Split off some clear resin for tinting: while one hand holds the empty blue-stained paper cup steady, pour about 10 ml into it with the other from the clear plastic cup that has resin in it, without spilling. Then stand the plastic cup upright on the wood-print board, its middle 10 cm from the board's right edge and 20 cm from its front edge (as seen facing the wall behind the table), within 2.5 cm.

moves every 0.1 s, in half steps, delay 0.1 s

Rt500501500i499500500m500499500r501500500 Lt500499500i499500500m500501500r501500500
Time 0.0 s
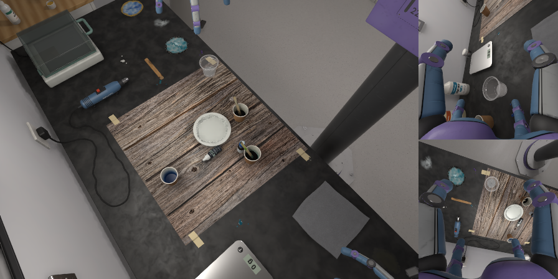C565 R481640435500600500515500401195t500390679i609500679m500609679r391500679 L583698229415546525534513593195t500610679i610500679m500390679r390500679

R499504496497500500500t500512500i488500500m500488500r512500500 L500492503t500488500i488500500m500512500r512500500
R499510487493500498500 L501480507499502501500i488500500m500512500r512500500
R499522476485500498500t500510499i489500499m500489499r511500499 L502460517496506501500t500490500i489500500m500511500r511500500
R499534460476500498500t500506499i490500499m500490499r510500499 L501438527493510501500t500494500i489500500m500511500r511500500
R497542450469500496500t500505500i489500500m500489500r511500500 L490426539491514503500t500495500i489500500m500511500r511500500
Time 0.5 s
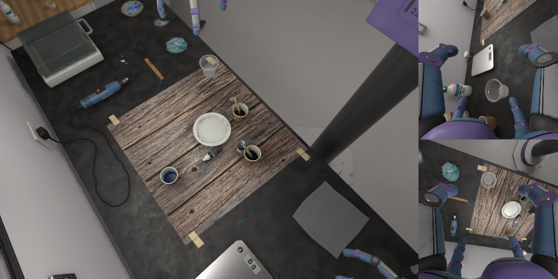C565 R481644430502599490515489402170t500404679i594500679m500594679r406500679 L583690232415546526537516591171t500596679i595500679m500405679r405500679

R495542445465502497500t500506500i488500500m500488500r512500500 L474432549489520502500t500495500i489500500m500511500r511500500
R493540443462504497500t500507500i487500500m500487500r513500500 L454448556487524504500t500494500i489500500m500511500r511500500
R492536442462508497500t500508500i488500500m500488500r512500500 L436462566484526504500t500492500i489500500m500511500r511500500
R489532444462510497500t500508500i488500500m500488500r512500500 L424476568483526505500t500492500i489500500m500511500r511500500
R486528447462512497500t500509500i488500500m500488500r512500500 L420480569483528505500t500491500i489500500m500511500r512500500
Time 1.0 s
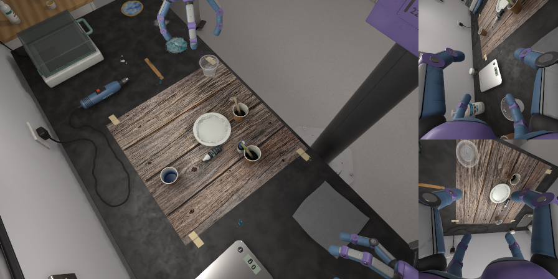C565 R479654414503591459510459409141t500415679i576500679m500576679r424500679 L571677248420548537554529579143t500585679i577500679m500422679r422500679

R483524453462514500500t500509500i488500500m500488500r512500500 L420480569483528505500t500491500i488500500m500512500r512500500
R480520455463516499500t500510500i488500500m500488500r512500500 L420480569481528504500t500491500i488500500m500512500r512500500
R477518461463518499500t500510500i495500500m500495500r505500500 L418480571481528504500t500491500i488500500m500512500r512500500
R473518468466520499500t500512500i495500500m500495500r505500500 L418480571481526504500t500491500i489500500m500511500r511500500
R477524472466522499500t500512500i497500500m500497500r503500500 L418480571483526502500t500489500i495500500m500505500r505500500
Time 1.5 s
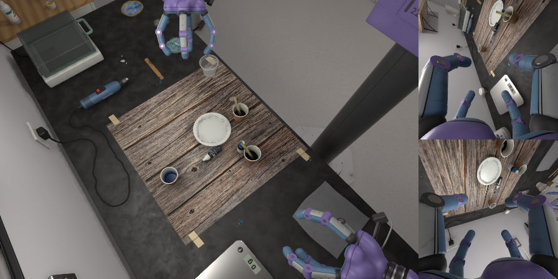C565 R474659403497574433497433426112t500431679i563500679m500563679r437500679 L550673267429551548570543557112t500571679i560500679m500440679r440500679

R485534475468520497500t500501500i497500500m500497500 L421480571483526502500t500488500i495500500m500505500r504500500
R499552476468516497500t500501500i494500499m500494499r506500499 L424488568484524504500t500488500
R513568479470514498500t500501500i498500500m500498500r502500500 L430498566484522504500t500498499i494500499m500507499r506500499
R523566478469514499500t500505500i497500500m500497500r503500500 L434508561487518504500t500500499i495500499m500505499
R521552478470516503500t500505500i502500500m500502500r498500500 L440516559490514501500t500497500i501500500m500499500r500500499
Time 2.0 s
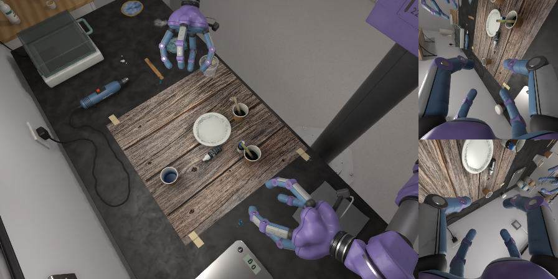C565 R475671396488553416485416448101t500437679i558500679m500558679r442500679 L530671285438556555578552535093t500560679i553500679m500447679r446500678

R509526475470518506500t500502500i497500500m500497500r503500500 L444524558491512503500i502500500r498500500
R495502472470520509500t500502500i502500500m500502500r498500500 L444524558491512503500
R485486470470522512500t500501500 L447524555491512503500t500499500i501500500m500499500
R481480471471524510500 L453520549493510501500
R480480475473526509500 L463516540493506501500
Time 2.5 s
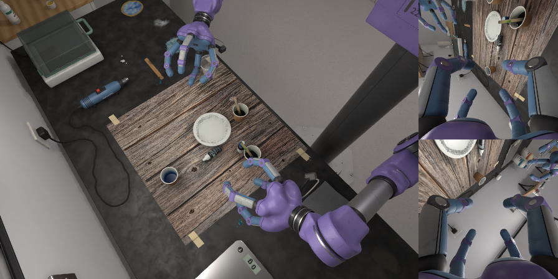C565 R473671389469529409485404475098t500441679i559500679m500559679r441500679 L517677300444559558580556522091t500555679i555500679m500444679r445500678

R478484479473528509500 L474512527496504501500
R480488478476530506500 L485506514
R481494480479532504500
R485502481480532499500
R489508480483530494500
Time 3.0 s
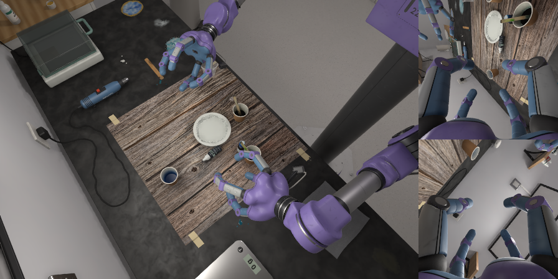C565 R467668384445509417485401498099t500441679i559500679m500559679r441500679 L513679304444560558580556519091t500555679i555500679m500444679r445500678

R495512477488528493500 L500500500
R501514477492520491500
R507516475495514491500
R509516475496510490500
R511516476498508489500
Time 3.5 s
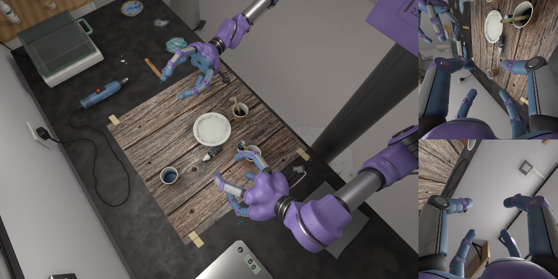C565 R467672379432508427478403509099t500441679i559500679m500559679r441500679 L513679304444560558580556519091t500555679i555500679m500444679r445500678

R514516471496508487500
R527522450496508481500
R539526431497506476500
R531528425497502473500
R509530431499500473500
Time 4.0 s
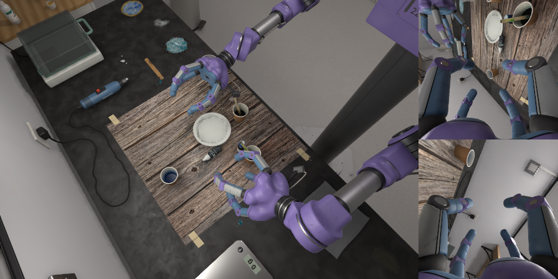C565 R474678365430518431462408514099t500441679i559500679m500559679r441500679 L513679304444560558580556519091t500555679i555500679m500444679r445500678

R479538440504500472500
R455544443507502469500
R444546440507504466500
R446544433507502463500
R457536422508500462500
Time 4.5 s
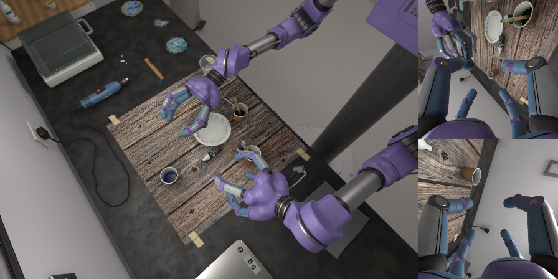C565 R464690349437539433438422512099t500441679i559500679m500559679r441500679 L513679304444560557580556519091t500555679i555500679m500444679r445500678

R472526414510496464500
R489518409508492465500
R499520416508490471500
R504530436505492479500
R506538459502496487500
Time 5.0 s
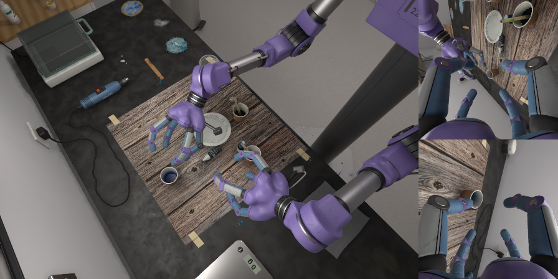C565 R461698327455559432419441503099t500441679i559500679m500559679r441500679 L513679304444560558580556519091t500555679i555500679m500444679r445500678

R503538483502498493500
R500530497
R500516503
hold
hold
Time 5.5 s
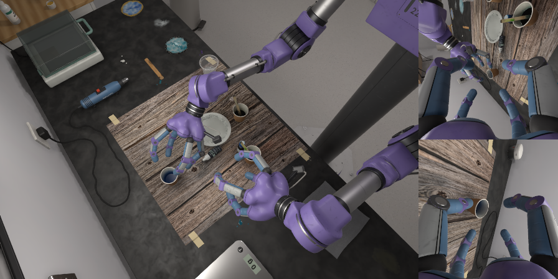C565 R462704325458560432417444501099t500441679i559500679m500559679r441500679 L513679304444560558580556519091t500555679i555500679m500444679r445500678

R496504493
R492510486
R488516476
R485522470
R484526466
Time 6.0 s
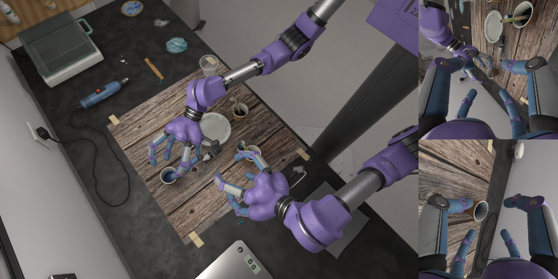C565 R460707320458560432417444501099t500441679i559500679m500559679r441500679 L513679304444560558580556519091t500555679i555500679m500444679r445500678

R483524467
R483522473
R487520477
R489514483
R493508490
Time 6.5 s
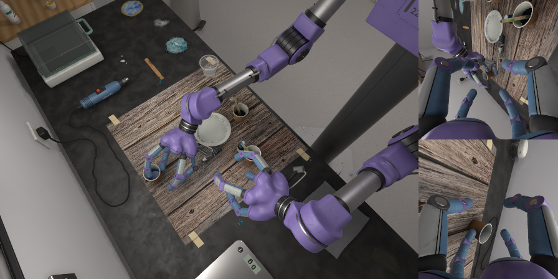C565 R456713313458560432417444501099t500441679i559500679m500559679r441500679 L513679304444560558580556519091t500555679i555500679m500444679r445500678

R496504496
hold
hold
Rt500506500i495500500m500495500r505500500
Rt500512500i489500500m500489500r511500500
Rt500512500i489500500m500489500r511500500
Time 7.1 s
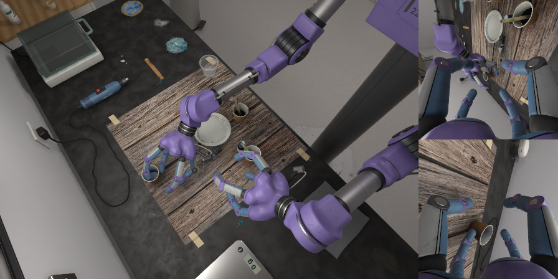C565 R455714313458560432417444501094t500444679i557500679m500557679r443500679 L513679304444560558580556519091t500555679i555500679m500444679r445500678

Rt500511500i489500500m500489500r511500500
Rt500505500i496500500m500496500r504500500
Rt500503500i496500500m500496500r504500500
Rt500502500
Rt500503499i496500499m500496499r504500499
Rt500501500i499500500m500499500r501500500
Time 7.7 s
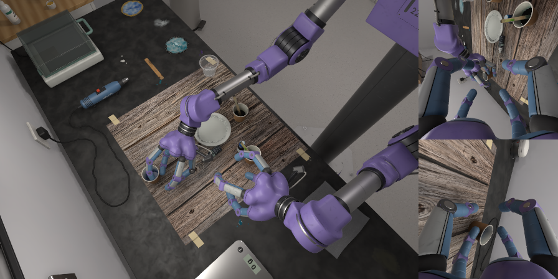C565 R455714313458560432417444501066t500458678i544500678m500544678r456500678 L513679304444560558580556519091t500555679i555500679m500444679r445500678

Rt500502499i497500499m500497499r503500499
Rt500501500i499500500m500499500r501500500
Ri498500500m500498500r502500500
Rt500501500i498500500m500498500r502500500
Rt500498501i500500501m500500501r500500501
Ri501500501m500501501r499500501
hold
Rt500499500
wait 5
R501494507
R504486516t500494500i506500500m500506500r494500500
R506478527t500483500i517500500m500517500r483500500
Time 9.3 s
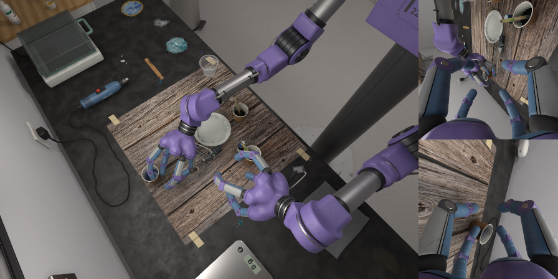C565 R455712314458560432417444502068t500456679i543500679m500544679r456500679 L513679304444560558580556519091t500555679i555500679m500444679r445500678

R503472535t500485500
R487470536
R473476533
R459482530
R457488527
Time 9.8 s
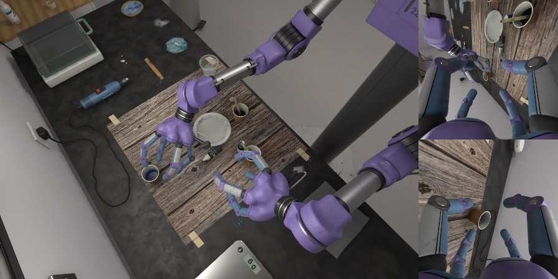C565 R451706323458560432417444502099t500441679i559500679m500559679r441500679 L513679304444560558580556519091t500555679i555500679m500444679r445500678

R461490520
R474492513
R487498507
hold
hold
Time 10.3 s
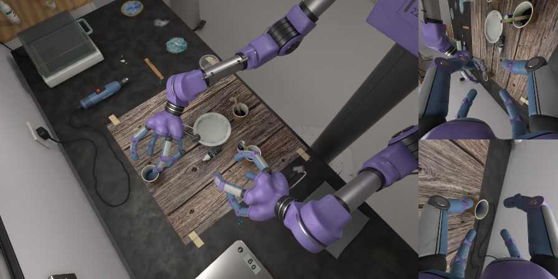C565 R445704326458560432417444501099t500441679i559500679m500559679r441500679 L513679304444560558580556519091t500555679i555500679m500444679r445500678

hold
R497504494
R493510487
R487518477
R481524471
R480524470
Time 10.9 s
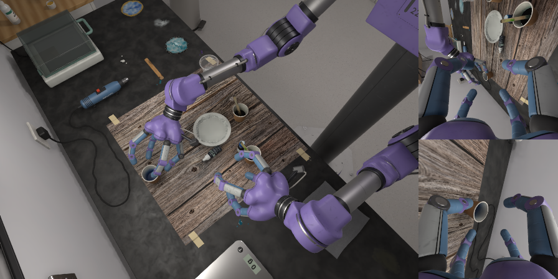C565 R442708322458560432417444501099t500441679i559500679m500559679r441500679 L513679304444560558580556519091t500555679i555500679m500444679r445500678

R481524471
R483522473
R485518475
R489514483
R493508490
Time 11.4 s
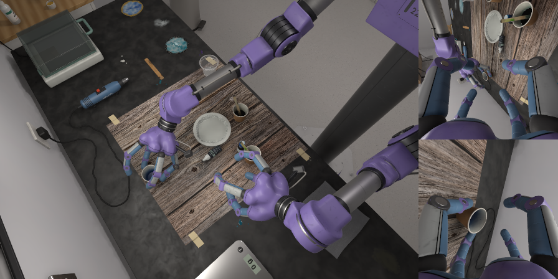C565 R438713315458560432417444501099t500441679i559500679m500559679r441500679 L513679304444560558580556519091t500555679i555500679m500444679r445500678

hold
R499500499
R500502500
Rt500506500i494500500m500494500r506500500
Rt500512500i488500500m500488500r512500500
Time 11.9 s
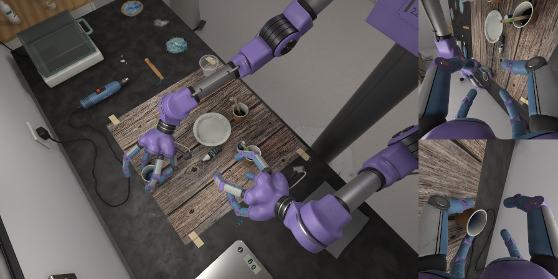C565 R438714315458560432417444501097t500442679i559500679m500559679r441500679 L513679304444560558580556519091t500555679i555500679m500444679r445500678

Rt500512500i488500500m500488500r512500500
Rt500507500i488500500m500488500r512500500
Rt500501499i499500499m500499499r503499499
Rr501497498
hold
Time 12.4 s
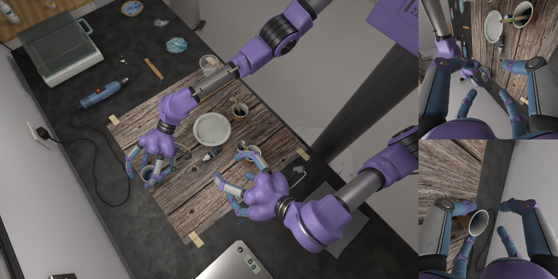C565 R438714315458560432417444501077t500450679i547500678m500547678r450501679 L513679304444560558580556519091t500555679i555500679m500444679r445500678

Rt500505499i498500499m500498499r504497499
hold
hold
hold
hold
R500494500
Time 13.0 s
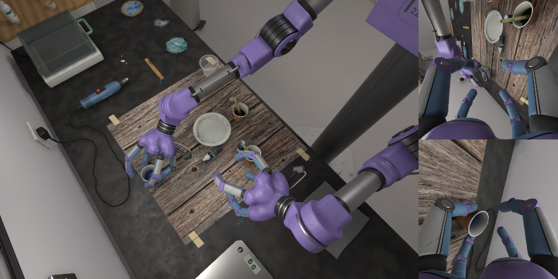C565 R438714315458560432417444501073t500453678i546500677m500546677r451501679 L513679304444560558580556519091t500555679i555500679m500444679r445500678

R503486500
R511480500501496501500
R525480501501492501500
R547482503500488500500
R568490505499482499500
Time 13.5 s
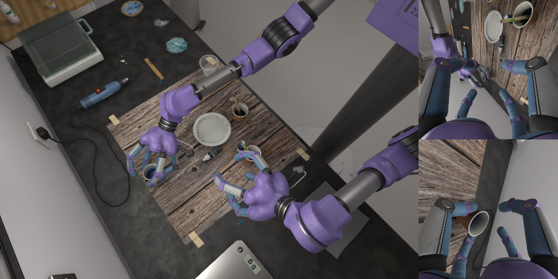C565 R443709315461561431418443497073t500453678i545500677m500546677r451501679 L513679304444560558580556519091t500555679i555500679m500444679r445500678

R582496506499478499500
R589500504500474500500
R592500505499472501500
R593502506497472500500
R593502506499474499500
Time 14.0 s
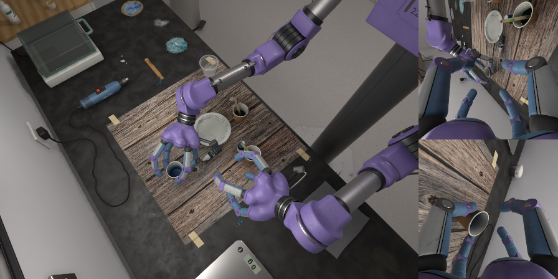C565 R467708316476560424420443480073t500453678i545500677m500546677r451500679 L513679304444560558580556519091t500555679i555500679m500444679r445500678

R592502505500474497500
R592500505499474499500
R589502504499474499500
R576508503499476499500
R558514501499480499500
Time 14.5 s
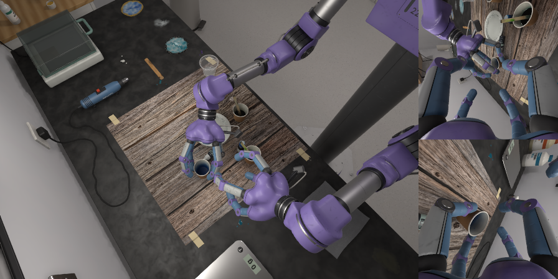C565 R490709318492560421426443464072t500453678i545500677m500545677r451500679 L513679304444560558580556519091t500555679i555500679m500444679r445500678

R537520501
R518522502500494497500
R506516500
R499510499500498500500
hold
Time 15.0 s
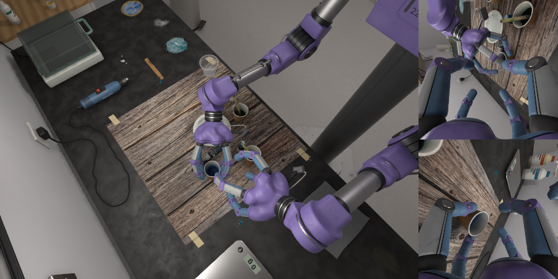C565 R495713318497560420428444460072t500453678i545500677m500545677r452500679 L513679304444560558580556519091t500555679i555500679m500444679r445500678

R500502500
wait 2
Rt500501500r502499500
Rt500499500r500500501
Rt500498500i502500500m500502500r498500500
Rt500496500i505500500m500505500r496500500
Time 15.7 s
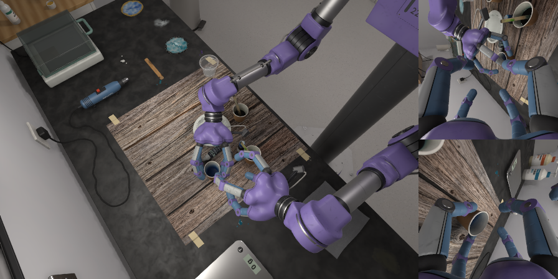C565 R495714318497560420428443460074t500452679i546500677m500546677r451501679 L513679304444560558580556519091t500555679i555500679m500444679r445500678

Rt500489500i512500501m500512501r489500499
Ri511500501m500511501
Rr494500500
Ri504500500m500504500
Rt500499500i502500500m500502500
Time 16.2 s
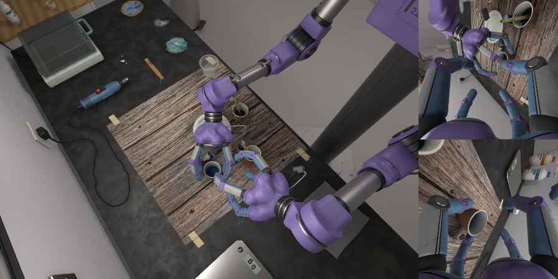C565 R495714318497560420428443460098t500441679i558500678m500558678r441500679 L513679304444560558580556519091t500555679i555500679m500444679r445500678

hold
R500498503
R501492510
R501484521
R500476533
R501468542
R504464551500502500500
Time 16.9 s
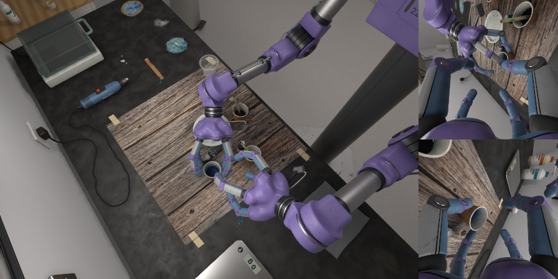C565 R496710323497560420428443460098t500441679i559500678m500559678r441500679 L513679304444560558580556519091t500555679i555500679m500444679r445500678

R502462558500510500500
R503462565500518500500
R506462571500524500500
R507460575499530499500
R507462578499534499500
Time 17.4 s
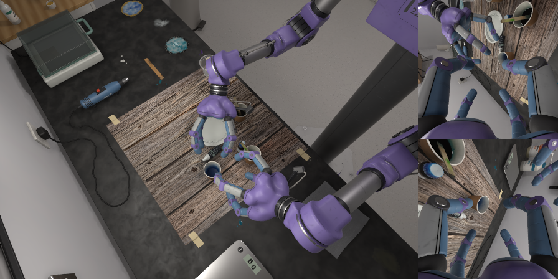C565 R496700340485561422423443471098t500441679i559500678m500559678r441500679 L513679304444560558580556519091t500555679i555500679m500444679r445500678

R509462577500536500500
R509468577500538500500
R509476577499538501500
R507486578499536501500
R507494578500536500500
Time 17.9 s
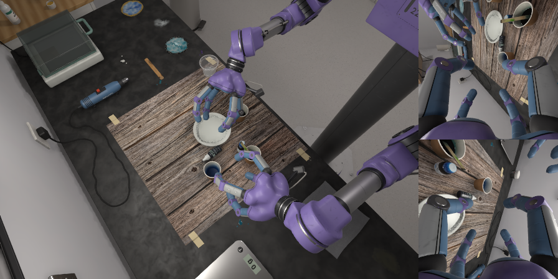C565 R498691361460560431417444499098t500441679i559500678m500559678r441500679 L513679304444560558580556519091t500555679i555500679m500444679r445500678

R507502578500536500500
R509504577500538500500
R506504577500538500500 L497506503
R506504577501538501500 L494518505
R507504578501538501500 L488536514
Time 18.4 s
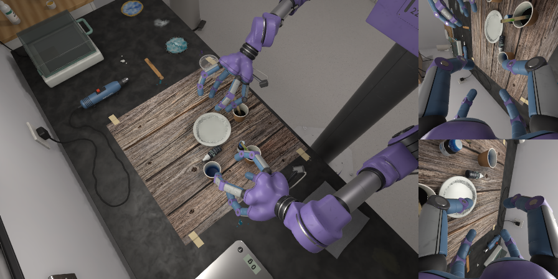C565 R499691382440560448421444526098t500441679i559500678m500559678r441500679 L513680304444560558580556519091t500555679i555500679m500444679r445500678

R507504578500538500500 L481558521
R504504578500538500500 L474576527
R504504578501538501500 L471588530497500500500
R506508579501538501500 L471586530
R506514579500538500500 L472580529
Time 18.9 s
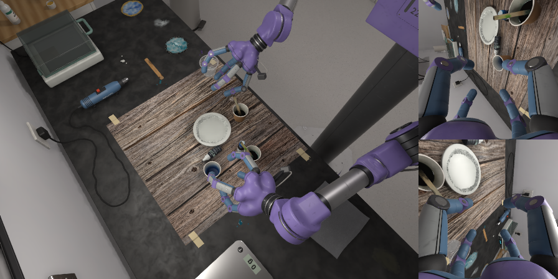C565 R500692403425560471435444551098t500441679i559500678m500559678r441500679 L507697310445560558581556518091t500556679i555500679m500444679r445500678

R504524578501540499500 L478564523
R506534577501538499500 L487544515
R506542577501538499500 L493522507
R504546578503538500500
R505544572503536500500 L499502501
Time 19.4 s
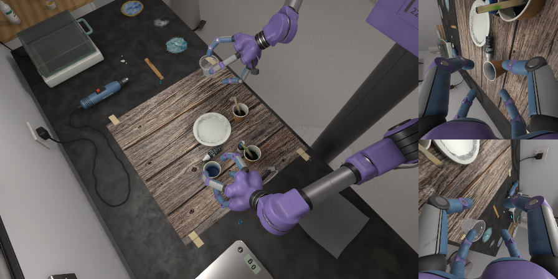C565 R501700424420560497455444570098t500441679i559500678m500559678r441500679 L502709315445560558580557518091t500556679i555500679m500444679r445500678

R505542567501534499500
R504536554500528500500
R502524537500518500500
R502514520501510499500
R500504508
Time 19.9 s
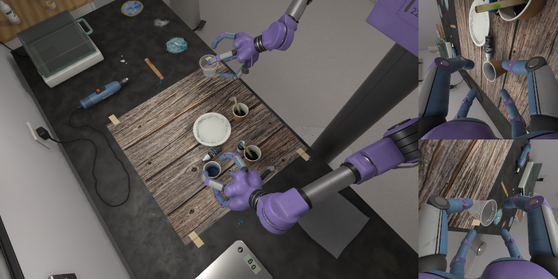C565 R502709438422560515472444578098t500441679i559500678m500559678r441500679 L502710315445560557580557518091t500556679i555500679m500444679r445500678

hold
hold
hold
hold
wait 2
R493506501 L496504504
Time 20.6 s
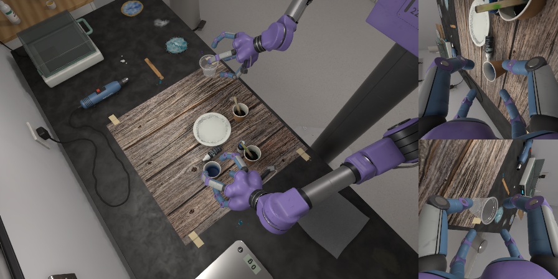C565 R502709439422560517473443578098t500441679i559500678m500559678r441500679 L502710315445560557580557518091t500556679i555500679m500444679r445500678

R486512502 L490510510
R477520505 L482518519
R470524506 L479524525
R466526507 L478526526
R467524506 L478526523
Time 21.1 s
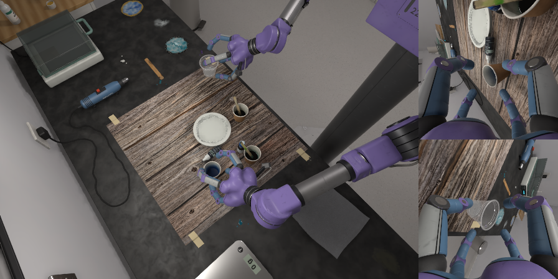C565 R496714440422560517473443578098t500441679i559500678m500559678r441500679 L498715320445560558581556518091t500556679i555500679m500444679r445500678

R473520506 L478520520
R474518505 L481518521
R480514505 L487514515
R489508502 L491510508
hold
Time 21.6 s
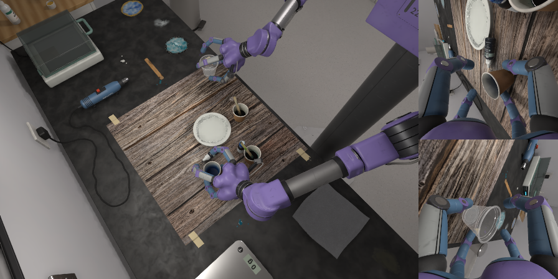C565 R490718441422560517473443578098t500441679i559500678m500559678r441500679 L494719324445560558580557518091t500556679i555500679m500444679r445500678

hold
R500500500 L500500500
Rt500506500i495500500m500495500r506500500 Lt500494500i495500500m500506500r505500500
Rt500512500i489500500m500489500r512500500 Lt500488500i488500500m500512500r511500500
Rt500512500i489500500m500489500r512500500 Lt500488500m500512500r511500500
Rt500501500i499500500m500499500r502499499 Lt500495500i490500500m500505500r510500500
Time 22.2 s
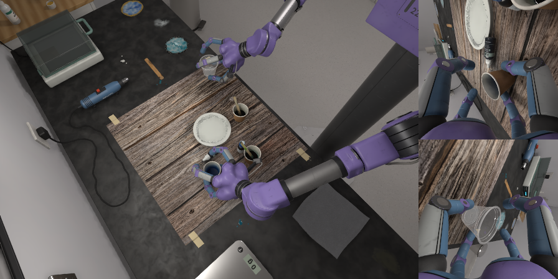C565 R490718441422560517473443578084t500448679i552500678m500552678r447501679 L494719324445560557580557518076t500547679i548500679m500452679r451500679

Rt500501499i498500499m500498499r505497498 Lt500501500i495500500m500505500r498501500
Ri498500499m500498499r506497498 Lt500496499i498500499m500503499r503502499
Rt500507498i494500498m500493498r509498498
Ri495500499m500495499 Li499500499m500502499r505501499
Rr506498499
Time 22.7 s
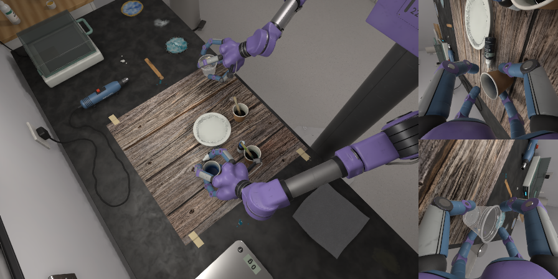C565 R490718441422560517473443578079t500449679i547500677m500548677r450501678 L494719324445560557580557518066t500544679i542500678m500458678r453499679

hold
Rr506497499 Lm500501500
hold
R500498500
R500494500
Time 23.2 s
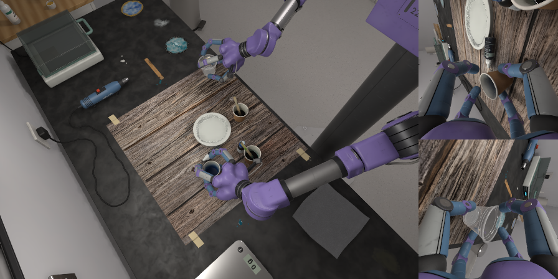C565 R490718441422560517473443578078t500450678i545500677m500547677r450501679 L494719324445560557580557518064t500543679i541500678m500459678r454498679

R500486497500496500500
R499476490500490500500
R498472483500482500500i499499500m499499500r507496498
R497470473499474499500
R494472464499468496500
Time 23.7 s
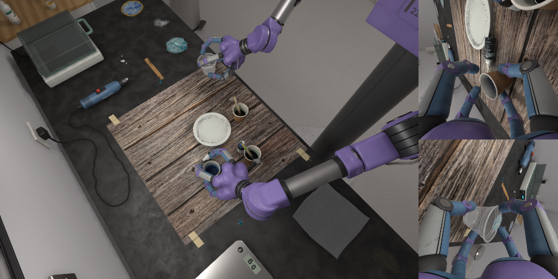C565 R490713438421560509466444575076t500450678i545500677m500546677r450501679 L494719324445560557580557518064t500543679i541500678m500460678r454498679

R494476456499464493500
R493480452499464490500
R493482449499464487500
R492484447500464486500
R491484446502464485500
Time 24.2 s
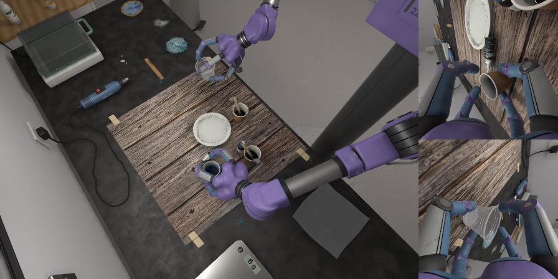C565 R488707426427566484440448560076t500450678i545500677m500546677r450501679 L494719324445560557581556518064t500543679i541500678m500460678r455498679

R491484446502464485500 Lt500497499i499500500m500501500r504503499
R489484444502464485500
R489484447502466485500
R489484447503468486500
R488484449506466486500
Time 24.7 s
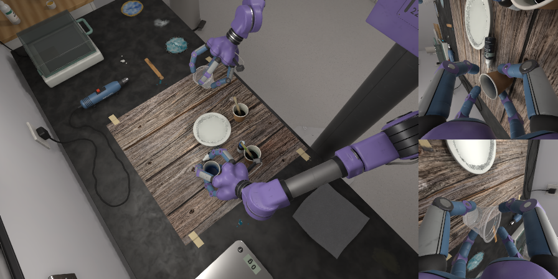C565 R487704411445576466418456536076t500450678i545500677m500546677r450501679 L494719324445560557580557518063t500543679i540500678m500460678r455499679

R491484446506466486500m499500500r507495498
R492484445505464487500
R494486440506464489500
R492486442509464489500
R494484440509466489500
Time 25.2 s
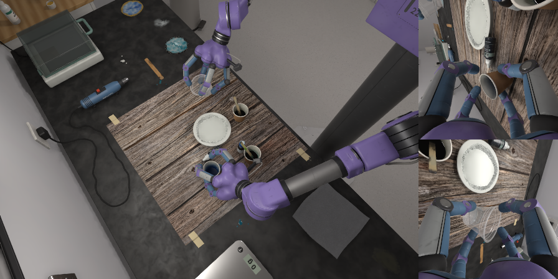C565 R485700396467583456406465506076t500450678i545500677m500546677r450501679 L494719324445561557581557518062t500542679i540500678m500460678r455499679

R494484440510466490500
R494486440512466492500
R494486440512466492500
R492484442513466491500
R492484442514466492500
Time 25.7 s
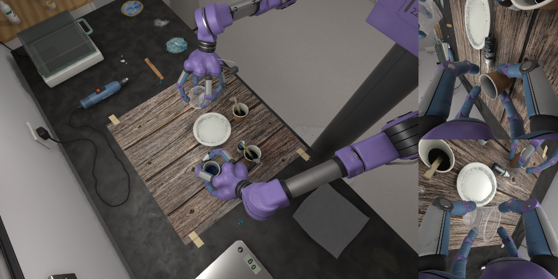C565 R484696381489589456407475472076t500450678i545500677m500546677r450501679 L494719324445560557580557518062t500542679i540500678m500460678r455499679

R494486440514466495500
R495486442514466498500
R495486442514468498500t500504499i500498500r507496498
R496486443514468498500
R498486442516466499500
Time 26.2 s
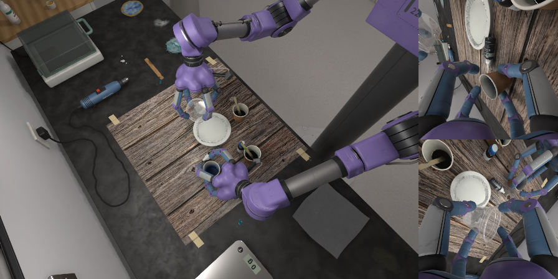C565 R483692365505594466420483442077t500450678i545499677m500546677r450501679 L494719324445560557580557518062t500542679i540500678m500460678r455499679

R498486442516466499500
R496484440514466500500
R498484442514466503500
R499484443514464503500
R502486443514464503500
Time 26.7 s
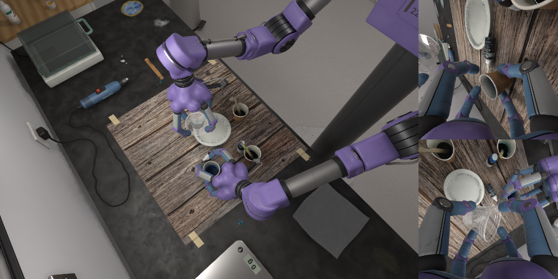C565 R483688351514597481443492418077t500450678i545499677m500546677r450501679 L494719324445560557580557518062t500542679i540500678m500460678r455499679

R503488445514466506500
R506490445512466507500
R513494447512464507500
R520500451511464509500
R526506457510468507500
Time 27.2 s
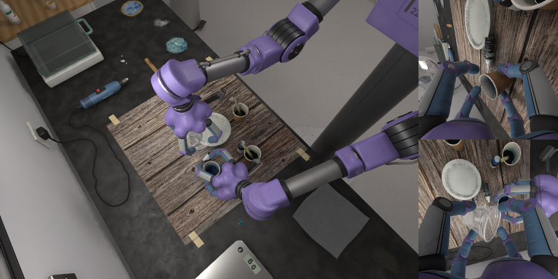C565 R485686337513599497474501404077t500450678i545499677m500546677r450501679 L494719324445560557581556518062t500542679i540500678m500460678r455499679

R527508464507472507500 Lr504501499
R521508475505480506500
R513506485504488504500
hold
Ri499500499
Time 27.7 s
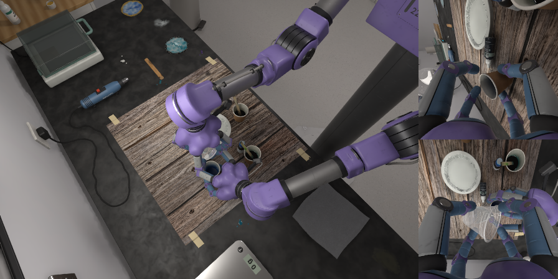C565 R490687330508600505493506400077t500450678i545499677m500546677r450501679 L494719324445560557580557518062t500542679i540500678m500460678r456499679

hold
hold
hold
hold
hold
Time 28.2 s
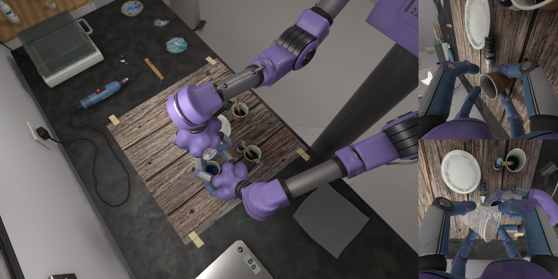C565 R490687330508600505492506400077t500450678i545499676m500546677r450501679 L494719324445560557580557518062t500542679i540500678m500460678r456499679

hold
hold
hold
hold
hold
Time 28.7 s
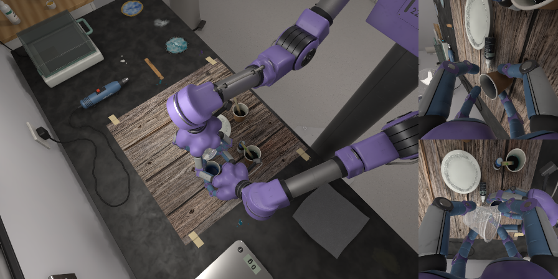C565 R490687330508600505492506400077t500450678i545499676m500546677r450501679 L494719324445560557580557518062t500542679i540500678m500460678r456499679

hold
hold
hold
hold
hold
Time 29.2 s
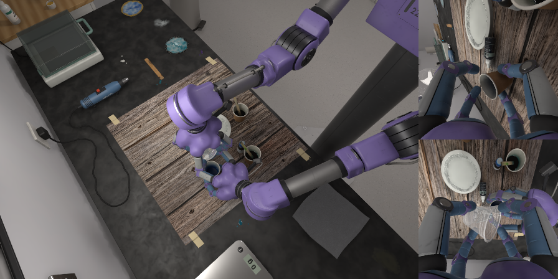C565 R490687330508600505492506400077t500450678i545499676m500546677r450501679 L494719324445560557580557518062t500542679i540500678m500460678r456499679

hold
hold
hold
hold
hold
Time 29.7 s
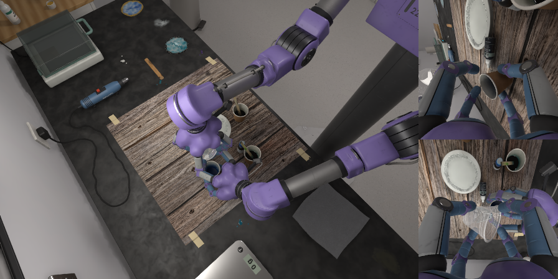C565 R490687330508600505492506400077t500450678i545499676m500546677r450501679 L494719324445560557580557518062t500542679i540500678m500460678r456499679

hold
hold
Rt500505499i500500501
hold
hold
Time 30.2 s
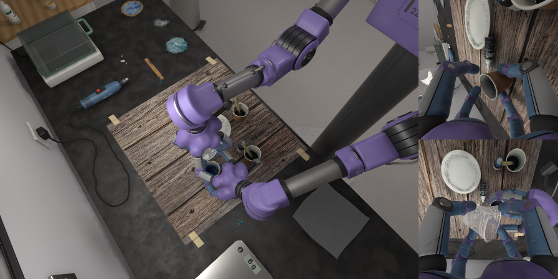C565 R490687330508600505492506400077t500450679i545499677m500546677r450501679 L494719324445560557580557518062t500542679i540500678m500460678r456499679

hold
Ri500501500m500498500
R501500499501500501500
R501498499506500503500
R502494496510498507500
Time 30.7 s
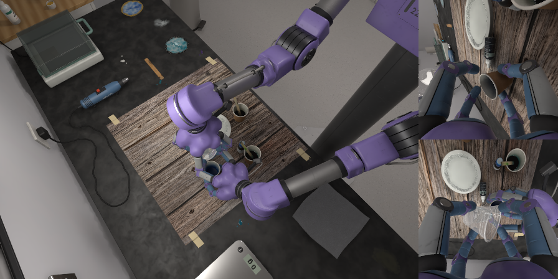C565 R490687330507600506492506400076t500450679i545500677m500545678r450501679 L494719324445560557580557518062t500542679i540500678m500460678r456499679

R504492493515498513500
R506492492519500515500
R507492490521500516500
R506494492521500516500
R507494490521500516500
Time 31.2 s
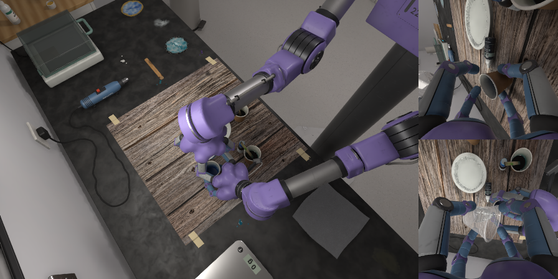C565 R491686329496598521491520402076t500450679i545500677m500545678r450501679 L494719324445560557581556518062t500542679i540500678m500460678r456499679

R507494490521500516500
R507496490521500516500
R507496490518498516500
R504496493515498513500
R504498496510500507500
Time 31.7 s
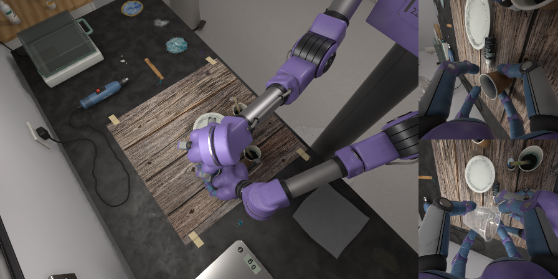C565 R492684327483591537488535407076t500450679i545500677m500545678r450501679 L494719324445560557581556518062t500542679i540500678m500460678r456499679

R501500499504500504500
hold
hold
hold
hold
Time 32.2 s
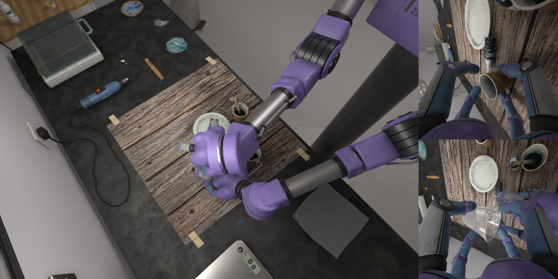C565 R492684327480590540487538408076t500450679i545500677m500545678r450501679 L494719324445560557580557518062t500542679i540500678m500460678r456499679

hold
hold
hold
hold
hold
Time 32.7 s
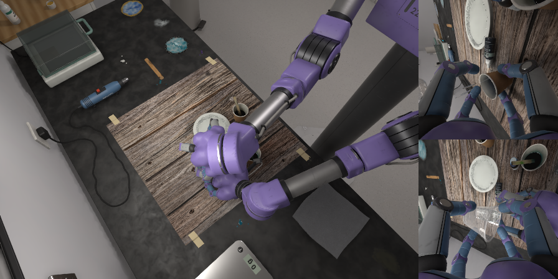C565 R492684327480590540487538408076t500450679i545500677m500545678r450501679 L494719324445560557580557518062t500542679i540500678m500460678r456499679

hold
hold
hold
hold
hold
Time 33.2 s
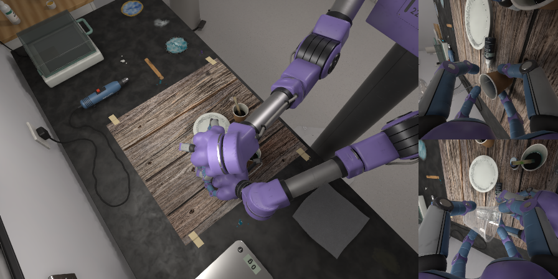C565 R492684327480590540487538408076t500450679i545500677m500545678r450501679 L494719324445560557580557518062t500542679i540500678m500460678r456499679

hold
hold
Lr503503499
hold
hold
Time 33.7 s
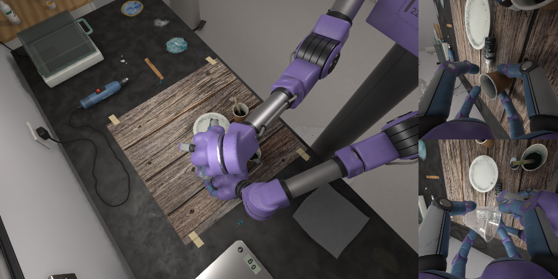C565 R492684327480590540487538408076t500450679i545500677m500545678r450501679 L494719324445560557580557518062t500542679i540500678m500460678r456499678

hold
hold
Ri499500500m500499499r506496499
R499500501499500499500
R498502504493500493500
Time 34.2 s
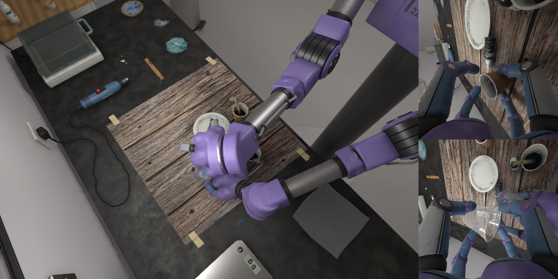C565 R492684327480590540487538408075t500450679i545500677m500545677r450501679 L494719324445560557580557518062t500542679i540500678m500460678r456499678

R496504507486500488500
R491504511478502482500
R488506514472502479500
R488506514471500478500
R491508511473500476500
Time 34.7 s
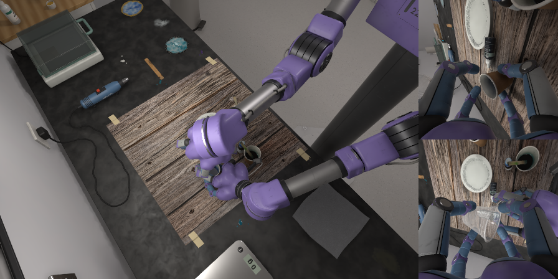C565 R491686328493597524491523403075t500450679i544500677m500545677r450501679 L494719324445560557580557518062t500542679i540500678m500460678r456499678

R491508511474500478500
R491510511475500479500
R493508510478500482500
R494506505483500488500
R497502503492500494500
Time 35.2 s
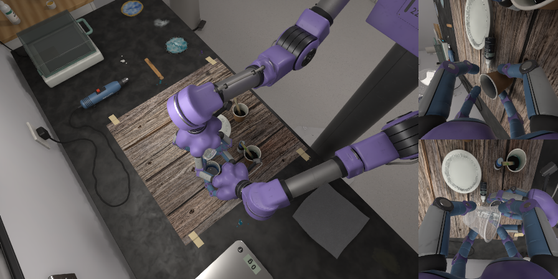C565 R489688330510599502493503400075t500450679i544500677m500545677r450501679 L494719324445560557580557518062t500542679i540500678m500460678r456499678

hold
hold
hold
hold
hold
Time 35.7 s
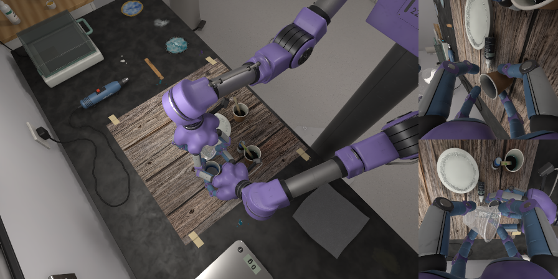C565 R489688330512599500493501400075t500450679i544500677m500545677r450501679 L494719324445560557580557518062t500542679i540500678m500460678r456499678

hold
hold
hold
hold
hold
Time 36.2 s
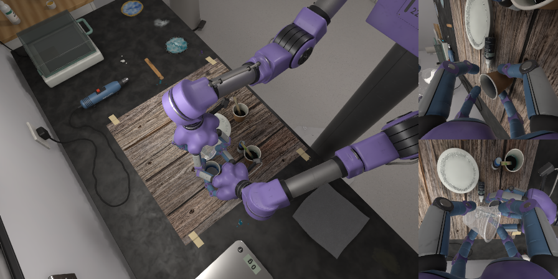C565 R489688330512599500493501400075t500450679i544500677m500545677r450501679 L494719324445560557580557518062t500542679i540500678m500460678r456499678

hold
hold
hold
hold
hold
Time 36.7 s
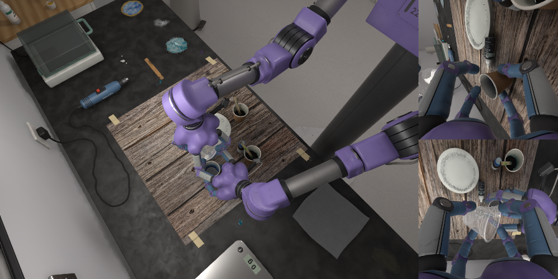C565 R489688330512599500493501400075t500450679i544500677m500545677r450501679 L494719324445560557580557518062t500542679i540500678m500460678r456499678

hold
hold
hold
hold
hold
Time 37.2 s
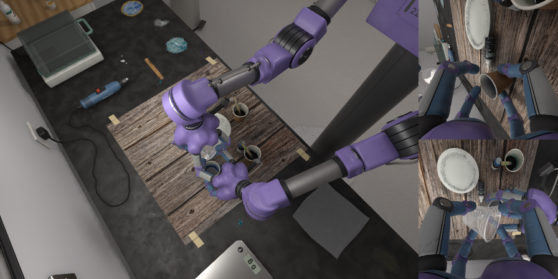C565 R489688330512599500493501400075t500450679i544500677m500545677r450501679 L494719324445560557580557518062t500542679i540500678m500460678r456499678

hold
hold
hold
hold
hold
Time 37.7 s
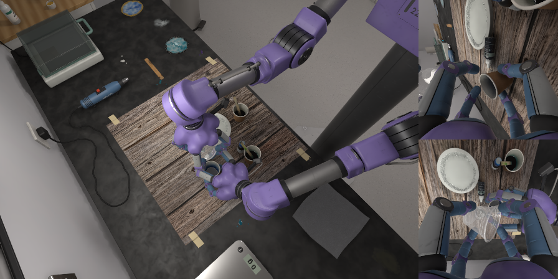C565 R489688330512599500493501400075t500450679i544500677m500545677r450501679 L494719324445560557580557518062t500542679i540500678m500460678r456499678

hold
hold
hold
R496498507497502497500
R488496517496506496500
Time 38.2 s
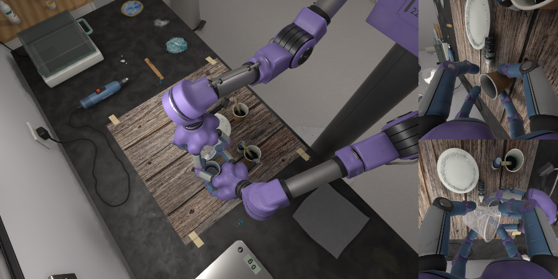C565 R489688330512599500493501400075t500450679i544500677m500545677r450501679 L494719324445560557580557518062t500542679i540500678m500460678r456499678

R476494536490512493500
R469494551485516490500
R468502568479518487500
R473510577475522485500 Lt500499500r502501499
R480520584475522485500 Lr501500500
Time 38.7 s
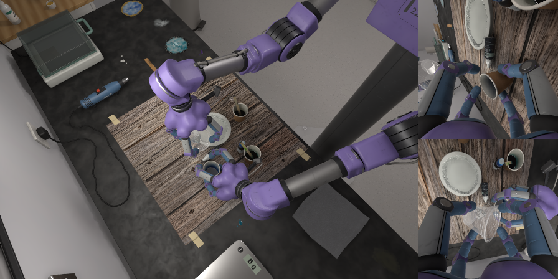C565 R483687342519597486480490403075t500450679i544500677m500545677r450501679 L494719324445560557580557518062t500542679i540500678m500460678r456499678

R486524587475522485500 Lt500501500i501500500m500499500r499500500
R491528587474522486500 Lt500503500i504500500m500496500r497500500
R493530589473522489500 Lt500505500i506500500m500494500r495501500
R493532589473522489500 Lt500513500i513500501m500486501r487501500
R493532589472522491500 Lt500510500i512500501r489501500
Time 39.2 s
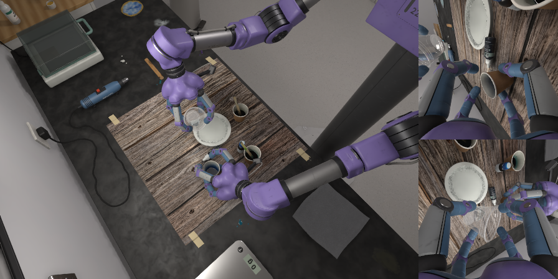C565 R480693364524589460459472413075t500450679i544500677m500545677r450501679 L494719324445560557580557518071t500547679i545500678m500456678r452499679

R493532589471522492500 Lm500491501r494501500
R494532590470520495500 Lm500495500
R494532590470520495500
R494532590470522495500
R494532590470522498500
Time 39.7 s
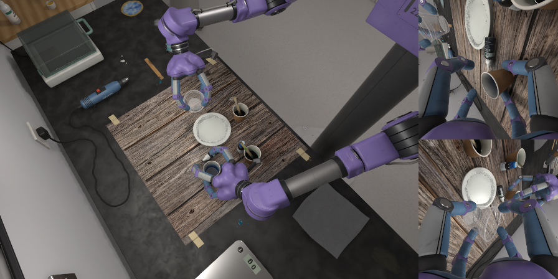C565 R479701386519574435442455432075t500450679i544500677m500545677r450501679 L494719324445560557580557518091t500556679i555500679m500444679r444500679

R497534590470522500500
R497536588473524501500 L503496497i501500500
R497540585476524501500 L509490492
R496542572483522502500 L516484482
R498542557491518503500 L523478475
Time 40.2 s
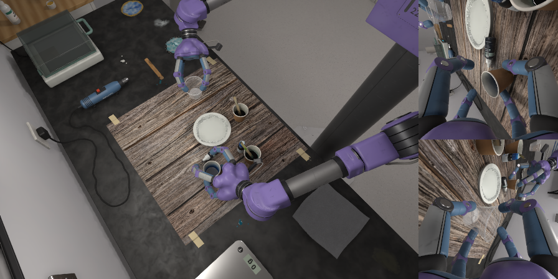C565 R477710408504557418431442457075t500450679i544500677m500545677r450501679 L495718323445561557581556518092t500556679i556500679m500444679r444500679

R499536534496512501500 L531468469
R499530517 L535462467
R501520504500504500500 L532452467
R500510500 L529444467
L529430467
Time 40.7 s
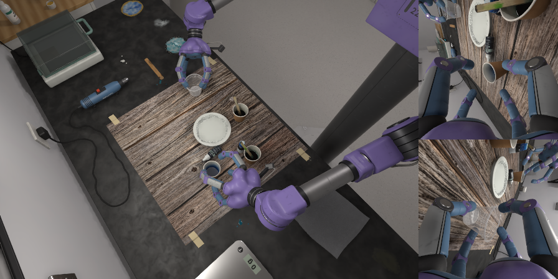C565 R477717414497554416428440464075t500450679i544500677m500545677r450501679 L503707315444561557580557518092t500556679i556500679m500444679r444500679

R500502500 L529422470
L526416470
L525418471
L522428474503502500500
L519438479
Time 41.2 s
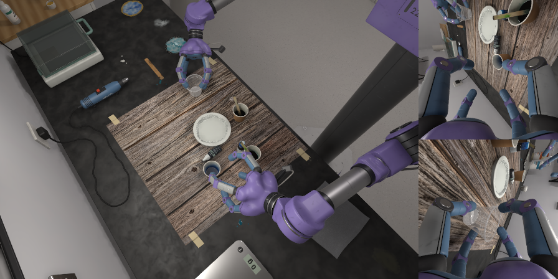C565 R477717414497554416428440464075t500450679i544500677m500545677r450501679 L510687307444561556580557518092t500556679i556500679m500444679r444500679

L513454485
L507472490
L502488496
hold
L500498500
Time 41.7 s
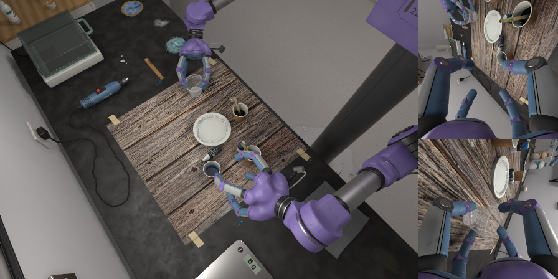C565 R477717414497554416428440464075t500450679i544500677m500545677r450501679 L513679304445560557580556519092t500556679i556500679m500444679r444500679

hold
hold
Rr506496498
Rt500502499r503498499
Rt500499500r499500500
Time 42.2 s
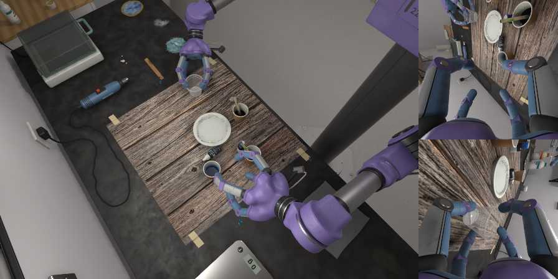C565 R477717414497554416428440464075t500450679i544500677m500545677r450501679 L513679304445560558580556518092t500556679i556500679m500444679r444500679

Rt500498500i503500500m500503500r498500500
Rt500496500i505500500m500505500r496500500
Rt500491500i512500501m500511501r491499500
Rt500491500i512500501m500511502
Rt500496500m500509502r495499500
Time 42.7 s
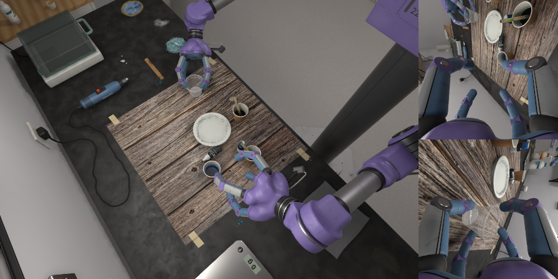C565 R477717414497554416428440464089t500443679i552500678m500552677r443501679 L513679304445560558580556518092t500556679i556500679m500444679r444500679

Ri505500501m500505501
R501496504
R500492511
R501484524m500501500
R502474537
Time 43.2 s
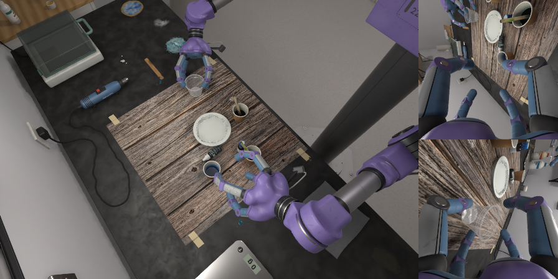C565 R477716415496554416428440464098t500441679i559500679m500558679r440500679 L513679304445560558580557518092t500556679i556500679m500444679r444500679

R503464544500498500500
R503456541
R508444523500498500500
R514432498500496500500
R518430469501494499500
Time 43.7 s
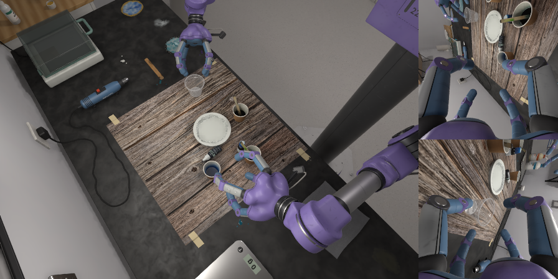C565 R478705424497555416428440464098t500441679i559500679m500559679r440500679 L513679304445560558580557518092t500556679i556500679m500444679r444500679

R519434444503492500500
R519448430503492500500
R518470423500494500500
R514484418500494500500
R513490408500494500500
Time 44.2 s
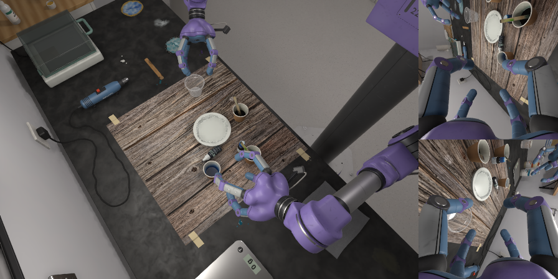C565 R483692408502557418431442458099t500441679i559500679m500559679r440500679 L513679304445560558580556518092t500556679i556500679m500444679r444500679

R512494399503496500500
R515496393503496500500
R514494392503496500500 L500500500
R514498392503496500500
R515502393501496501500
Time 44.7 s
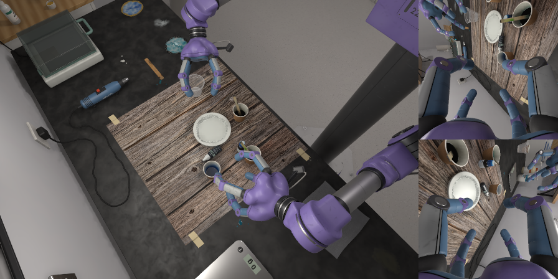C565 R487690381506558419433443454099t500441679i559500679m500559679r440500679 L513679304445560558580556518092t500556679i556500679m500444679r444500679

R516512400501496501500
R514520407503496500500
R512526410
R511528413500498500500
R513530414500498500500
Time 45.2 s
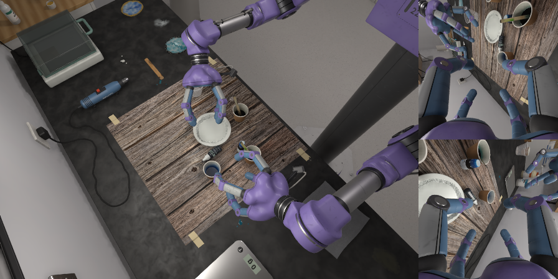C565 R490695355509559420434443450099t500441679i559500679m500559679r440500679 L513679304445560558580556518092t500556679i556500679m500444679r444500679

R513530414501498501500
R513530417503498500500
R511526424
R509520442501500501500
R506512462501500501500
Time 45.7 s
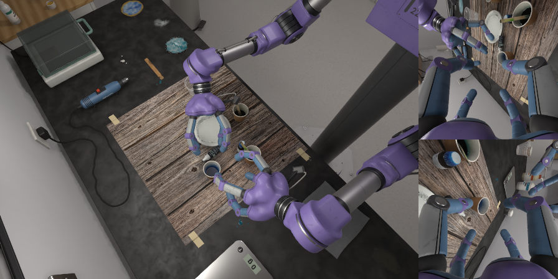C565 R494702334511560421435444448099t500441679i559500679m500559679r440500679 L513679304445560558580556518092t500556679i556500679m500444679r444500679

R503506483
R500502494
hold
hold
R500506494
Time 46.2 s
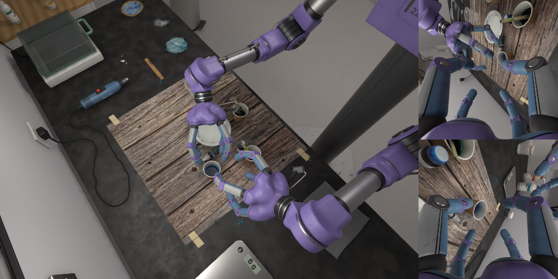C565 R494704331511560421436444448099t500441679i559500679m500559679r440500679 L513679304445560558580556518092t500556679i556500679m500444679r444500679

R502512487
R502520476
R503524468
R504528466
R505526468
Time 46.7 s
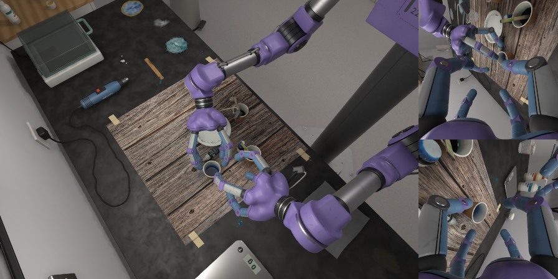C565 R495708325511560421436444448099t500441679i559500679m500559679r440500679 L513679304445560558580556518092t500556679i556500679m500444679r444500679

R504522469
R504518472
R503514480
R503508489
R502504496
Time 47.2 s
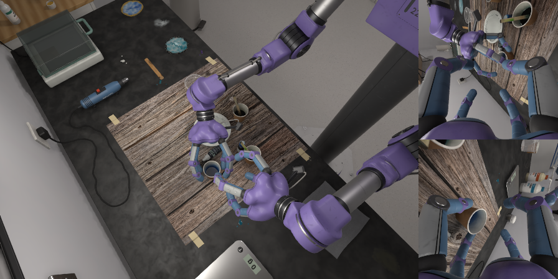C565 R496713318511560421436444448099t500441679i559500679m500559679r440500679 L513679304445560558580556518092t500556679i556500679m500444679r444500679

hold
hold
Rt500512500i488500500m500488500r512500500
hold
Rt500512500i487500500m500488500r513500500
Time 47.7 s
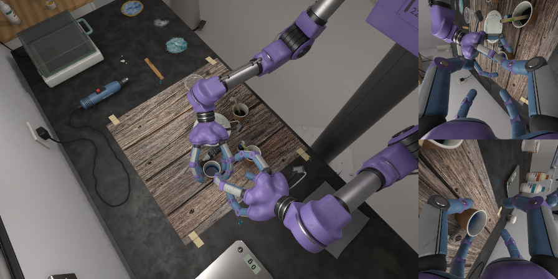C565 R496713318511560421436444448087t500447679i554500679m500554679r445500679 L513679304445560558580556518092t500556679i556500679m500444679r444500679

Rt500500499i499500499m500500499r502499499
Rt500500499i500500499m500501499r502498498
Rr502497498
Rt500505500i497500500m500497500r505498499
hold
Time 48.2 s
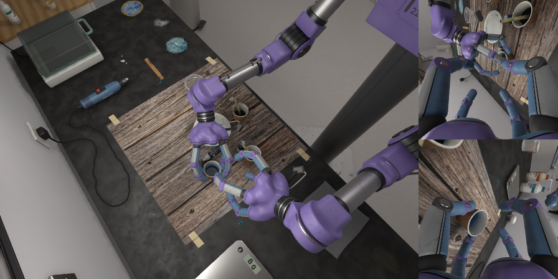C565 R496713318511560421436444448080t500449679i548500678m500549678r449501678 L513679304445560558580556518092t500556679i556500679m500444679r444500679

hold
hold
hold
hold
hold
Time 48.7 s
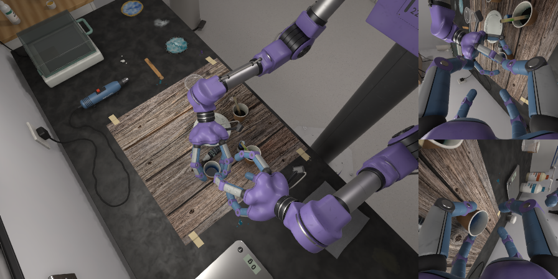C565 R496713318511560421436444448074t500452679i545500678m500546678r450501679 L513679304445560558580556518092t500556679i556500679m500444679r444500679

R500496500
R497490500
R492482500500502500500
R482478498500504500500
R465482497500508500500
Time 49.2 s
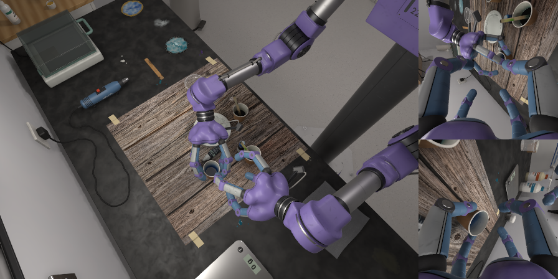C565 R495711318510560421435444449074t500452679i545500678m500546678r451501679 L513679304445560558580556518092t500556679i556500679m500444679r444500679

R446488495500514500500
R432494495500520500500
R424496492500522500500
R418500492500522500500
R417500493501522501500
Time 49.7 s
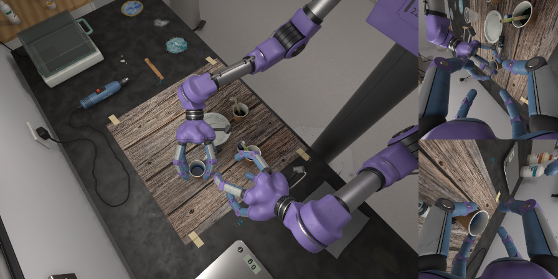C565 R478709316499560420428444459074t500452679i545500678m500546678r451501679 L513679304445560558580557518092t500556679i556500679m500444679r444500679

R417500493500524503500
R417500493500524503500
R420502493501524501500
R425504493501522501500
R441510495501518501500
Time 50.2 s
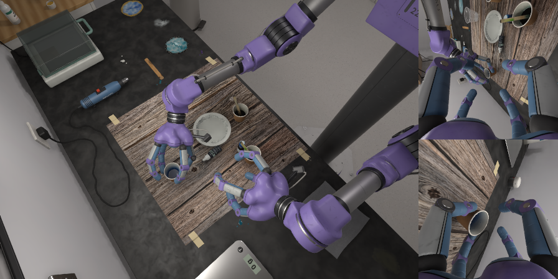C565 R456709315484560422422444473074t500452679i545500678m500546678r451501679 L513679304445560557580556518092t500556679i556500679m500444679r444500679

R456516497501514501500
R476518498501510501500
R489518497
R497516500
R497510500
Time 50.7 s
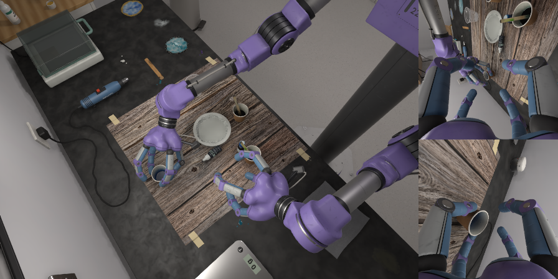C565 R448713314477560424420444480074t500452679i545500678m500546678r451501679 L513679304445560558580556518092t500556679i556500679m500444679r444500679

hold
hold
hold
hold
hold
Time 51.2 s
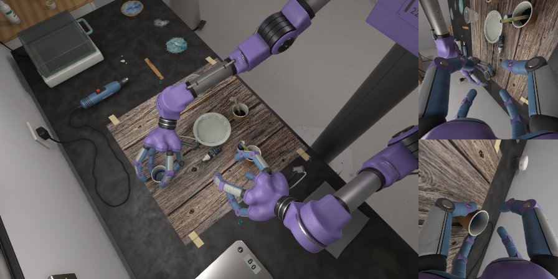C565 R448714314477560424420443480074t500452679i545500678m500546678r451501679 L513679304445560558580557518092t500556679i556500679m500444679r444500679

Rt500504499i498500500m500498500r504498500
Rt500502500i499500500m500499500r502499500
Rt500499500i501500500m500501500r499500500
Rt500496500i504500500m500504500r497500499
Rt500494500i506500500m500506500r495500500
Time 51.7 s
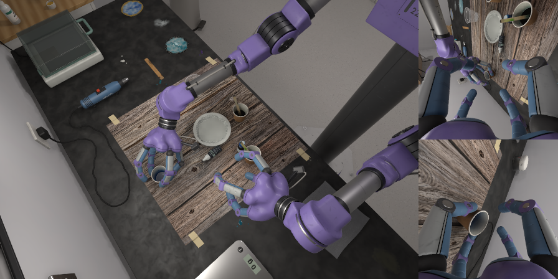C565 R448714314476560424420443480074t500452679i544500678m500545678r450501679 L513679304445560558580556518092t500556679i556500679m500444679r444500679

Rt500488500i513500501m500512501r488499500
Rt500491499i512500500r490499500
Rt500495500i509500500m500508501r495499500
Rt500499500m500504500
hold
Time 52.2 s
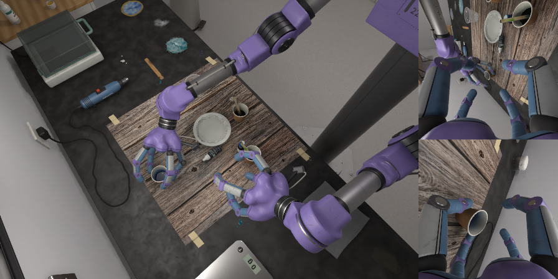C565 R448714314476560424420443480097t500441679i558500679m500558679r440500679 L513679304445560558580556518092t500556679i556500679m500444679r444500679

hold
R503498503
R504494507
R506488519
R508480529
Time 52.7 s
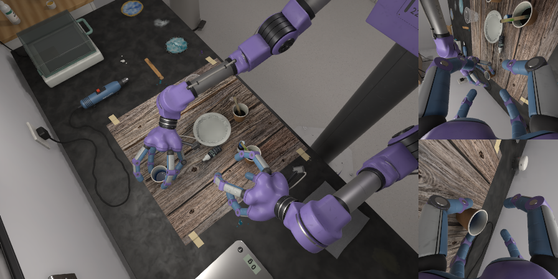C565 R448713315476560424420443480099t500441679i559500679m500559679r441500679 L513679304445560558580556518092t500556679i556500679m500444679r444500679

R511472539
R513464543
R515458549
R515450554
R518444557
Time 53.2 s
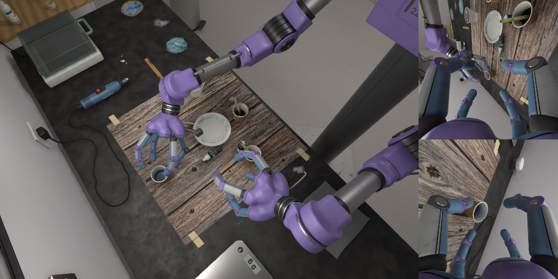C565 R451704326476561424420443480099t500441679i559500679m500559679r441500679 L513679304445560558580557518092t500556679i556500679m500444679r444500679

R518442560
R516444559
R515450551
R511460539
R508474526
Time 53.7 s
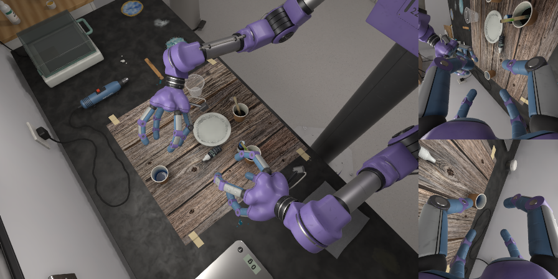C565 R456690341476561424420443480099t500441679i559500679m500559679r441500679 L513679304445560558580557518092t500556679i556500679m500444679r444500679

R504486513
hold
hold
R499500501
hold
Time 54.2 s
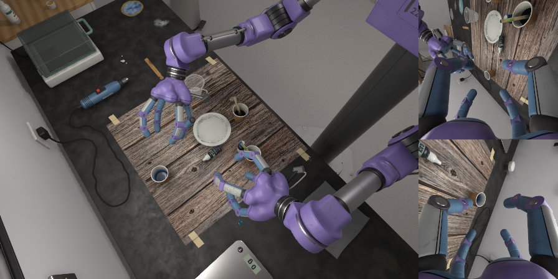C565 R457687343476560424420444480099t500441679i559500679m500559679r441500679 L513679304445560558580556518092t500556679i556500679m500444679r444500679

hold
R499500501
hold
R499500501
hold
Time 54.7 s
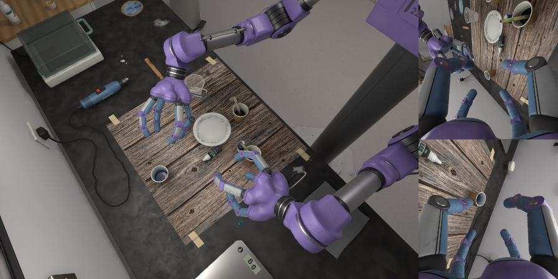C565 R457687343477560424420444480099t500441679i559500679m500559679r441500679 L513679304445560558580556518092t500556679i556500679m500444679r444500679

hold
hold
hold
hold
hold
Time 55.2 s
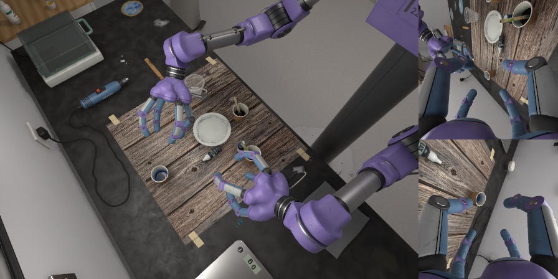C565 R457687343477560424420444480099t500441679i559500679m500559679r441500679 L513679304445560558580556518092t500556679i556500679m500444679r444500679

hold
hold
hold
hold
hold
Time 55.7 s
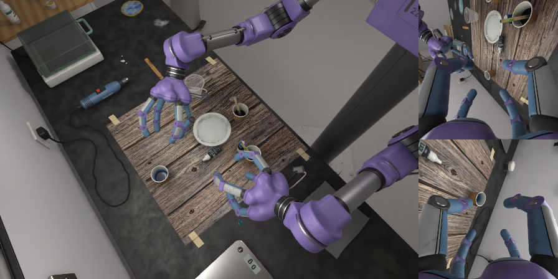C565 R457687343477560424420443480099t500441679i559500679m500559679r441500679 L513679304445560558580556518092t500556679i556500679m500444679r444500679

hold
hold
hold
hold
hold
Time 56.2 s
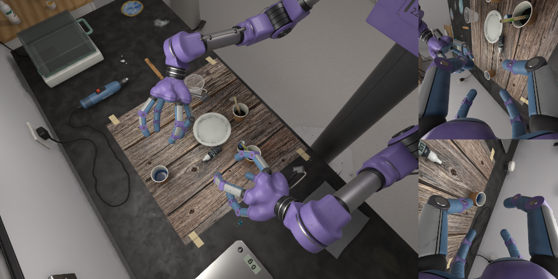C565 R457687343477560424420444480099t500441679i559500679m500559679r441500679 L513679304445560558580556518092t500556679i556500679m500444679r444500679

done
